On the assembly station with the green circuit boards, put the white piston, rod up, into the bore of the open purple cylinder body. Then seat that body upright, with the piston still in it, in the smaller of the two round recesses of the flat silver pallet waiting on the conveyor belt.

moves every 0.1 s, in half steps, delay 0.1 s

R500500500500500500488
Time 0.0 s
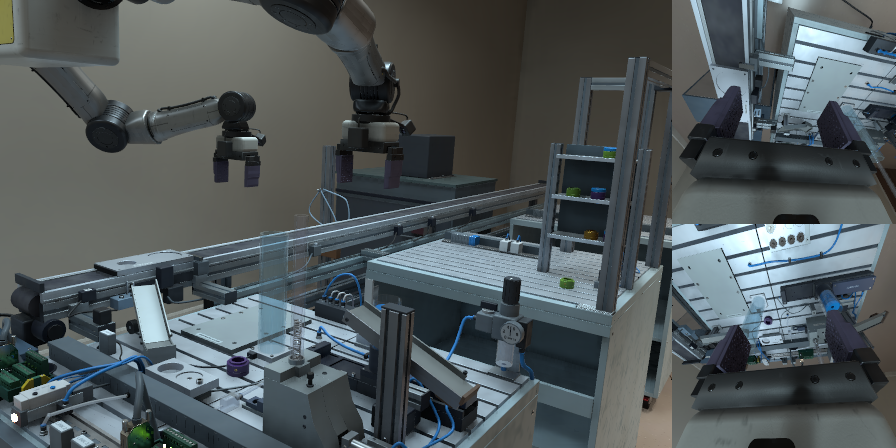C510 R518533524499600499580500440094e491460450 L443546608500600501580501440094e364515621

R501508502
R504518507500500500475
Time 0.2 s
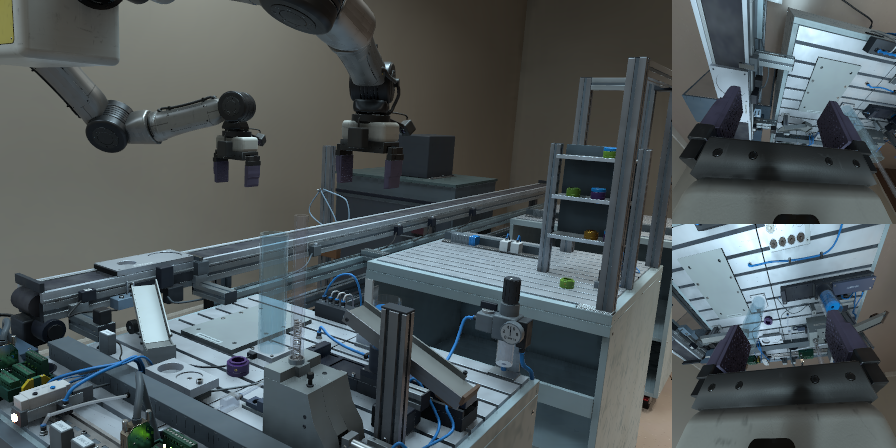C510 R519533524499600499580500440094e491461450 L443546608500600501580501440094e364515621

R509542516
R514564527500500500470
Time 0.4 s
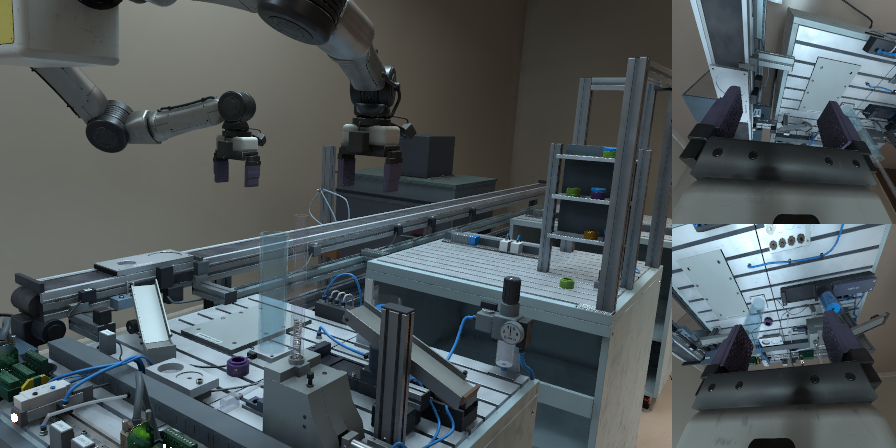C510 R520537525499600499580500440079e490468451 L443546608500600501580501440094e364515621

R516588533
R517600539500500500475
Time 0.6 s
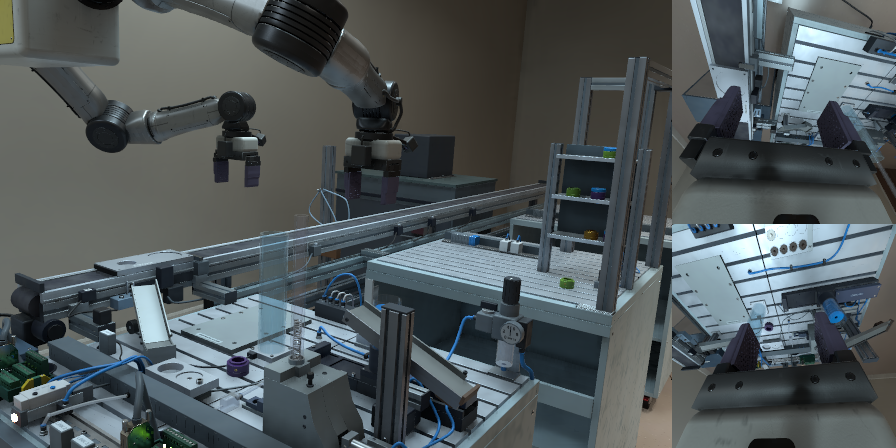C510 R521545529499600499580501440061e488479455 L443546608500600501580501440094e364515621

R518606541
R518608543499500498481
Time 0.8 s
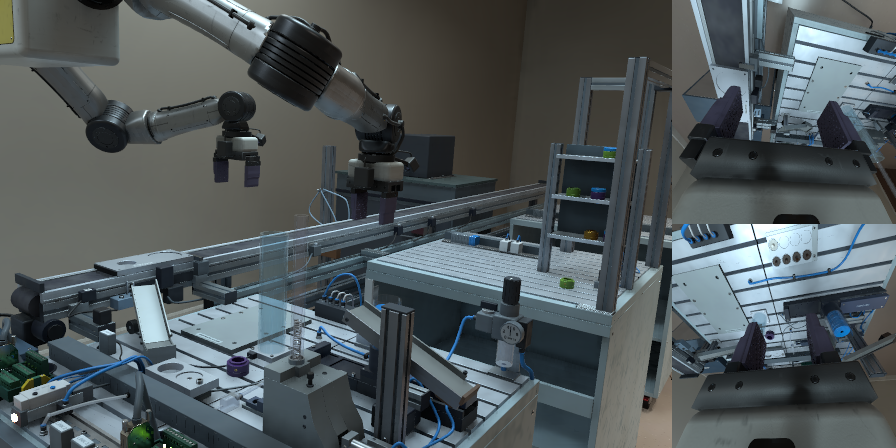C510 R523556533498600499580501440044e487490461 L443546608500600501580501440094e364515621

R520608542
R521608544499500498484
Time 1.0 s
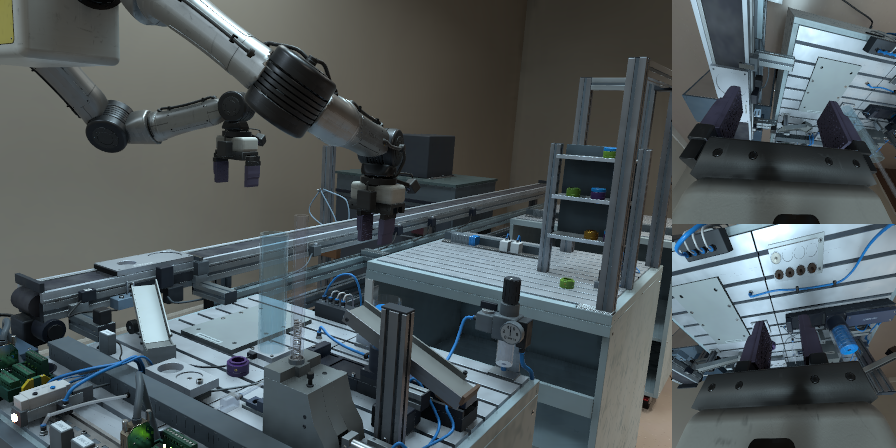C510 R526570538498600499580500440029e485498468 L443546608500600501580501440094e364515621

R520604542
R517598539
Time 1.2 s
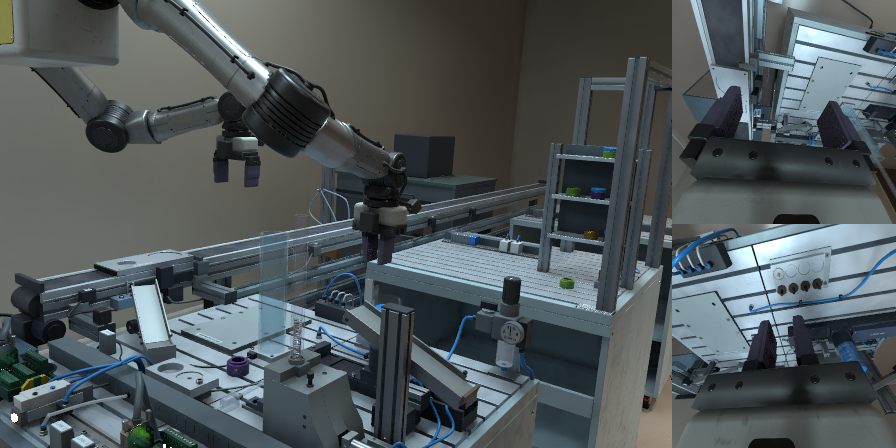C510 R528581543498600498580500440020e483505477 L443546608500600501580501440094e364515621

R514580527
R509560518
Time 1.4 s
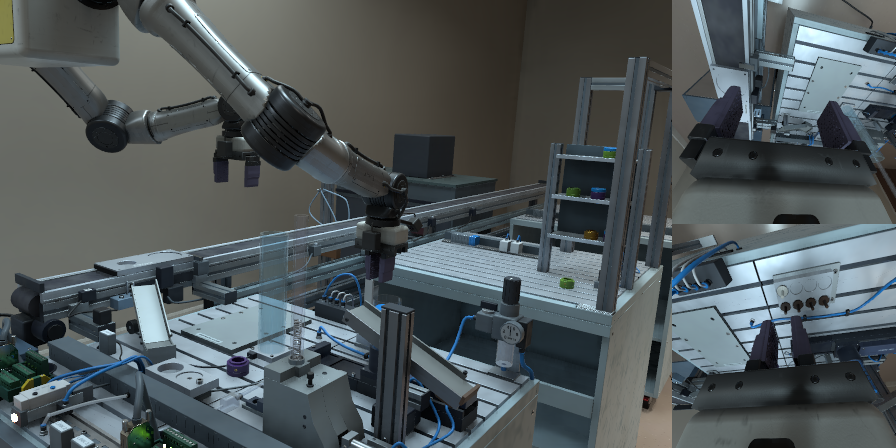C510 R529587545498600499580500440020e481509485 L443546608500600501580501440094e364515621

R509544508
R505538505
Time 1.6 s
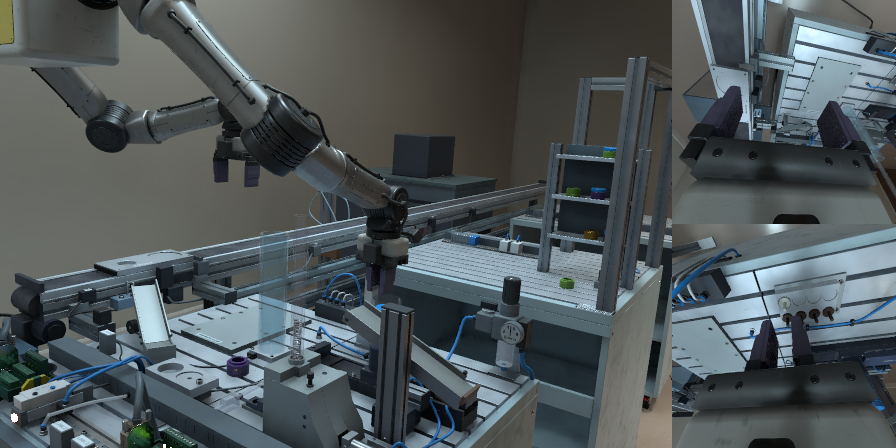C510 R530593546499600499580500440020e481511489 L443546608500600501580501440094e364515621

R501530502
R500516500
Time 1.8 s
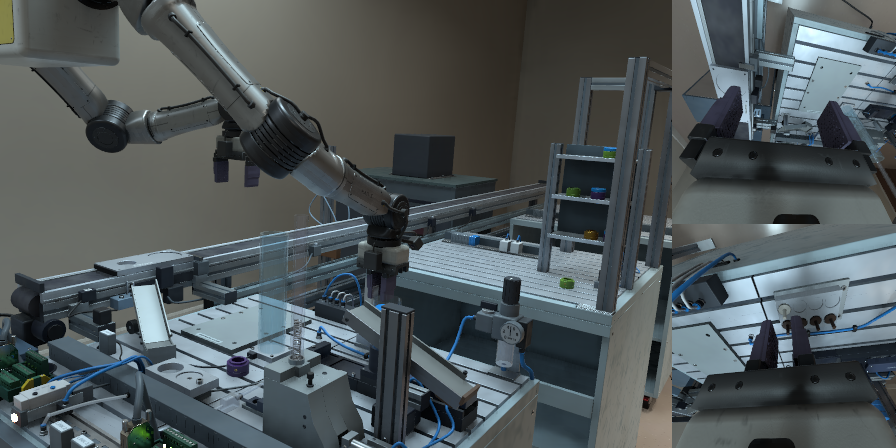C510 R530595546499600499580500440020e480512491 L443546608500600501580501440094e364515621

R500506500
hold
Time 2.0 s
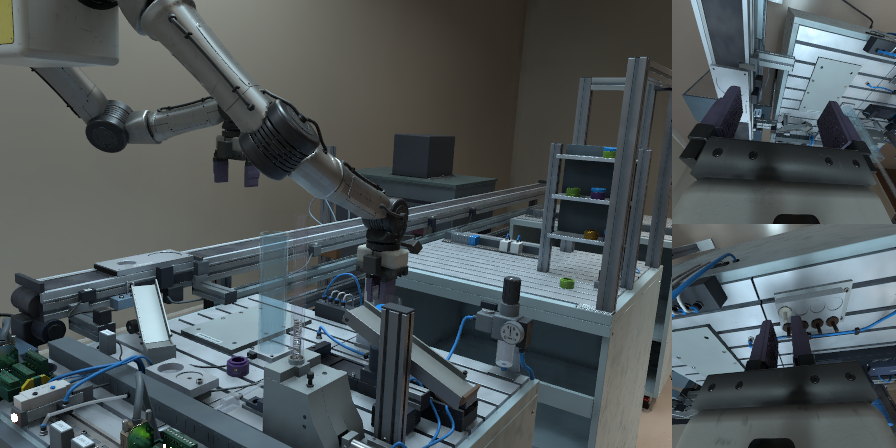C510 R530596546499600499580500440020e480512492 L443546608500600501580501440094e364515621

hold
hold
hold
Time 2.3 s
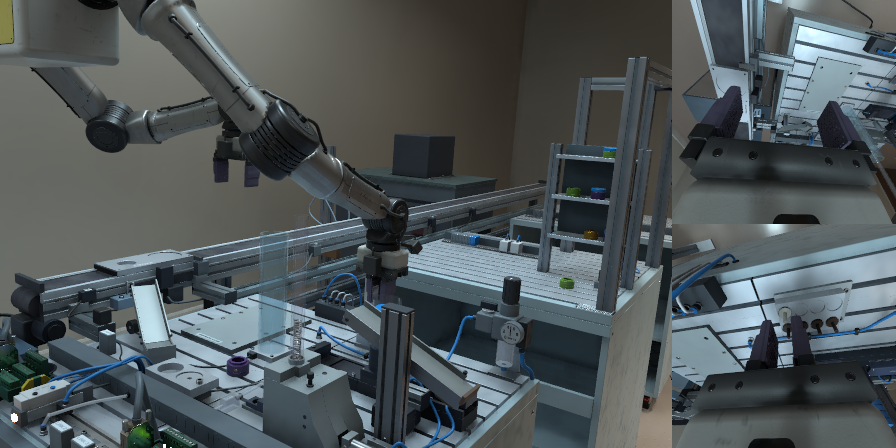C510 R530596547499600499580500440020e480512492 L443546608500600501580501440094e364515621

R499510498500500500494
R499522498
R498530499
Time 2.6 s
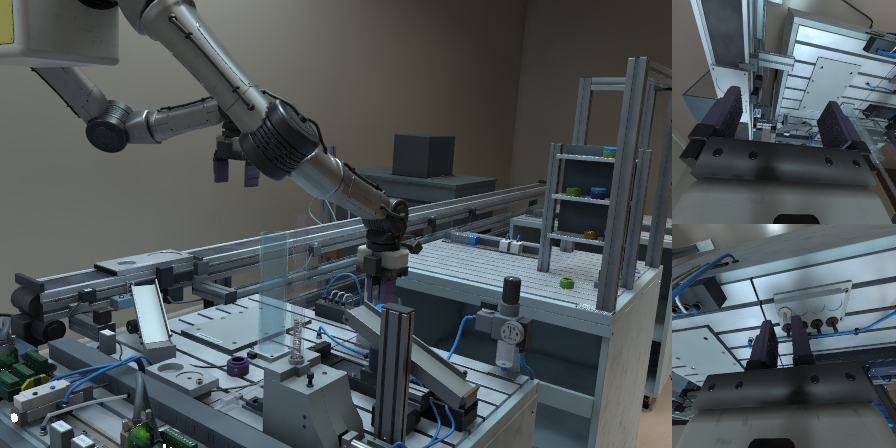C510 R530597546499600499580500440020e479513493 L443546608500600501580501440094e364515621

R498534499500500500504
R498530499
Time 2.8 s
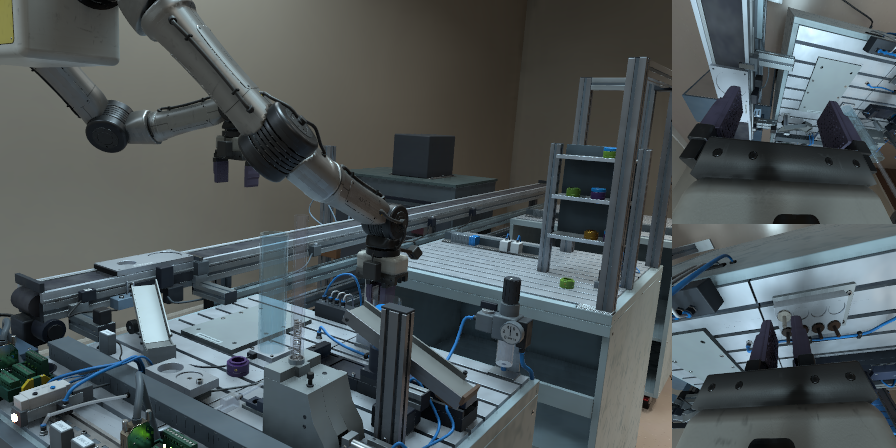C510 R529602546499600499580500440014e478514495 L443546608500600501580501440094e364515621

R500524500
R500512500
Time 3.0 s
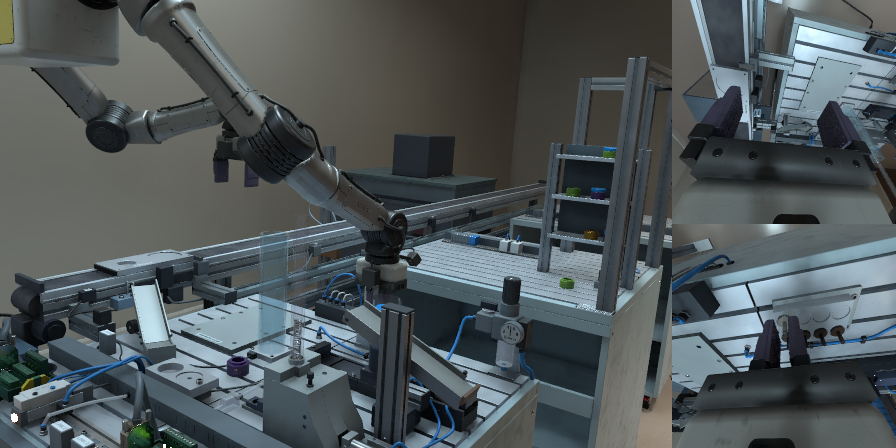C510 R529604546499600499580500440014e478515497 L443546608500600501580501440094e364515621

R500504500
hold
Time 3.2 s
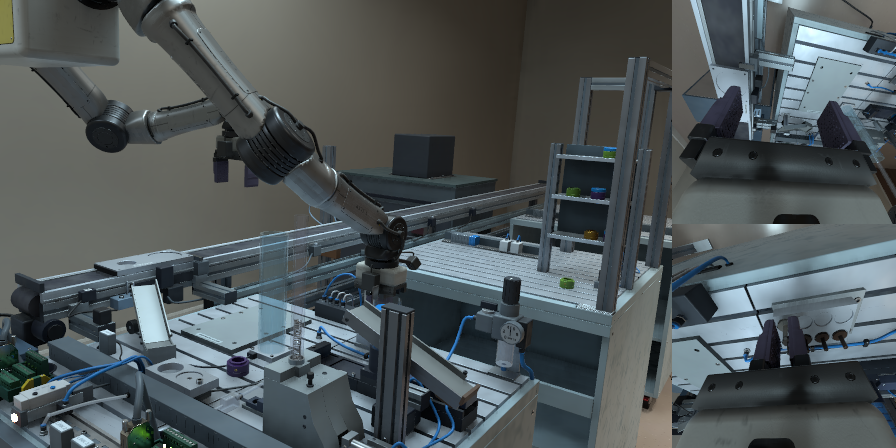C510 R529605546499600499580500440014e478515498 L443546608500600501580501440094e364515621

R502500499500500500486
hold
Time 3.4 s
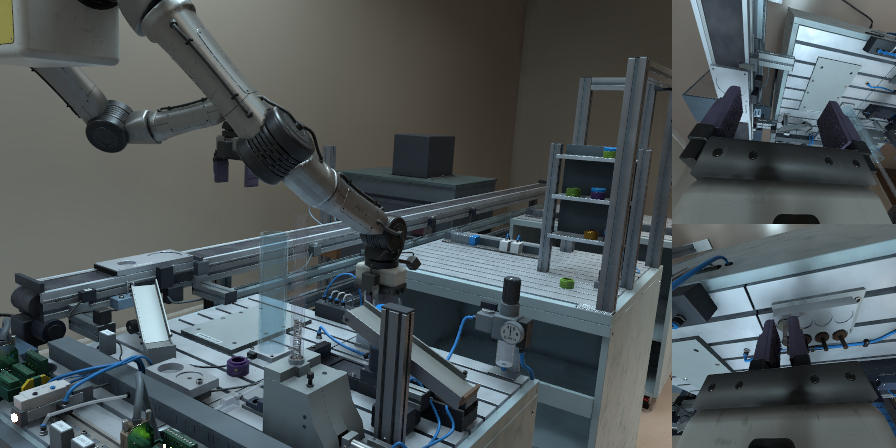C510 R529605546499600499580500440014e478515498 L443546608500600501580501440094e364515621

hold
hold
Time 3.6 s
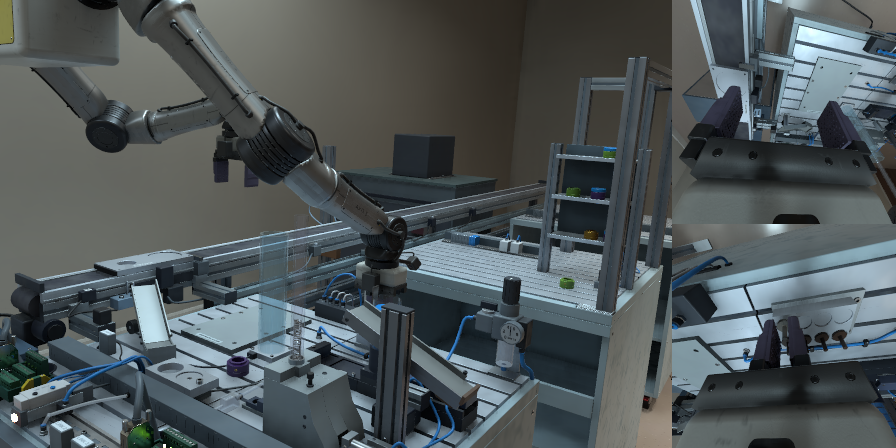C510 R529605546499600499580500440013e478515498 L443546608500600501580501440094e364515621

hold
hold
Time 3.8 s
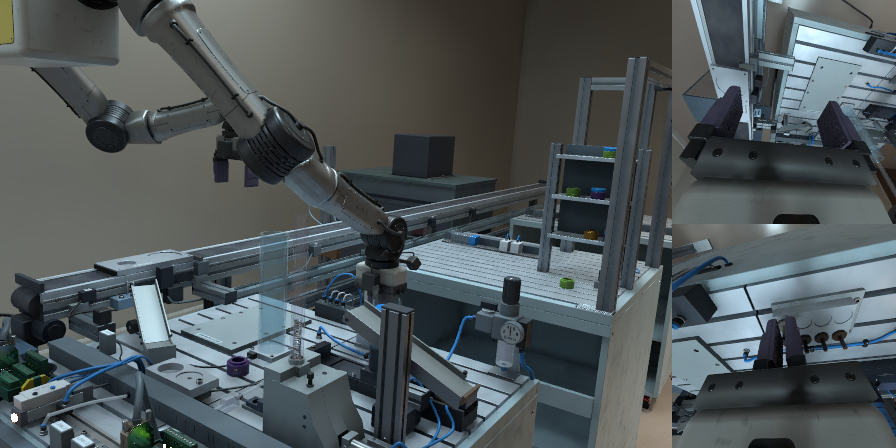C510 R529605546499600499580500440005e478515498 L443546608500600501580501440094e364515621

hold
hold
R500488500500504500500
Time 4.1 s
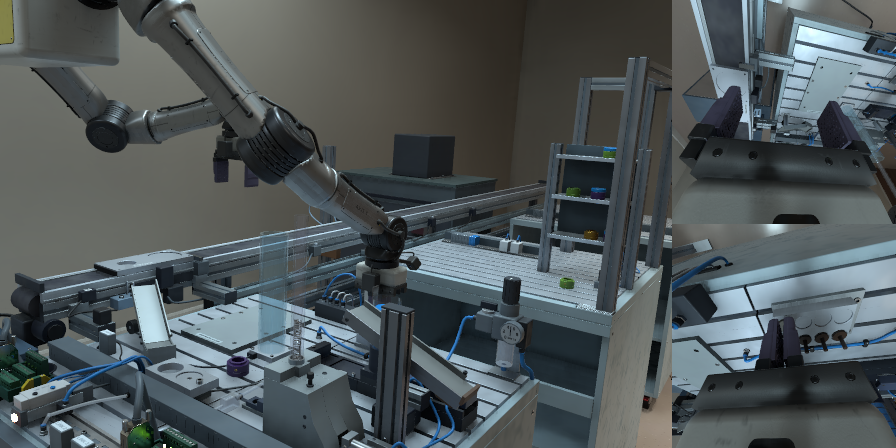C510 R529605546499600499580500440005e478515498 L443546608500600501580501440094e364515621

R500472500500508500500
R499444498500516500500
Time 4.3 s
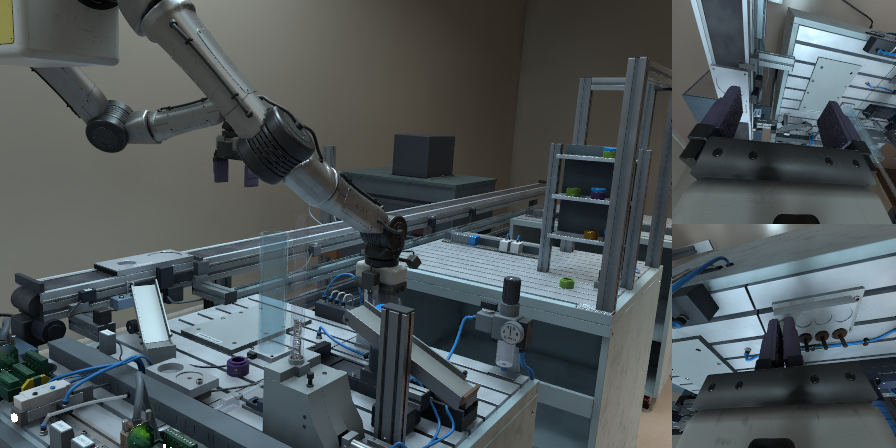C510 R529602546499600499579500438005e478514496 L443546608500600501580501440094e364515621

R499420496502524499500
R496404487500532500500
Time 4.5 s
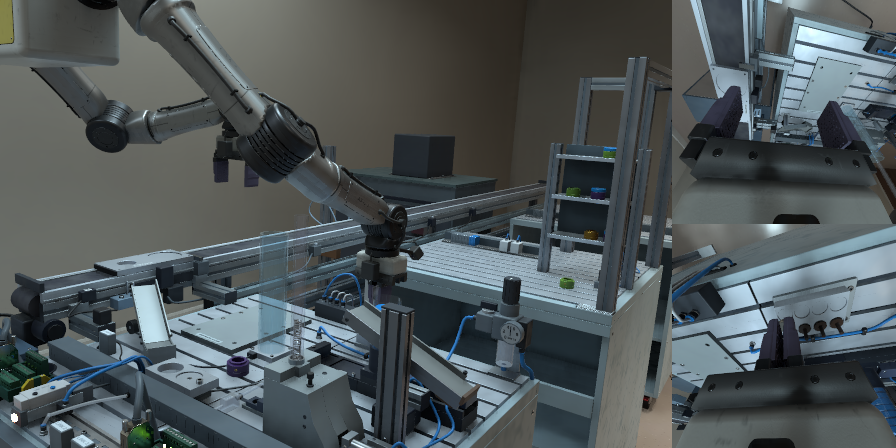C510 R529594546500600499573500432005e479512489 L443546608500600501580501440094e364515621

R492402479501536502500
R485410471501538502500
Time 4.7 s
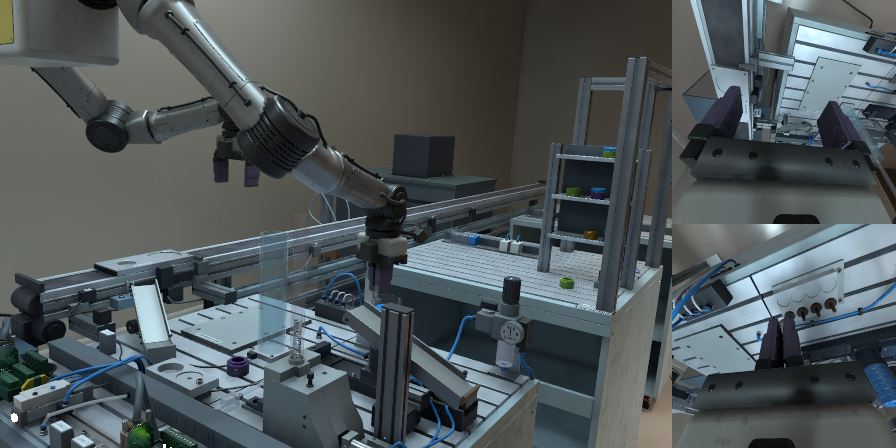C510 R529584544500600499564500423005e480509482 L443546608500600501580501440094e364515621

R483422463501540502500
R481436454501540502500
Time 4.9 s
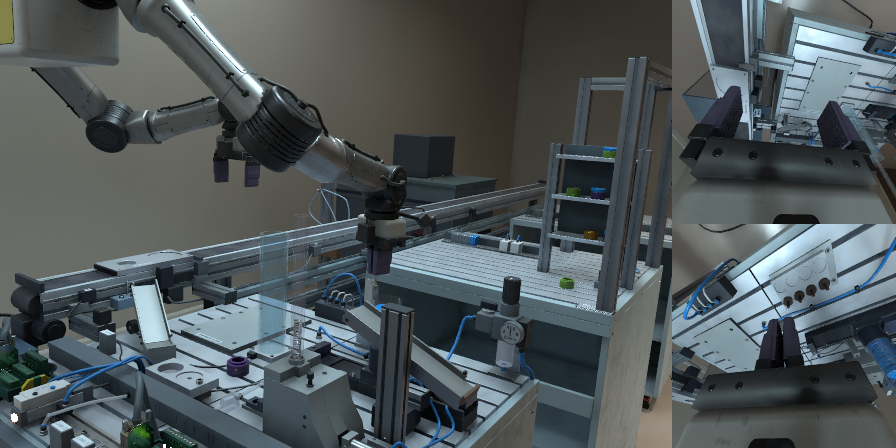C510 R527576540499600500553500415005e481506475 L443546608500600501580501440094e364515621

R479450448501540502500
R475464441500540500500e493464431
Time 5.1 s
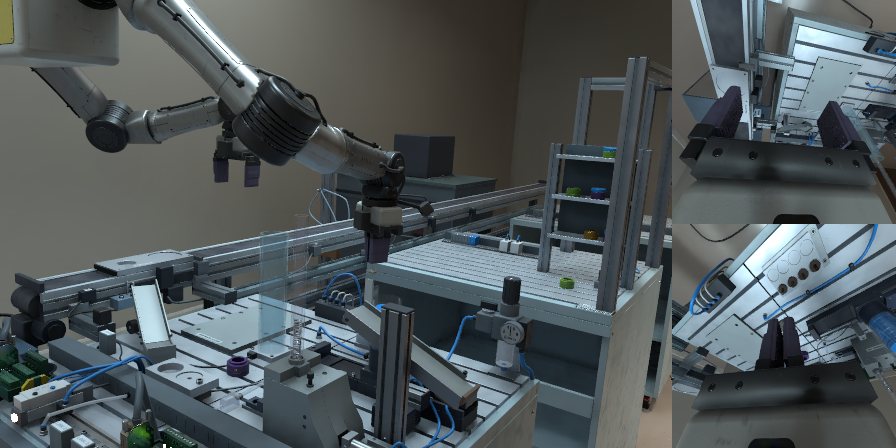C510 R525570535499600500540501408005e480503467 L443546608500600501580501440094e364515621

R470476432498540501500e488464429
R465488421498538501500e480462422
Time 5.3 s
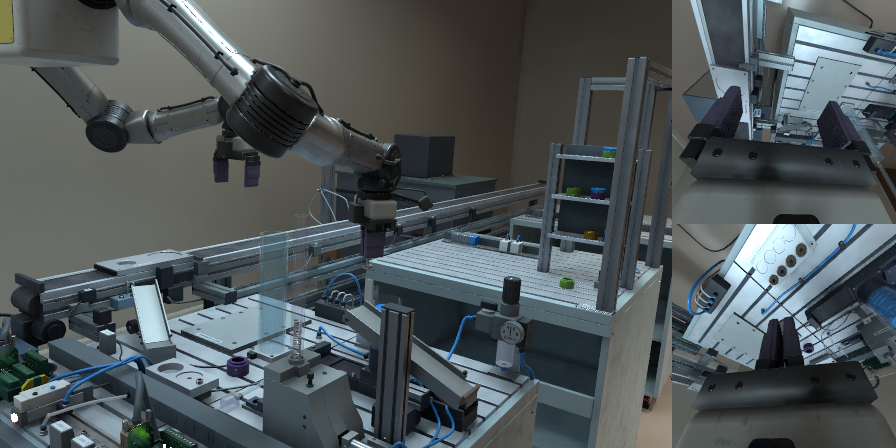C510 R521567526499600500523500403005e479499460 L443546608500600501580501440094e364514621

R455498415501538502500
R444502414501538502500
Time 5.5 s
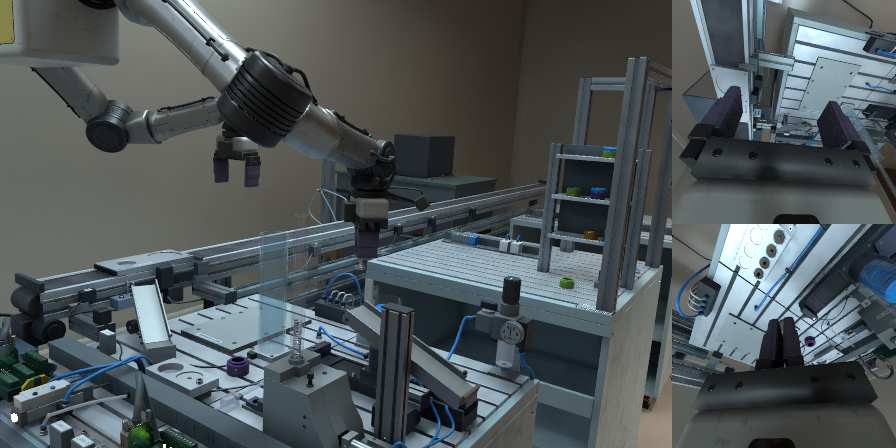C510 R518567519499600500513500401005e476495452 L443546608500600501580501440094e364514621

R438502420500538500500
R426502430500538500500
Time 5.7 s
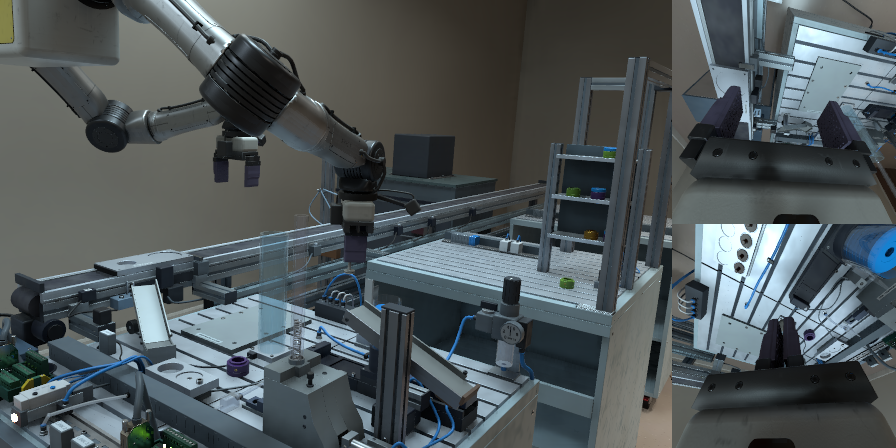C510 R511567510499600500500500400005e472491444 L443546608500600501580501440094e364514621

R418502438500540500500
R406500448500540500500
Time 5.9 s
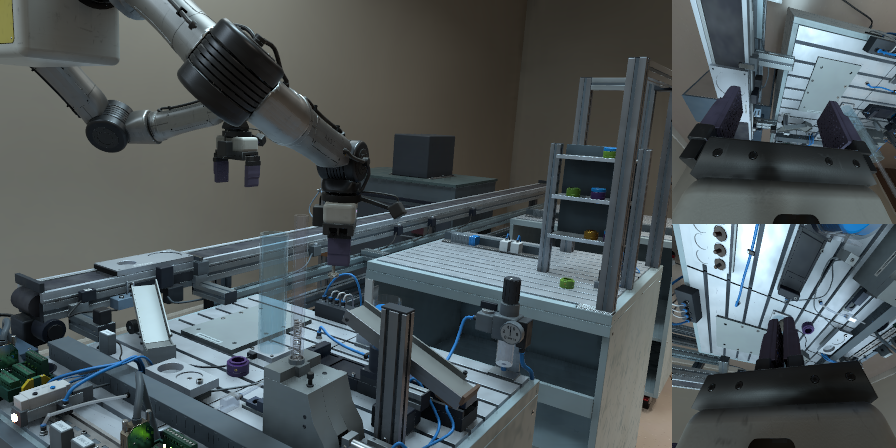C510 R503567503499600501485500401005e466489437 L443546608500600501580501440094e364514621

R400500456500538500500
R399504466500538500500
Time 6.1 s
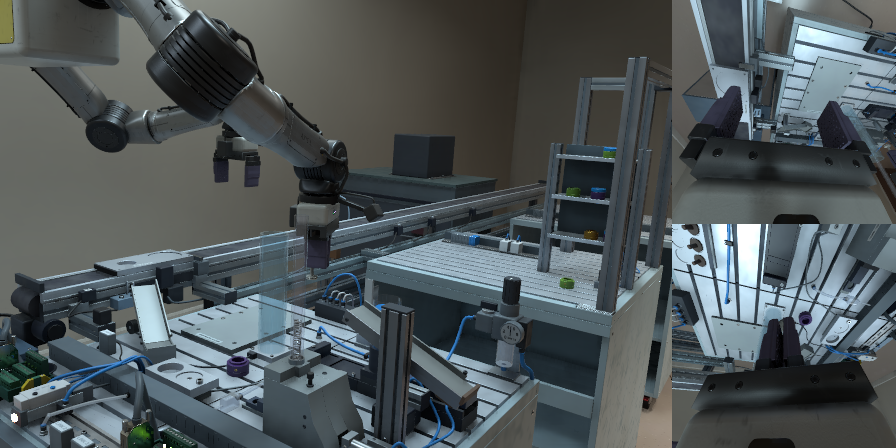C510 R493567499499600501472501404005e457489431 L443546608500600501580501440094e364514621

R403510473499538502500
R412520481499538502500
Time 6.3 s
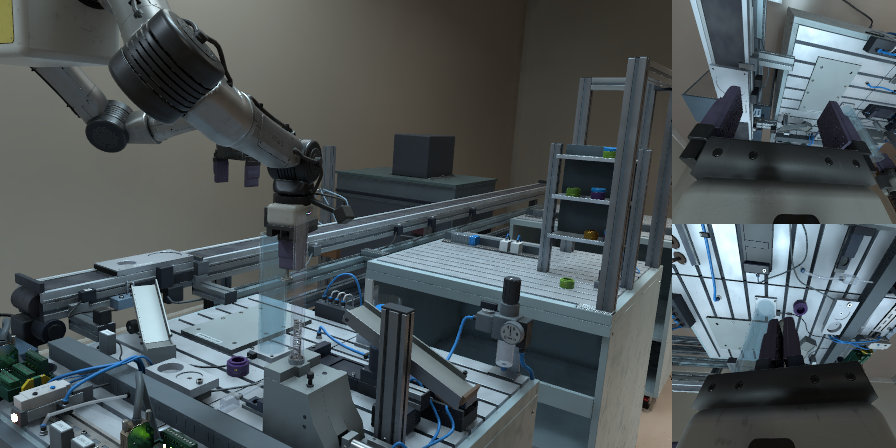C510 R480568495499600501456500410005e448491428 L443546608500600501580501440094e364514621

R423530486500538500500
R437544491500538500500
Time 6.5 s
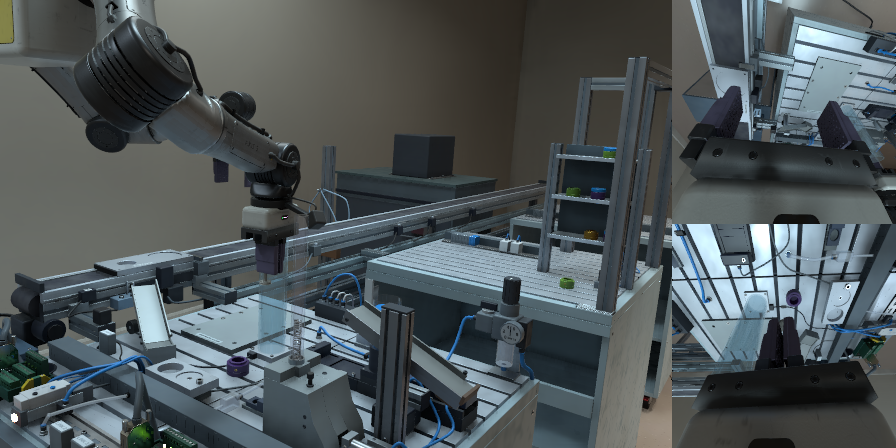C510 R472572494499600501444500417005e439494426 L443546608500600501580501440094e364514621

R449556496500538500500
R465570502500540500500
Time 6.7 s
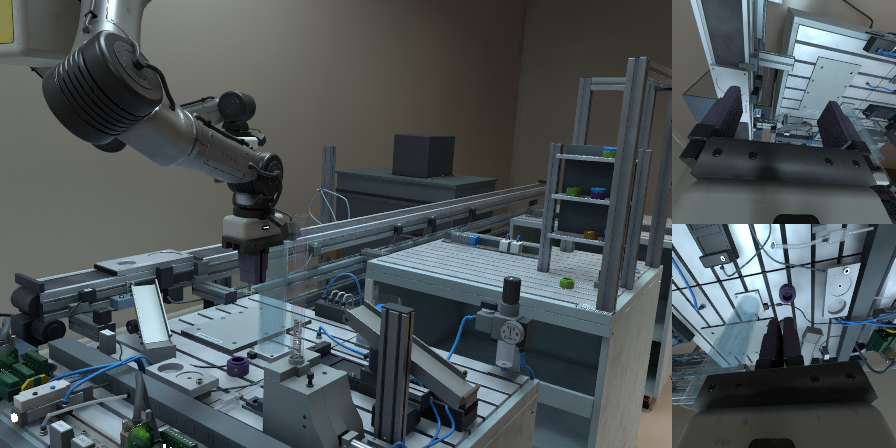C510 R469576493499600501436500423005e431499427 L443546608500600501580501440094e364514621

R476582505500538500500
R490586507500536500500
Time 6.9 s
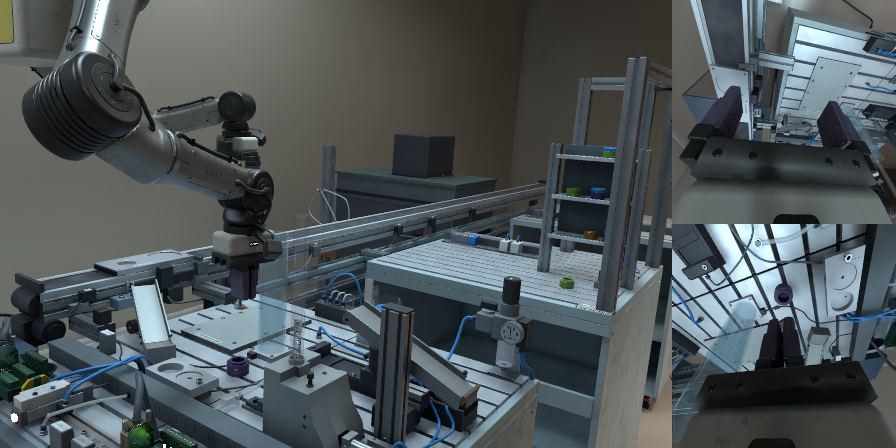C510 R466585493499600501425500433005e425505431 L443546608500600501580501440094e364514621

R498584509500530500500e469552544
R502568508500520500500e485538535
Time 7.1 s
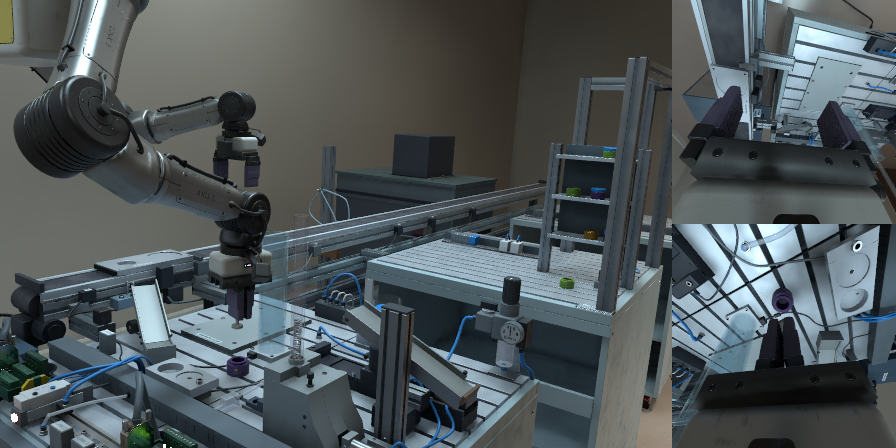C510 R465593494499600501418500442005e421511436 L443546608500600501580501440094e364514621

R501550504e496524522
R500528500
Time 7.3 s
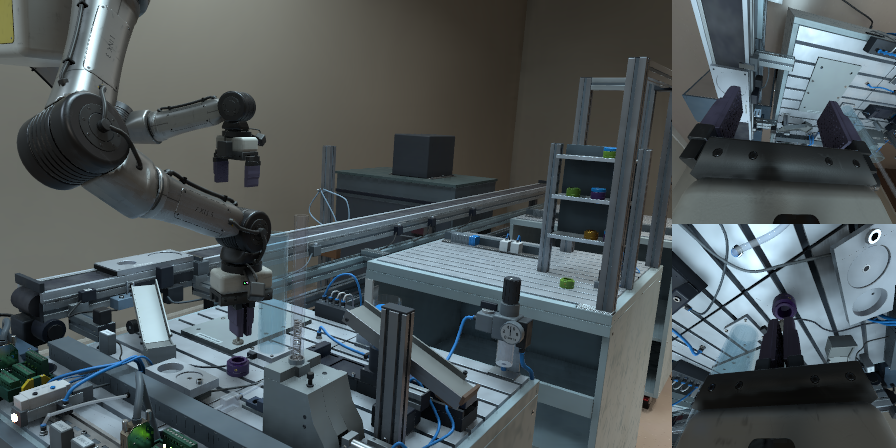C510 R465600495499600501416500445005e421514439 L443546608500600501580501440094e364515621

R500514500
hold
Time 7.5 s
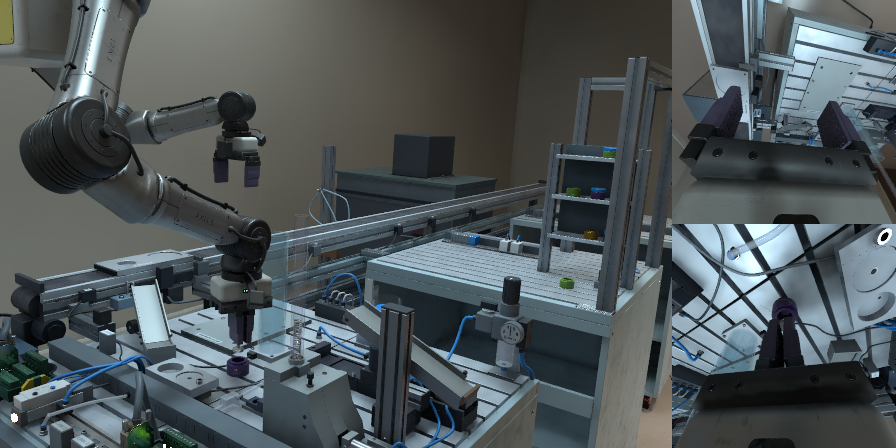C510 R465601495499600501416500445005e421515439 L443546608500600501580501440094e364515621

hold
hold
hold
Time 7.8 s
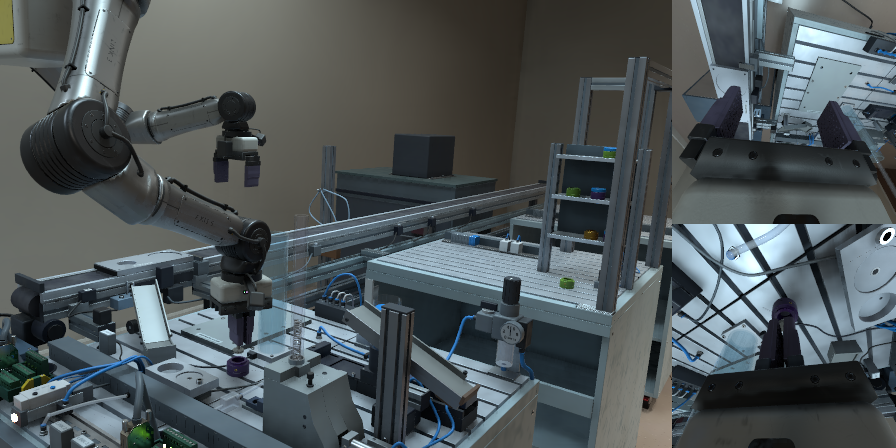C510 R465601495499600501416500445005e421515439 L443546608500600501580501440094e364515621

hold
R500502500
R500506500
R500510500
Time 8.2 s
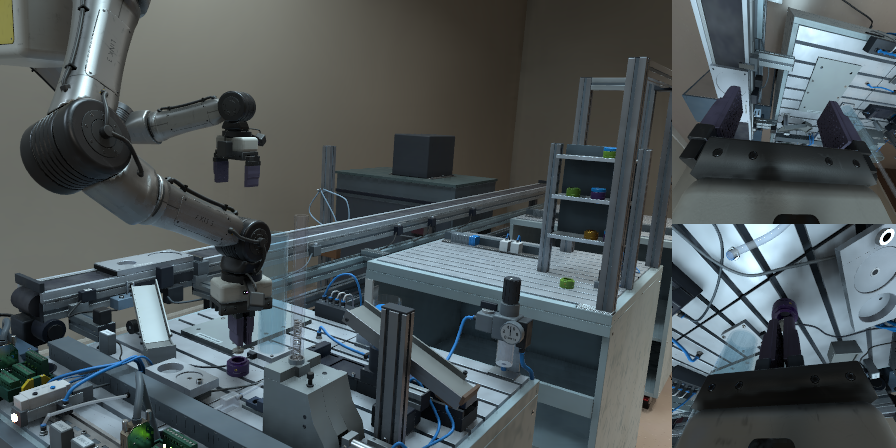C510 R465601495499600501416500445005e421515440 L443546608500600501580501440094e364515621

R501512502
R501512502
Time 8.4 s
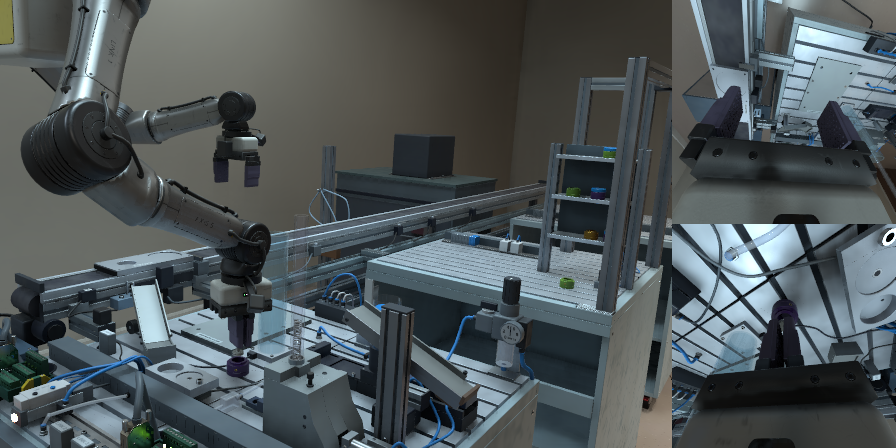C510 R465603495499600501416500445005e421515440 L443546608500600501580501440094e364515621

R501512502
R500510500
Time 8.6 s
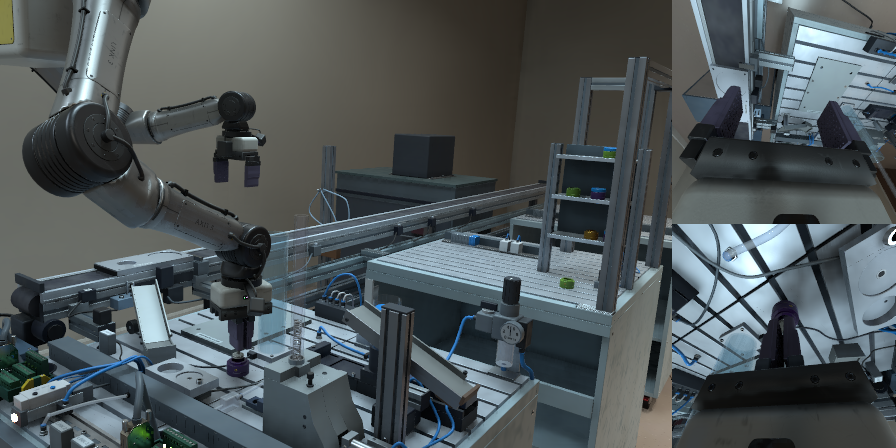C510 R465604495499600501416500445005e421516441 L443546608500600501580501440094e364515621

R499508498
R500508500
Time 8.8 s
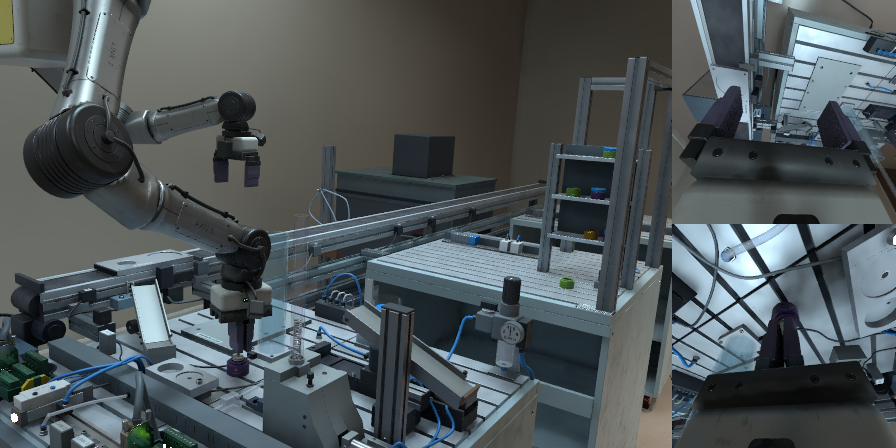C510 R465605495499600501416500445005e421516441 L443546608500600501580501440094e364515621

R500510500
R500512500
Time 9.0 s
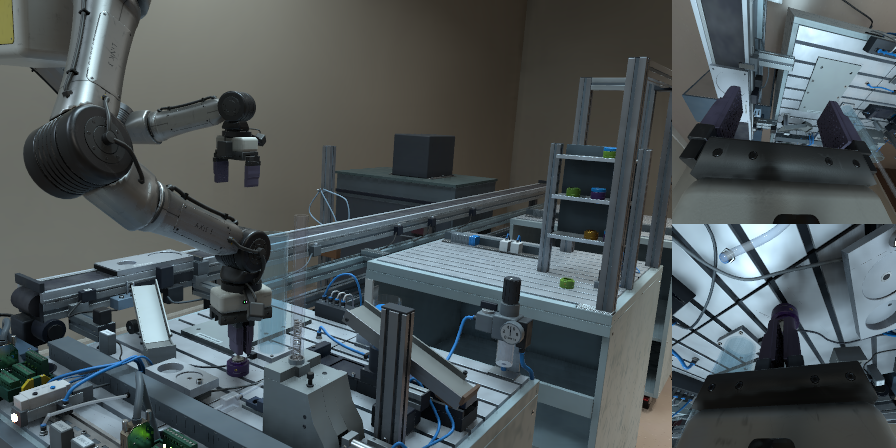C510 R465606495499600501416500445005e421517442 L443546608500600501580501440094e364515621

R500512500
R500512500
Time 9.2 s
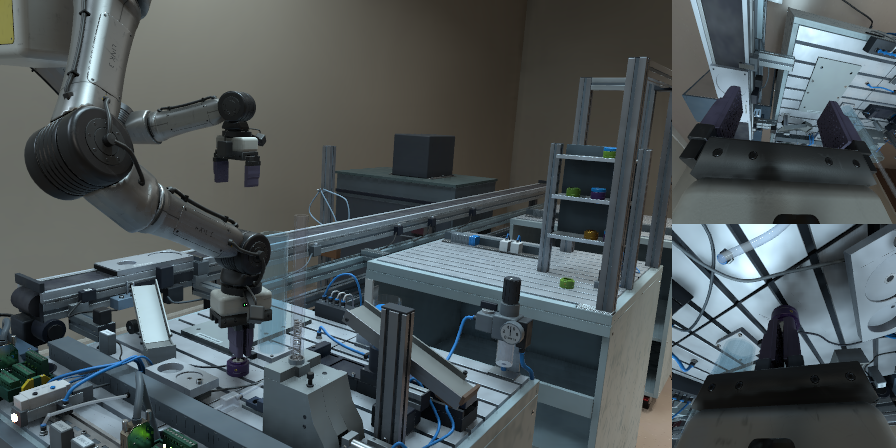C510 R465607495499600501416500445005e421517442 L443546608500600501580501440094e364515621

R500512500
R500512500
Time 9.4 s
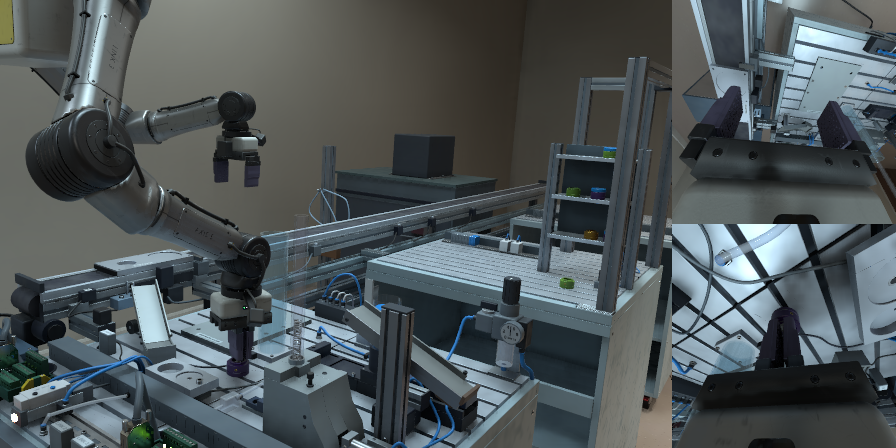C510 R465608495499600501416500445005e421518443 L443546608500600501580501440094e364515621

R500510500
R500506500
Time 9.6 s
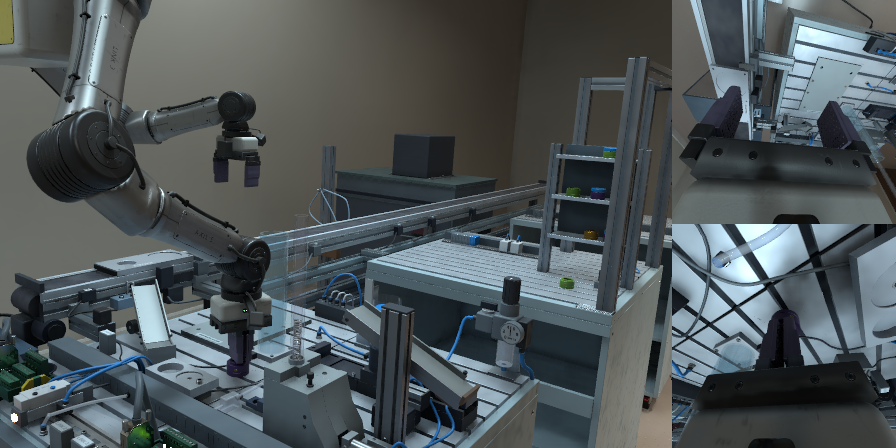C510 R466610495499600501416500445005e421518444 L443546608500600501580501440094e364515621

R498506501
hold
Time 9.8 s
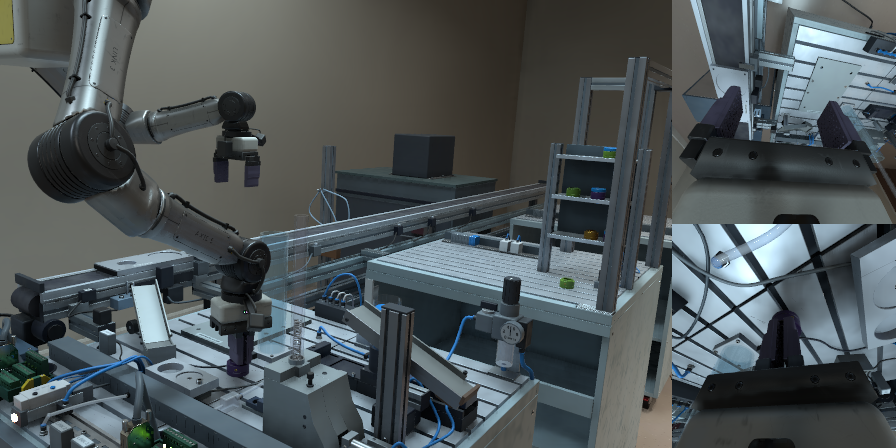C510 R465610495499600501416500445005e421518444 L443546608500600501580501440094e364515621

hold
R500500500
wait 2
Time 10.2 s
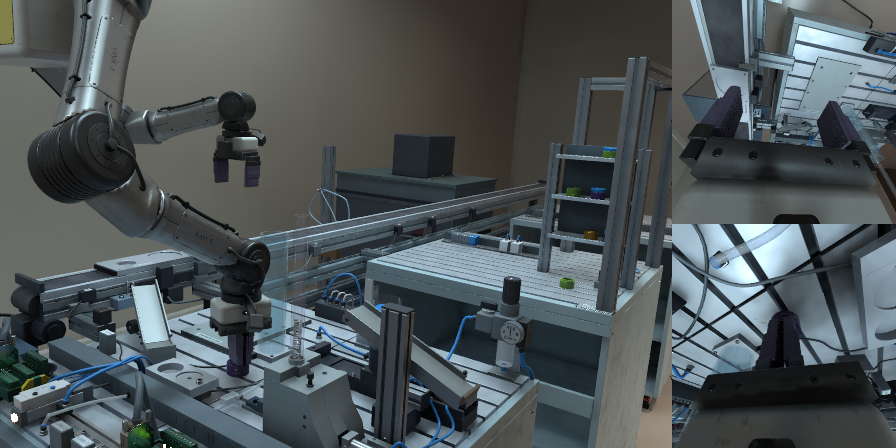C510 R465610495499600501416500445005e421518444 L443546608500600501580501440094e364515621

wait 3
R500500500500500500515
hold
R500498500
hold
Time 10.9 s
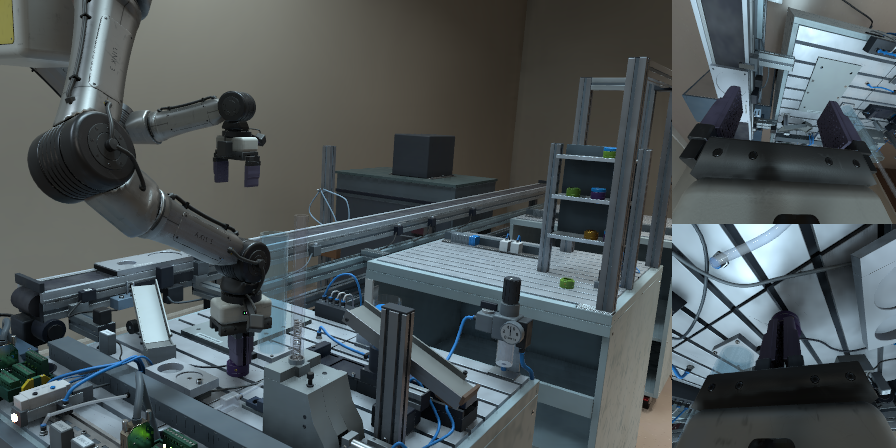C510 R465610495499600501416500445005e421518444 L443546608500600501580501440094e364515621

hold
hold
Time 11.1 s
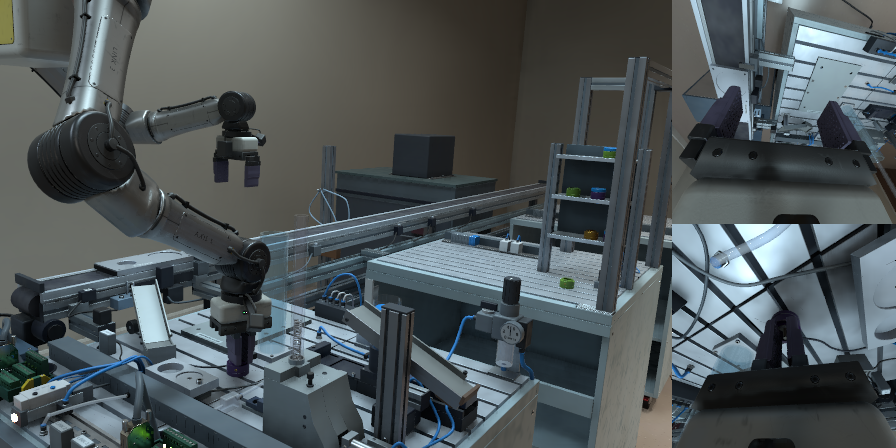C510 R465610495499600501416500445020e421518444 L443546608500600501580501440094e364515621

R500500500500500500533
hold
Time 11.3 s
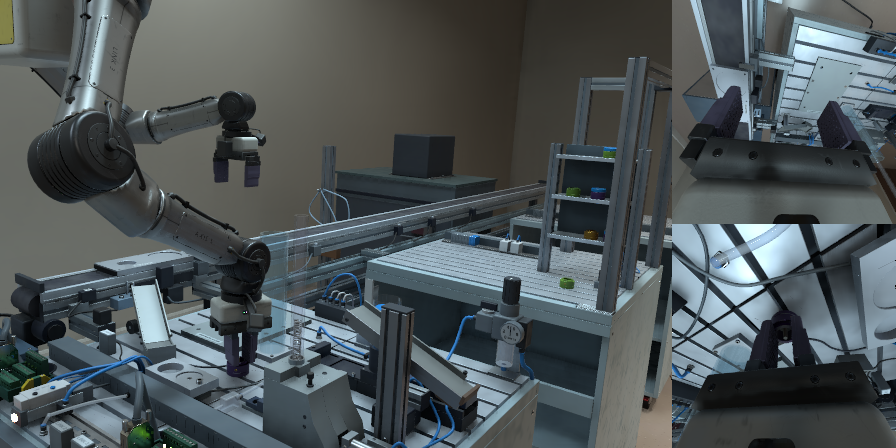C510 R465610495499600501416500445028e421518444 L443546608500600501580501440094e364515621

hold
hold
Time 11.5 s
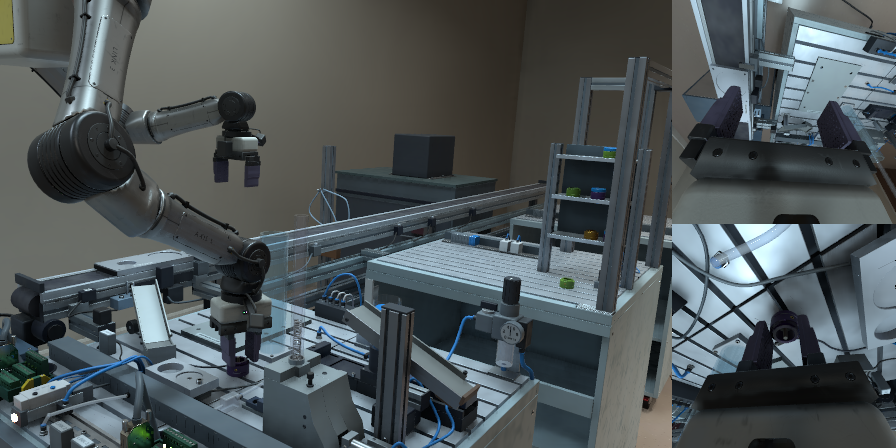C510 R465610495499600501416500445042e421518444 L443546608500600501580501440094e364515621

hold
hold
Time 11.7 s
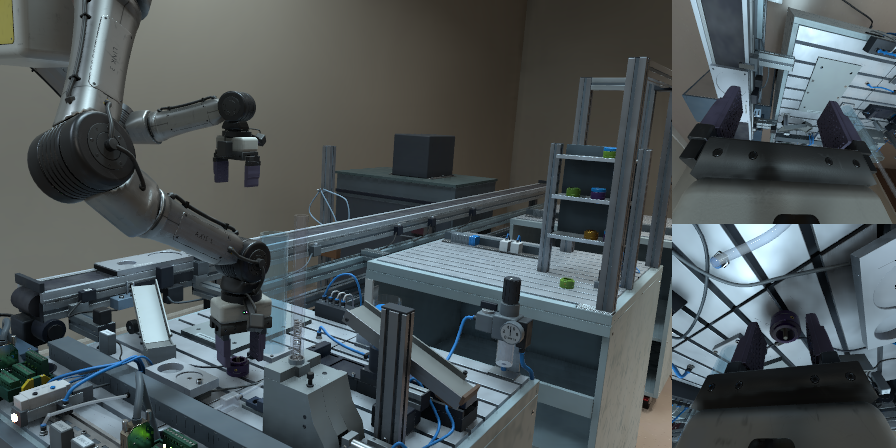C510 R465610495499600501416500445053e421518444 L443546608500600501580501440094e364515621

R500504500
R500510500
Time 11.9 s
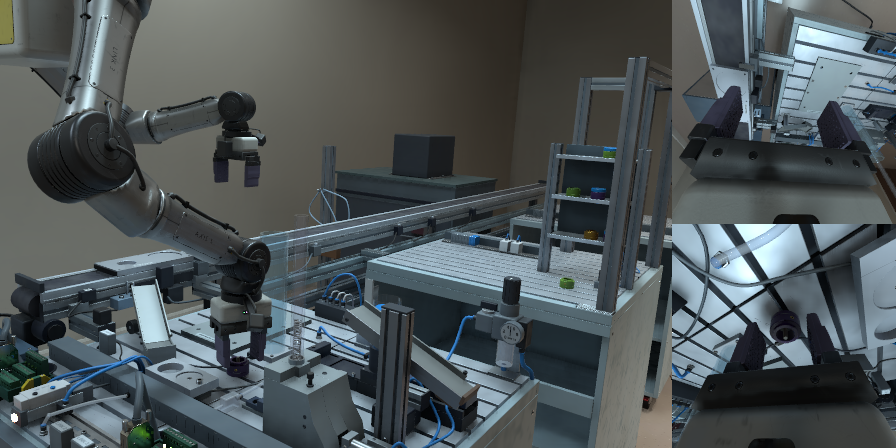C510 R465610495499600501416500445053e421518444 L443546608500600501580501440094e364515621

R500514500
R500516500
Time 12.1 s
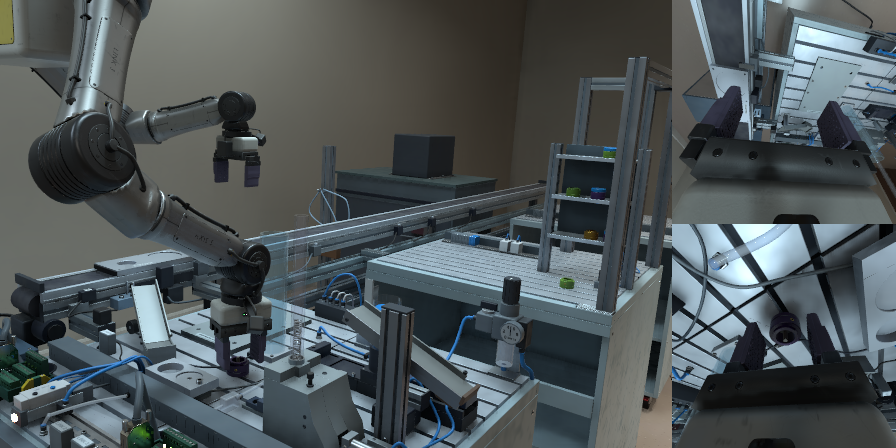C510 R465612495499600501416500445053e421519445 L443546608500600501580501440094e364515621

R500512500
R500506500
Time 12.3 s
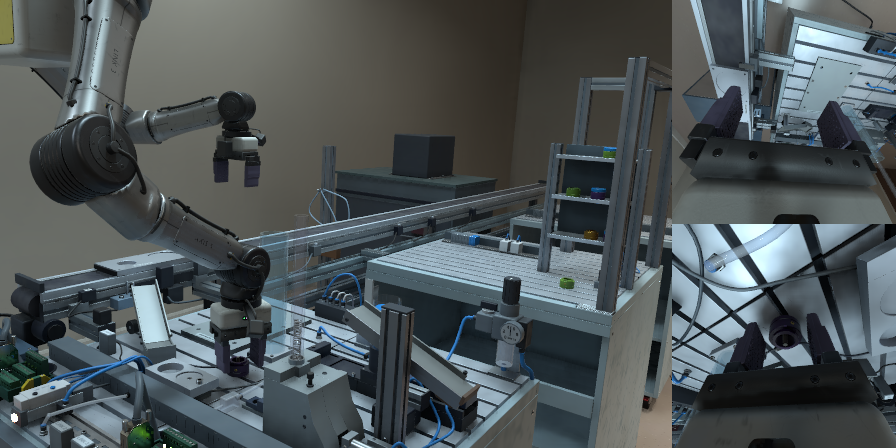C510 R465613495499600501416500445053e421520445 L443546608500600501580501440094e364515621

hold
R500500500499500498476
hold
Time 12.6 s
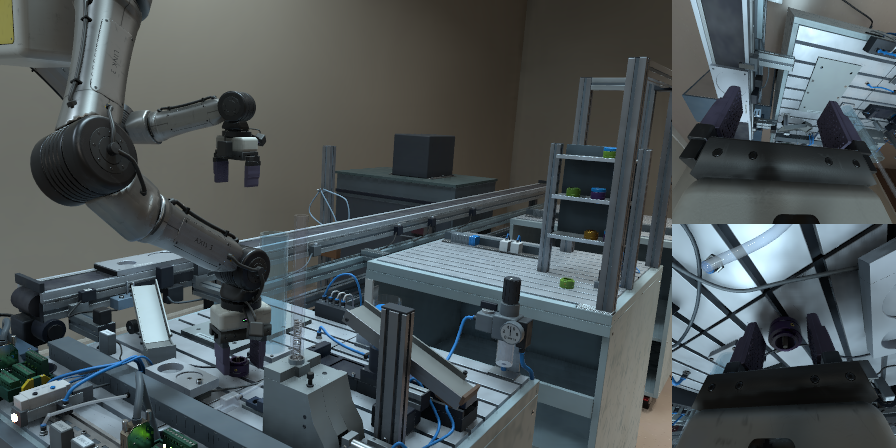C510 R465613495500600501416500445053e421520445 L443546608500600501580501440094e364515621

R500500500
hold
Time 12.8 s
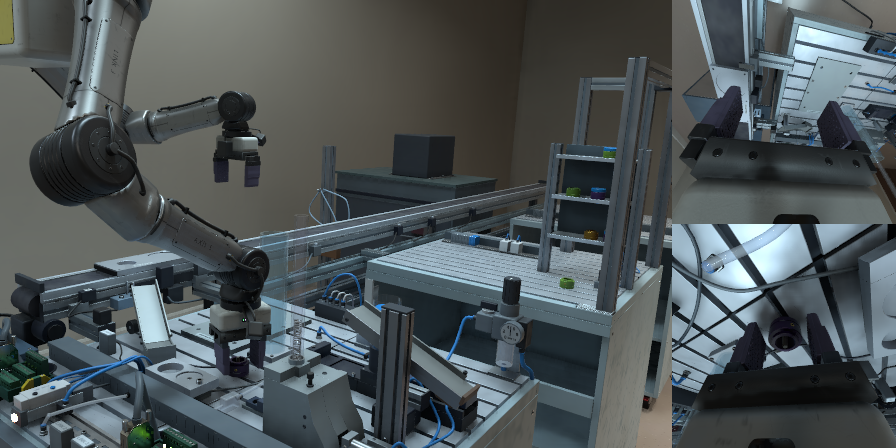C510 R465613495500600501416500445047e420520445 L443546608500600501580501440094e364515621

hold
hold
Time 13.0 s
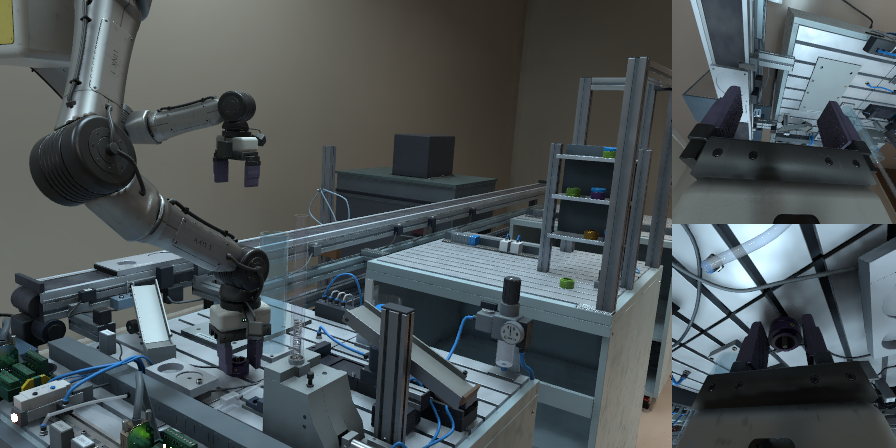C510 R465613495500600501416500445040e420520445 L443546608500600501580501440094e364515621

hold
hold
R500488500
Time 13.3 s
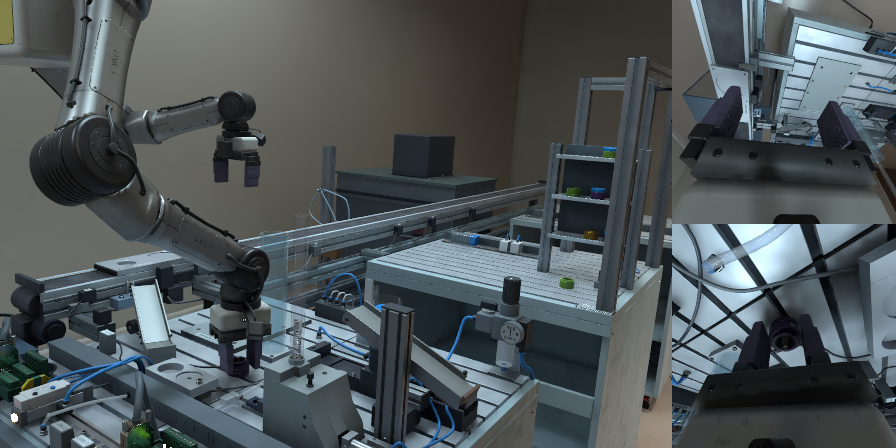C510 R465613495500600501416500445039e420520445 L443546608500600501580501440094e364515621

R498474501
R492458500
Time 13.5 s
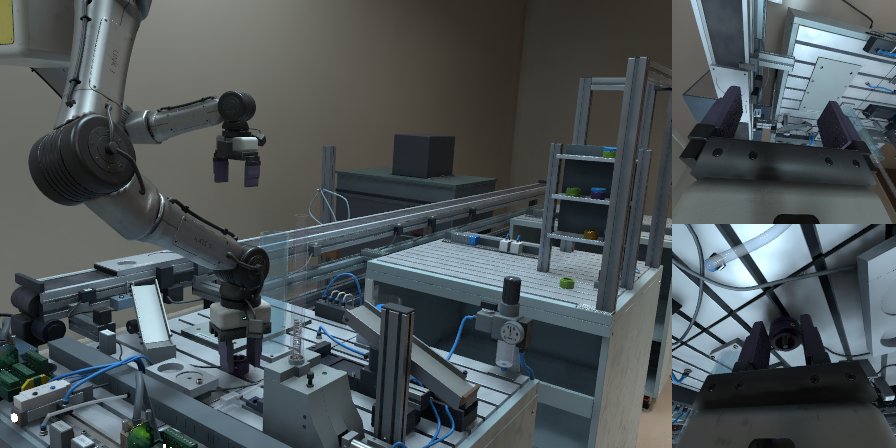C510 R465611495500600501416500445039e420519444 L443546608500600501580501440094e364515621

R484446501
R466432505
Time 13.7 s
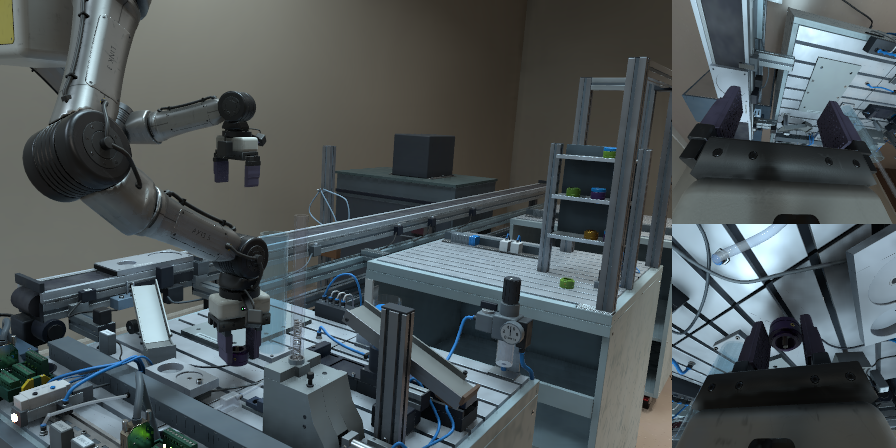C510 R463603495500600501416500445039e419517442 L443546608500600501580501440094e364515621

R453420509e473468464
R442412514
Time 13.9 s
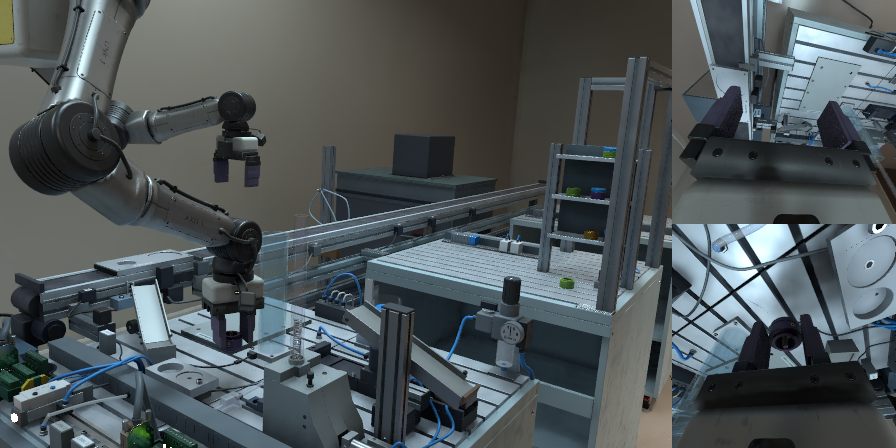C510 R459597496500600501416501445039e416514438 L443546608500600501580501440094e364515621

R438408517
R433412527501500502500
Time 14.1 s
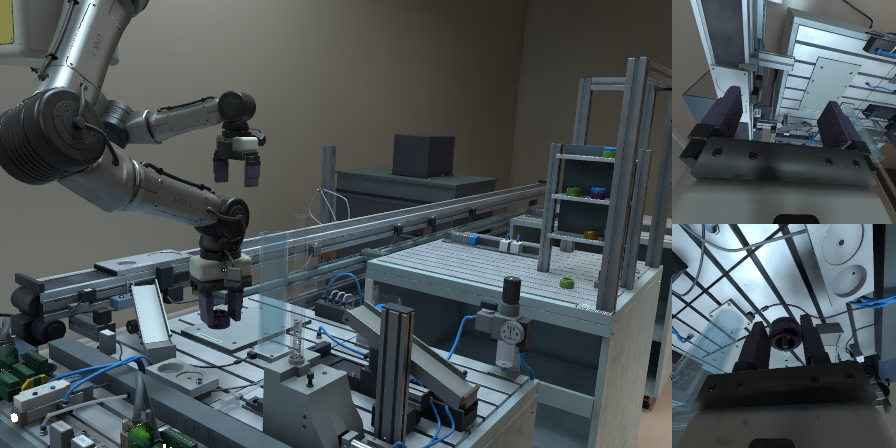C510 R453587498500600501416501445039e412510435 L443546608500600501580501440094e364515621

R429418537
R424430549e462502505
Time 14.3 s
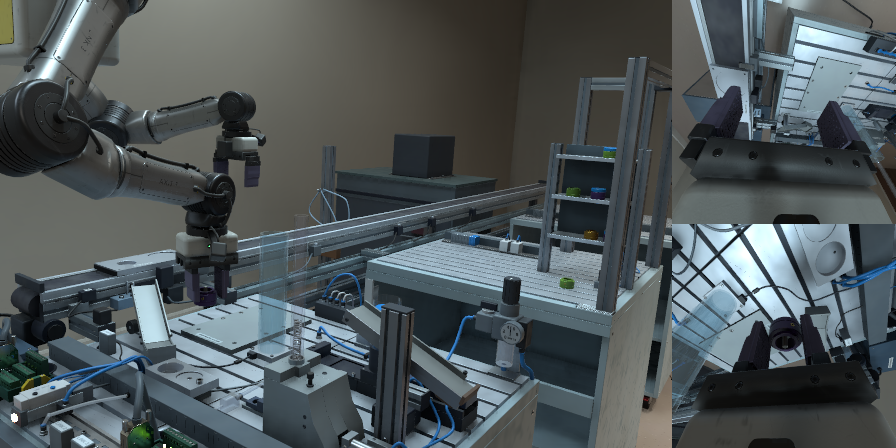C510 R446579501500600501416500445039e407509434 L443546608500600501580501440094e364515621

R421444560e460516522
R421466572e458534541
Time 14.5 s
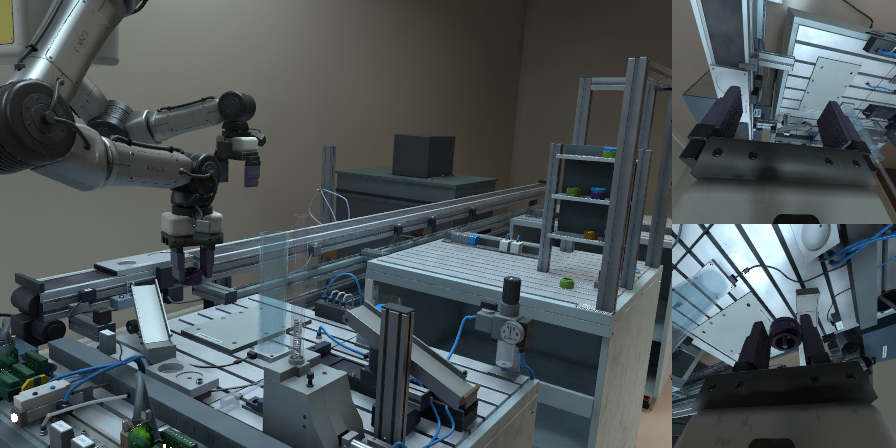C510 R436572509500600501416500445039e403510436 L443546607500600501580501440094e364515621

R422484583e454546559
R423496588e455548567
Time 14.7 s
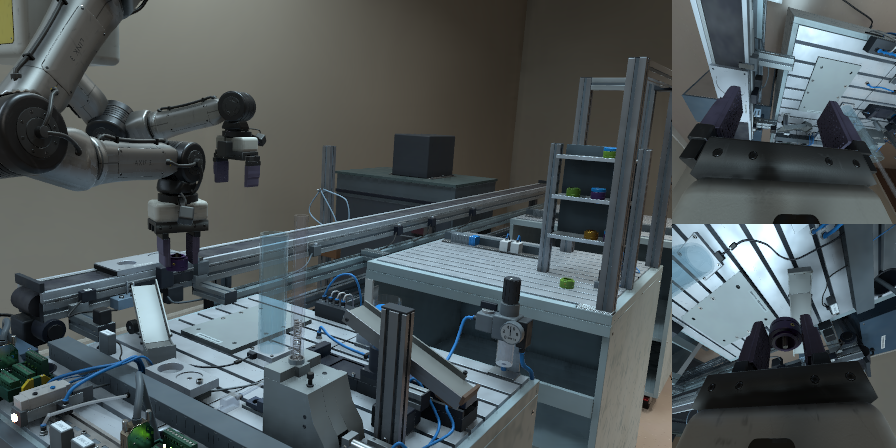C510 R428571518500600501416500445039e399515442 L443546608500600501580501440094e364515621

R426498590e454546573
R428500589e455542577
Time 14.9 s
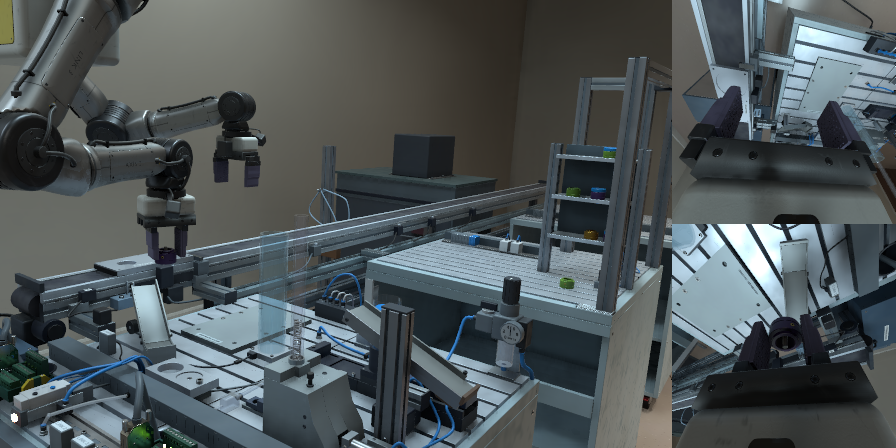C510 R423571525500600501416500445039e394520449 L443546608500600501580501440094e364515621

R428500591e456538579
R430500591e458532580
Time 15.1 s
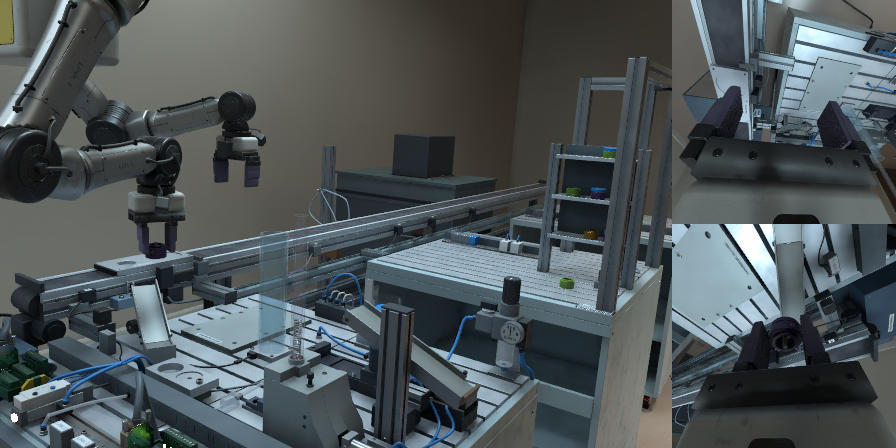C510 R415571534500600501416500445039e390524458 L443546608500600501580501440094e364515621

R432500590e461528582
R434504591e463524583
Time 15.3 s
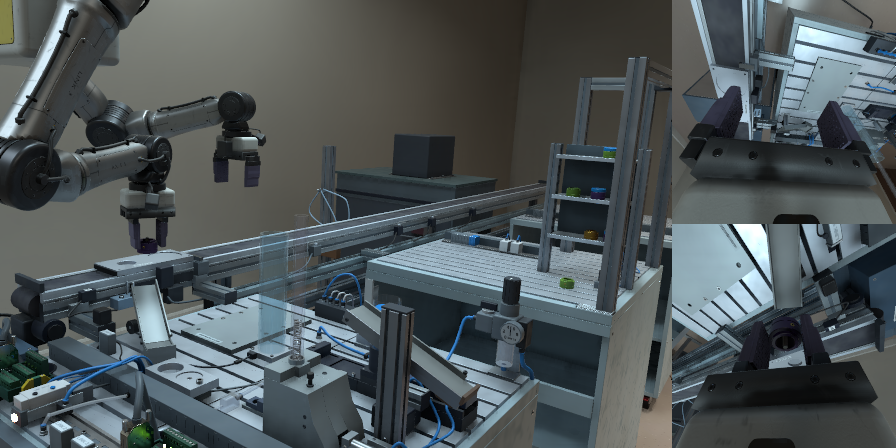C510 R408571543500600501416500445039e386527466 L443546608500600501580501440094e364515621

R435510593e466520586
R440516596e471516587
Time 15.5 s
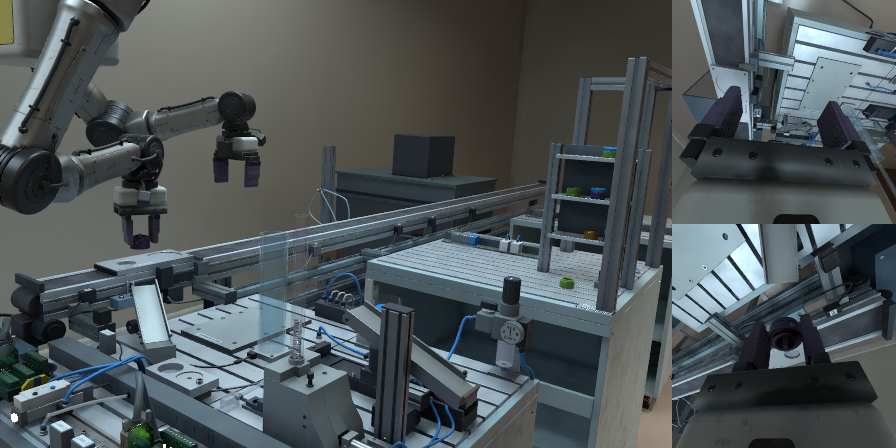C510 R402572553500600501416500445039e382529475 L443546608500600501580501440094e364515621

R444520595e487518585
R451526591e510520578
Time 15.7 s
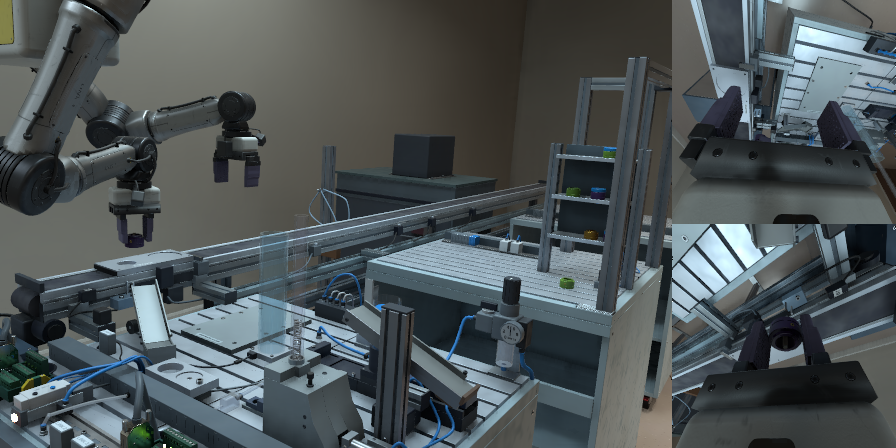C510 R396574563500600501416500445039e380531484 L443546608500600501580501440094e364515621

R458530580e528522569
R471528558e535518550
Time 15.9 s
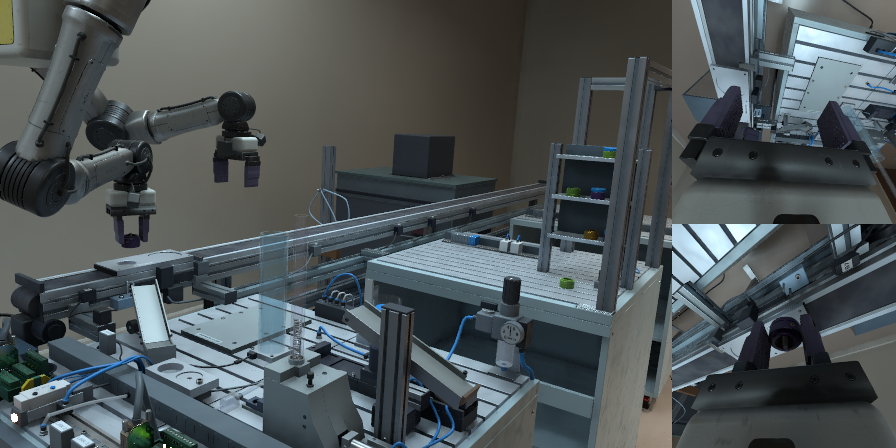C510 R392577572500600501416500445039e383533492 L443546608500600501580501440094e364515621

R481524537e524512533
R492528517e513506515
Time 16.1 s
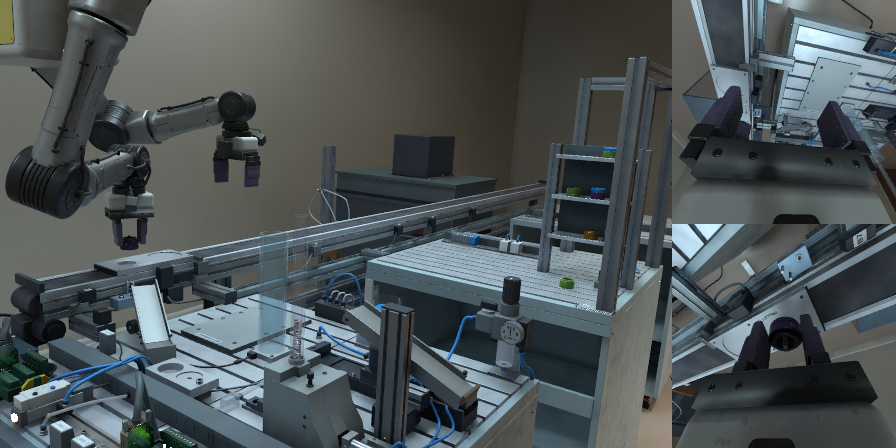C510 R390579576500600501416500445039e386534496 L443546608500600501580501440094e364515621

R497530505
R500524500
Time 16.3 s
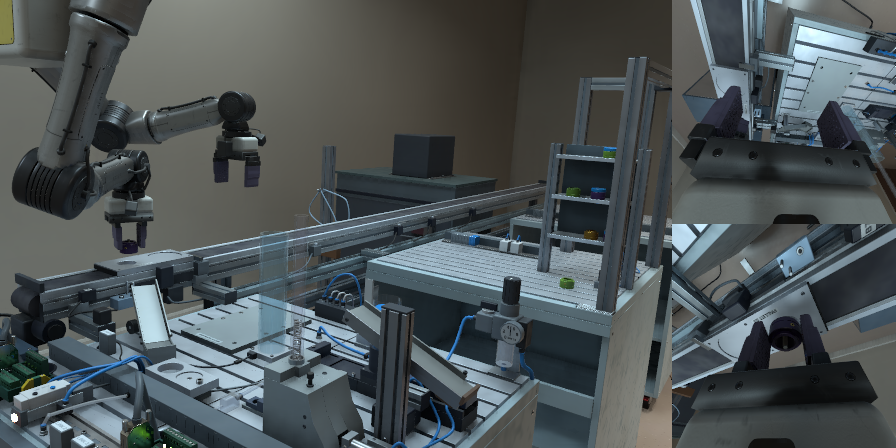C510 R389583577500600501416500445039e386535497 L443546608500600501580501440094e364515621

R502512499
hold
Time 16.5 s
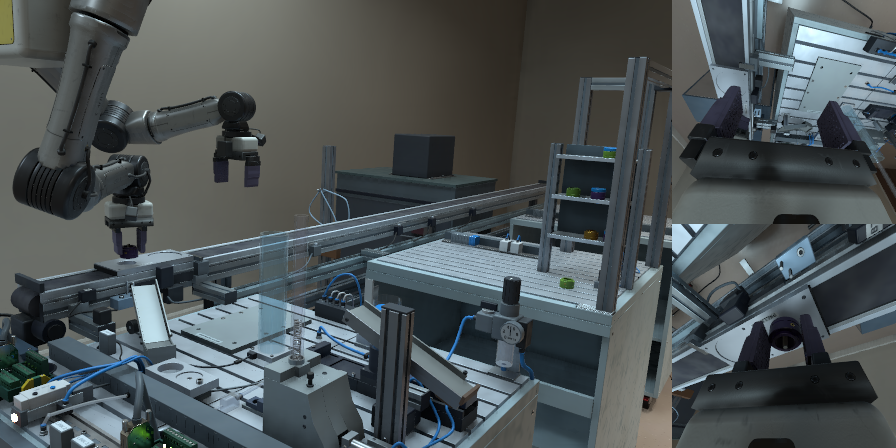C510 R389584577499600501416500445039e386535497 L443546608500600501580501440094e364515621

hold
hold
hold
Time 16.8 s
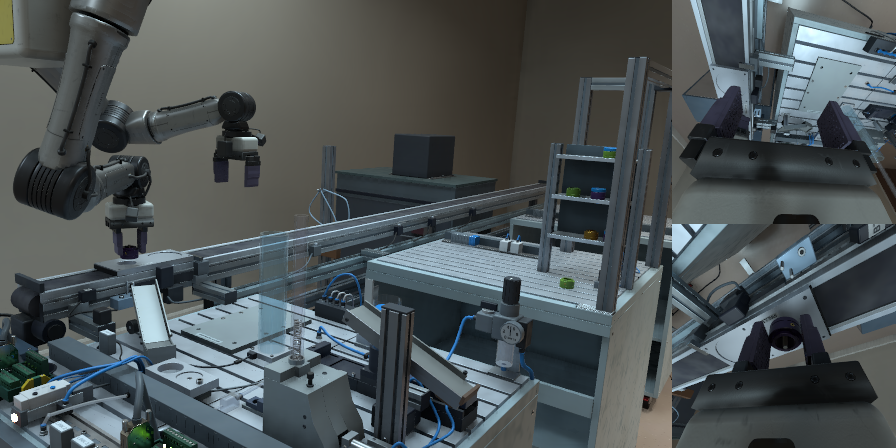C510 R389584577499600501416500445039e387535497 L443546608500600501580501440094e364515621

hold
R498502501
R495502505
R494504508
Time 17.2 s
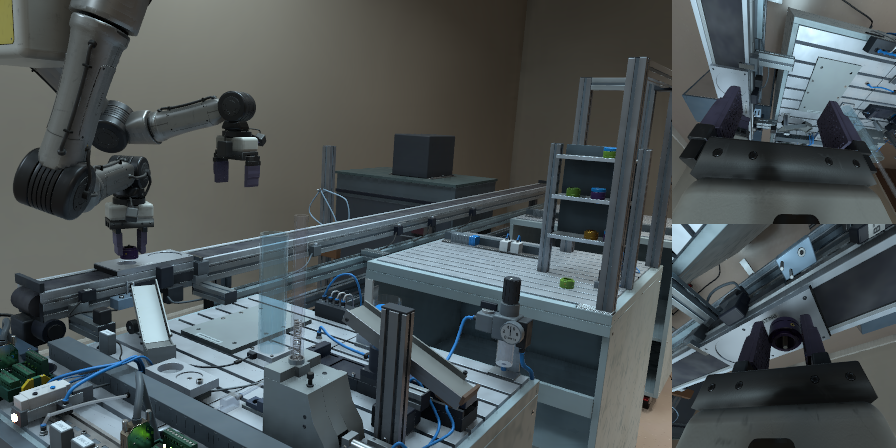C510 R389584578499600501416500445039e386535497 L443546608500600501580501440094e364515621

R494504510e511504509
R494504508e515504508
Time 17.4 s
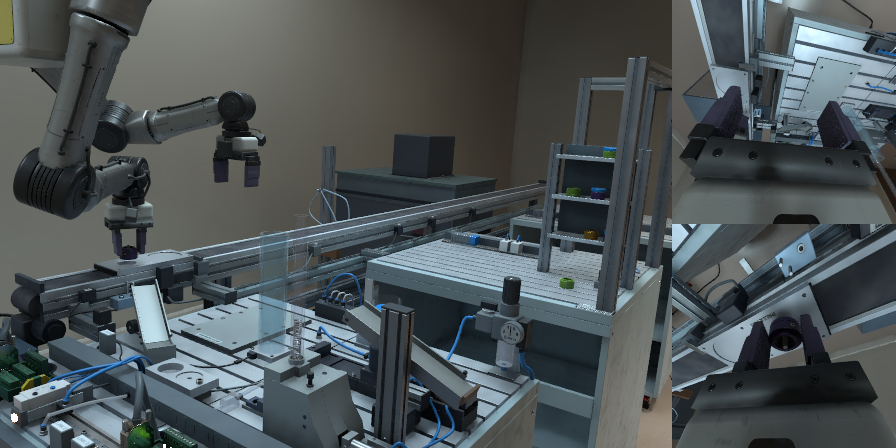C510 R388585579500600501416500445039e387535498 L443546608500600501580501440094e364515621

R494502510e509502508
R492504509
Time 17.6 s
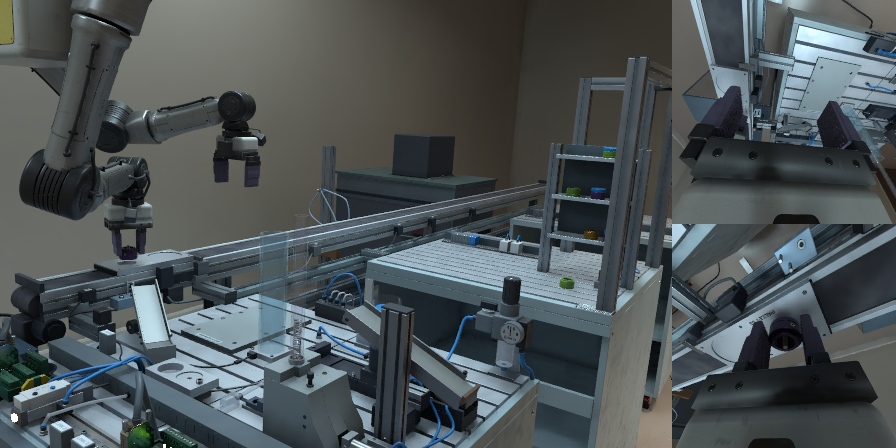C510 R388585579500600501416500445039e388535499 L443546608500600501580501440094e364515621

R492504509
R494504508
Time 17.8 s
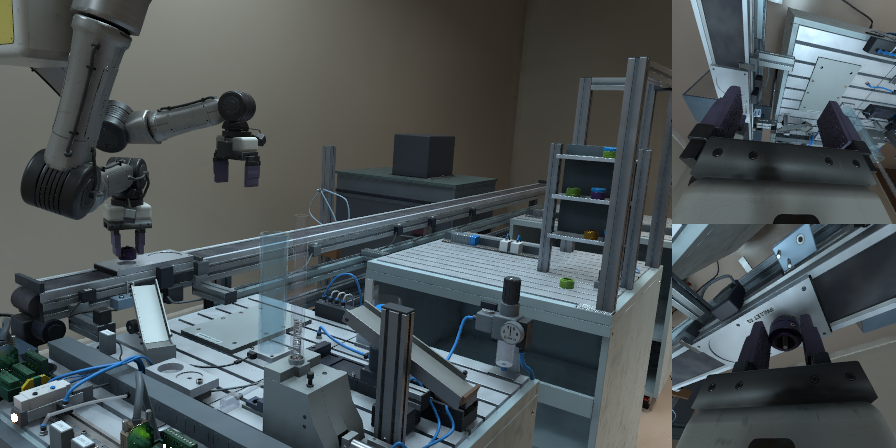C510 R387586580499600501416500445039e388535500 L443546608500600501580501440094e364515621

R494504508e510504507
R495508505e516506506
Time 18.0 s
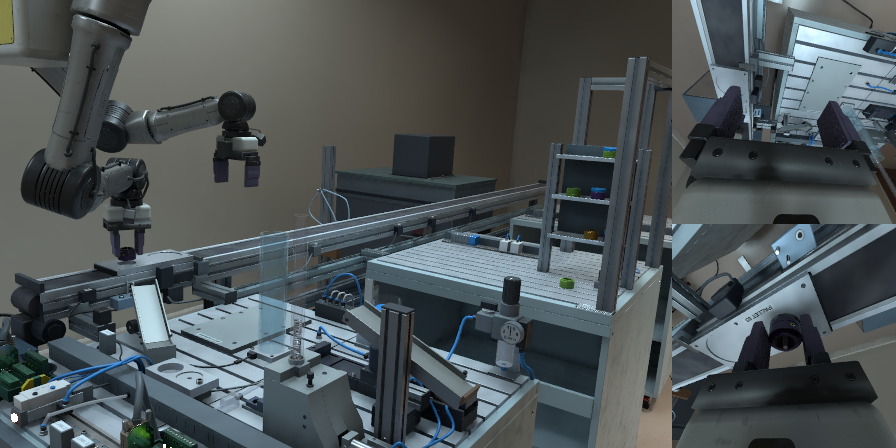C510 R386586581499600501416500445039e388535501 L443546608500600501580501440094e364515621

R499510502
R498510501
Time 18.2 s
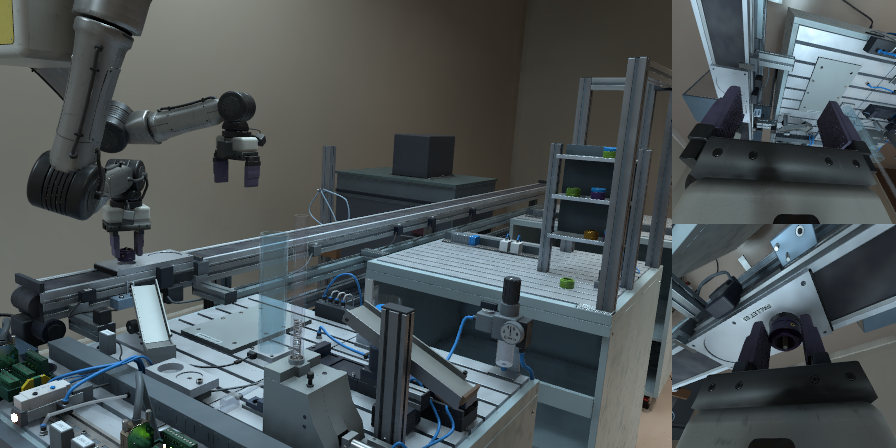C510 R386587581500600501416500445039e390536501 L443546608500600501580501440094e364515621

R498510501
R500512500
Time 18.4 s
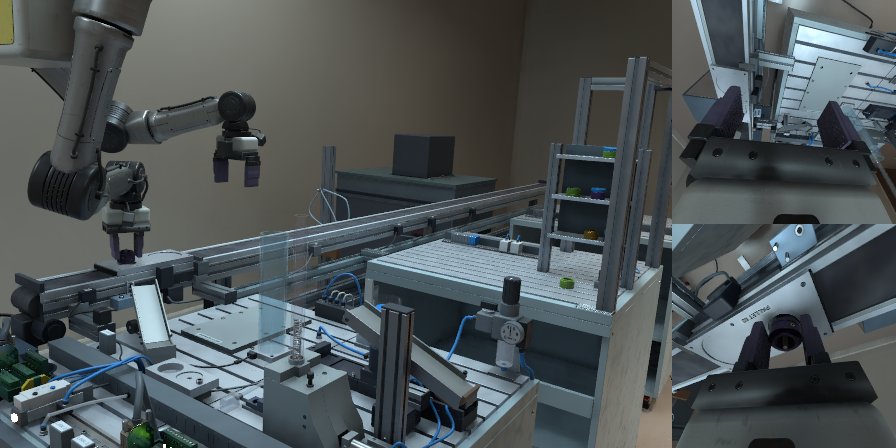C510 R386588581499600501416500445039e390536501 L443546608500600501580501440094e364515621

R502510499
R502510499
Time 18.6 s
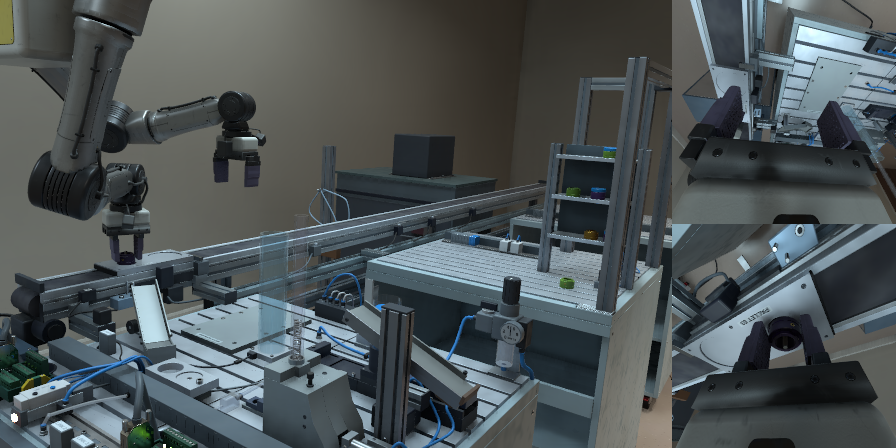C510 R386589581499600501416500445039e390536501 L443546608500600501580501440094e364515621

R500510500
R500508500
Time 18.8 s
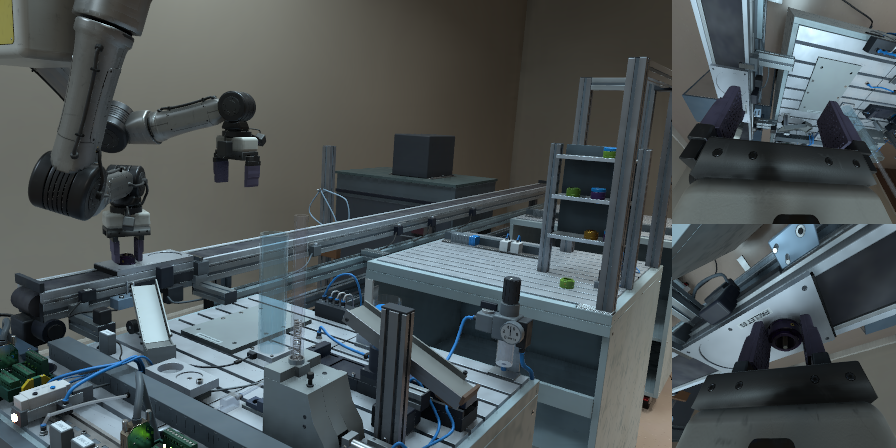C510 R386591581499600501416500445039e390536501 L443546608500600501580501440094e364515621

R501506502
R501506502
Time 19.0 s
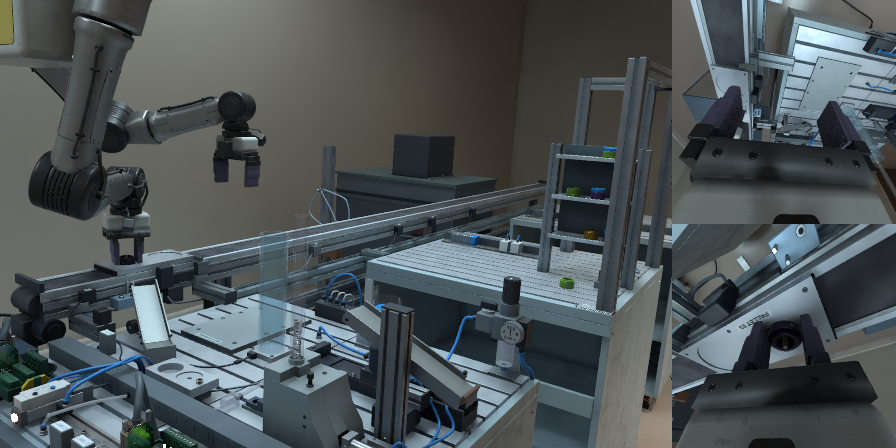C510 R386591581499600501416500445039e390536502 L443546608500600501580501440094e364515621

R500500500
hold
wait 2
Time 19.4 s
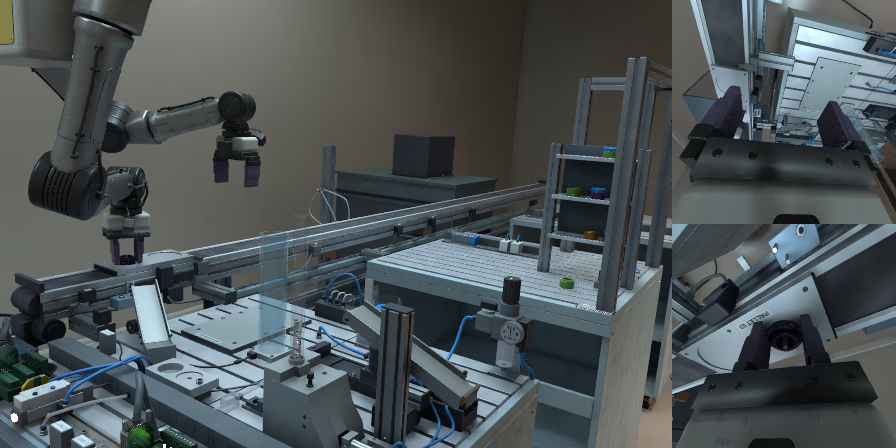C510 R386591581499600501416500445039e390536501 L443546608500600501580501440094e364515621

hold
hold
R500500500500500500516
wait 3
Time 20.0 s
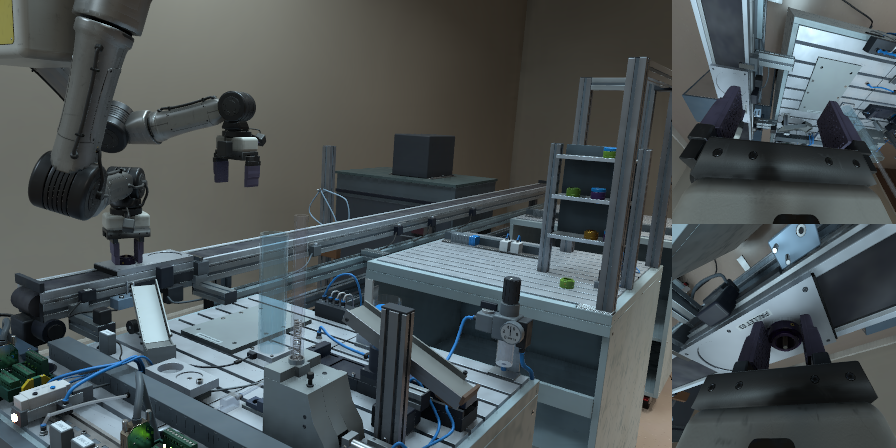C510 R386591581499600501416500445047e390536501 L443546608500600501580501440094e364515621

hold
hold
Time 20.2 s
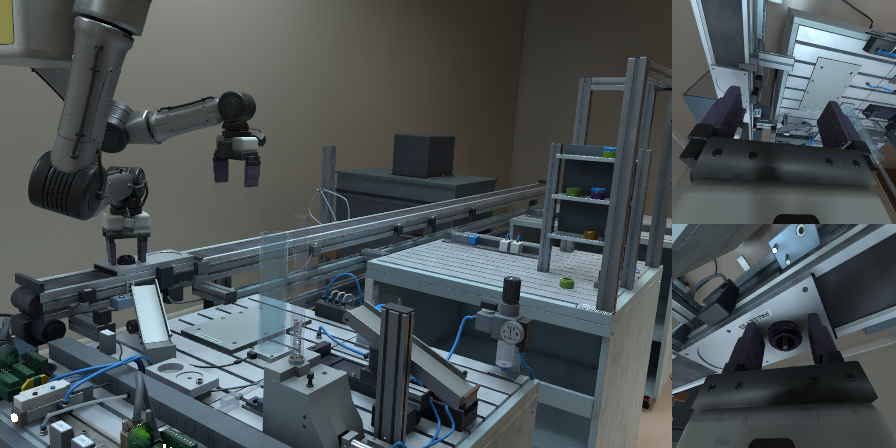C510 R386591581499600501416500445055e390536502 L443546608500600501580501440094e364515621

R501496502
R502486501
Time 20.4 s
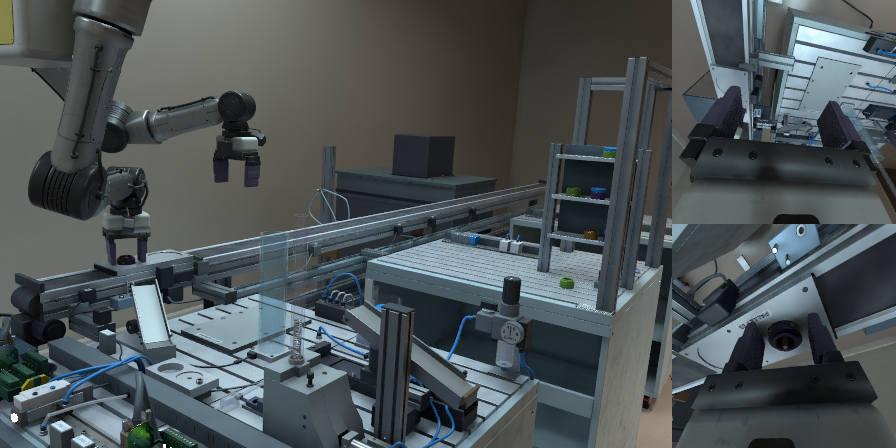C510 R386591581499600501416500445055e390536502 L443546608500600501580501440094e364515621

R502470499
R500454500
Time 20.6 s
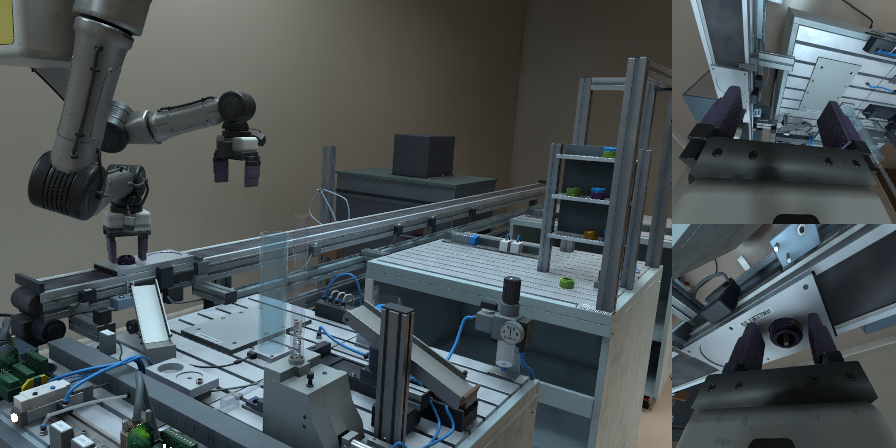C510 R386588582499600501416500445055e389536501 L443546608500600501580501440094e364515621

R498434501e498500499
R498418501e507502504
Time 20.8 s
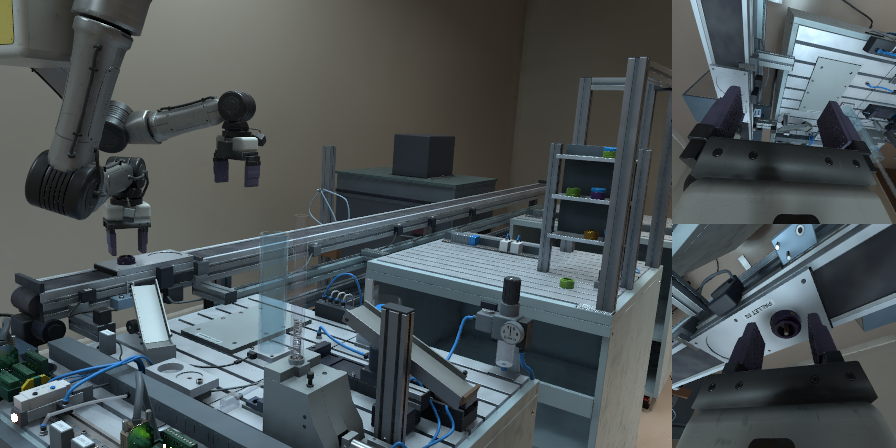C510 R386582582499600501416500445055e389535501 L443546608500600501580501440094e364515621

R500416500e506502507
R500424500e510502512
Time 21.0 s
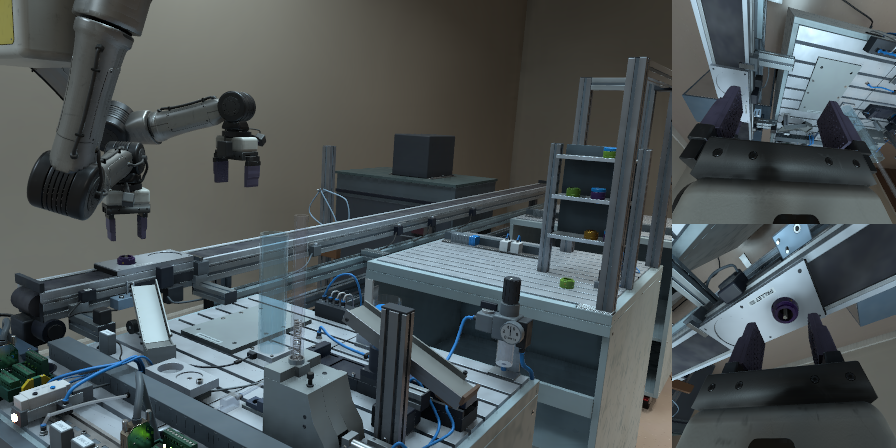C510 R386573581499600501416500445055e389536502 L443546608500600501580501440094e364515621

R498442501e508502512
R501462502
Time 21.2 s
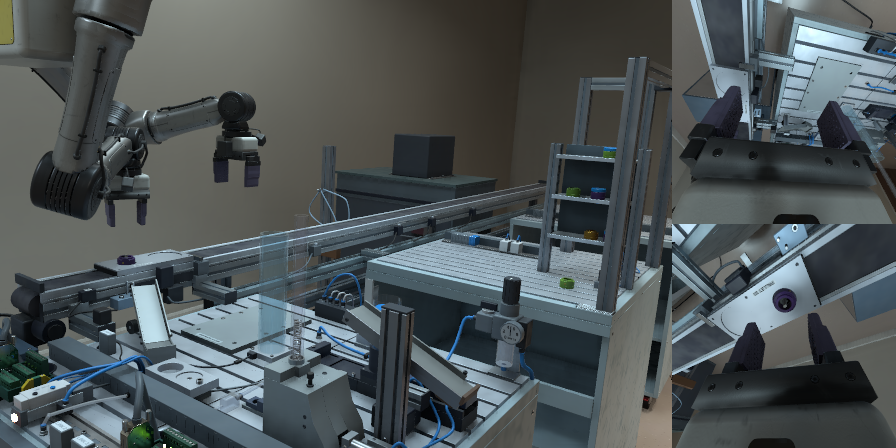C510 R386566582499600501416500445055e390536503 L443546608500600501580501440094e364515621

R500480500
hold
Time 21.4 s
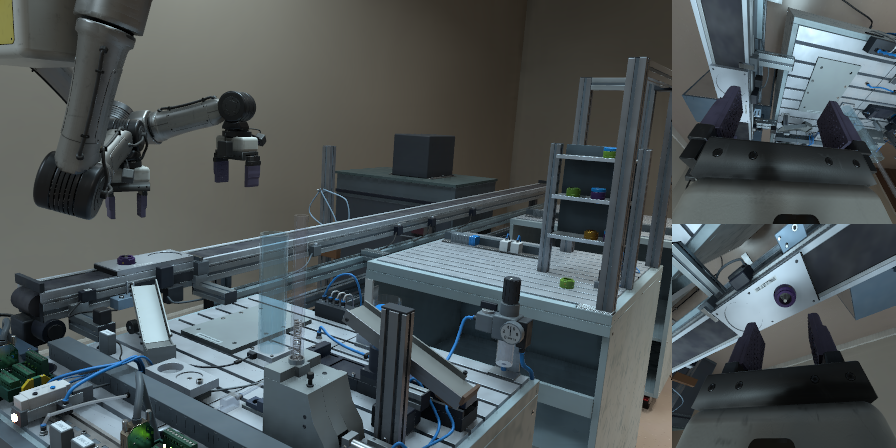C510 R386564582499600501416500445055e390536503 L443546608500600501580501440094e364515621

hold
hold
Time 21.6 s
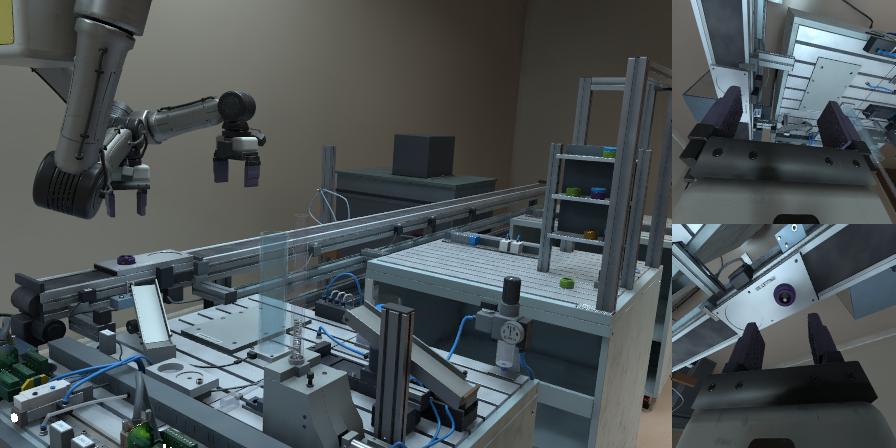C510 R386563581499600501416500445055e390536503 L443546608500600501580501440094e364515621

hold
hold
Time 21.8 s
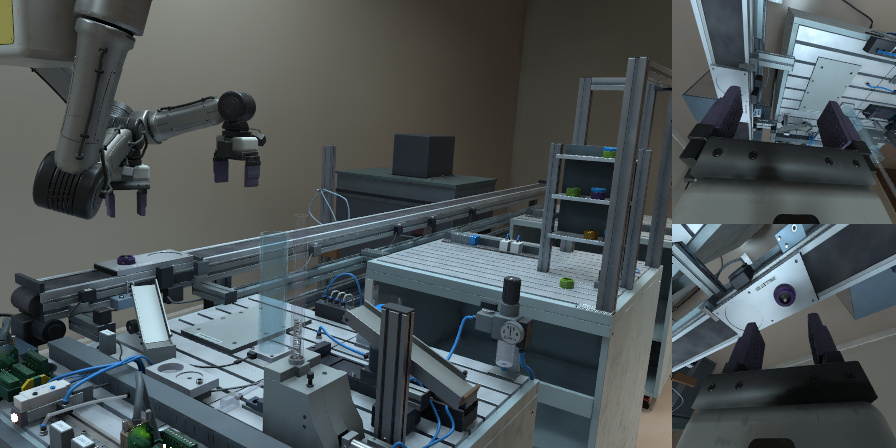C510 R386563582499600501416500445055e390536503 L443546608500600501580501440094e364515621

hold
hold
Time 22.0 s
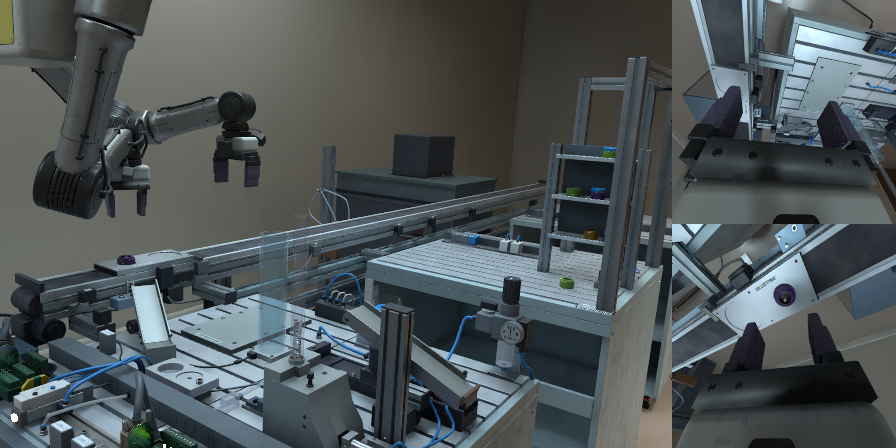C510 R386563581499600501416500445055e390536503 L443546608500600501580501440094e364515621

hold
hold
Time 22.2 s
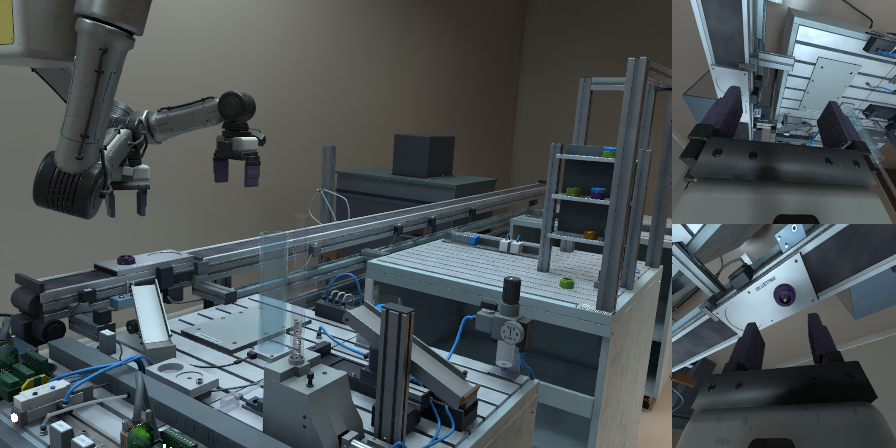C510 R386564582499600501416500445055e390536503 L443546608500600501580501440094e364515621

hold
hold
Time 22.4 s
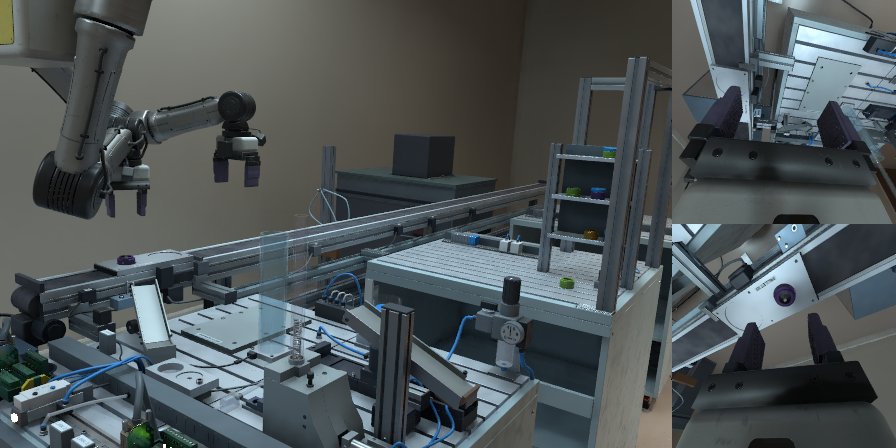C510 R386564582499600501416500445055e390536503 L443546608500600501580501440094e364515621

hold
hold
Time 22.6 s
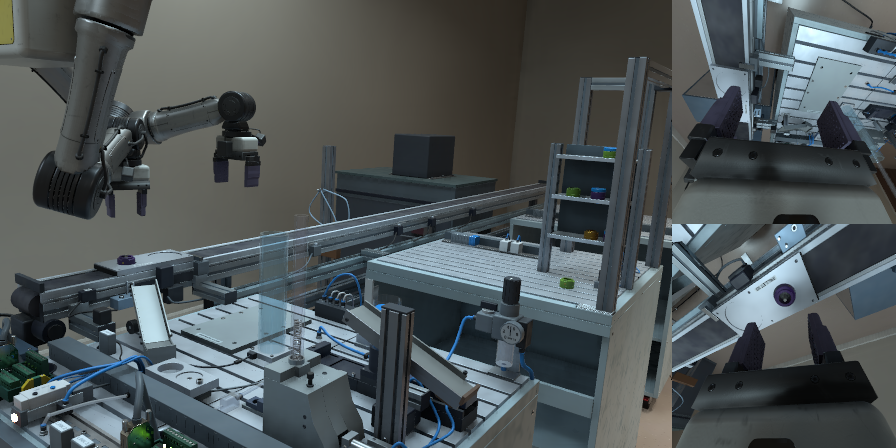C510 R386564582499600501416500445055e390536503 L443546608500600501580501440094e364515621

hold
hold
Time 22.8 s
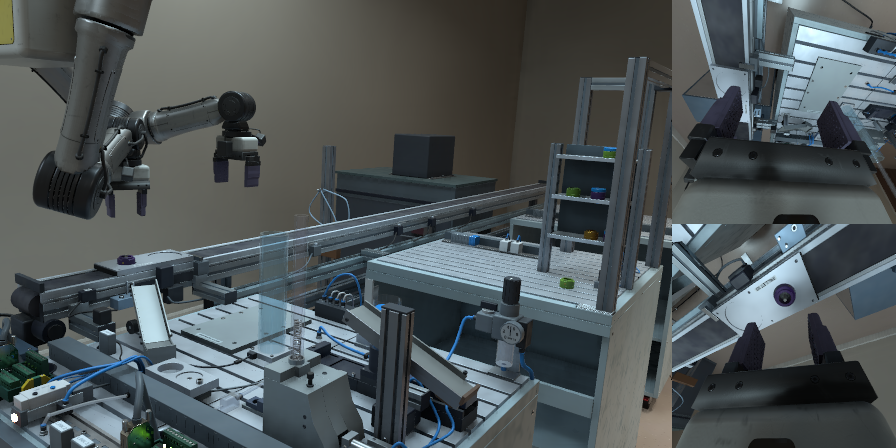C510 R386564582499600501416500445055e390536503 L443546608500600501580501440094e364515621

done
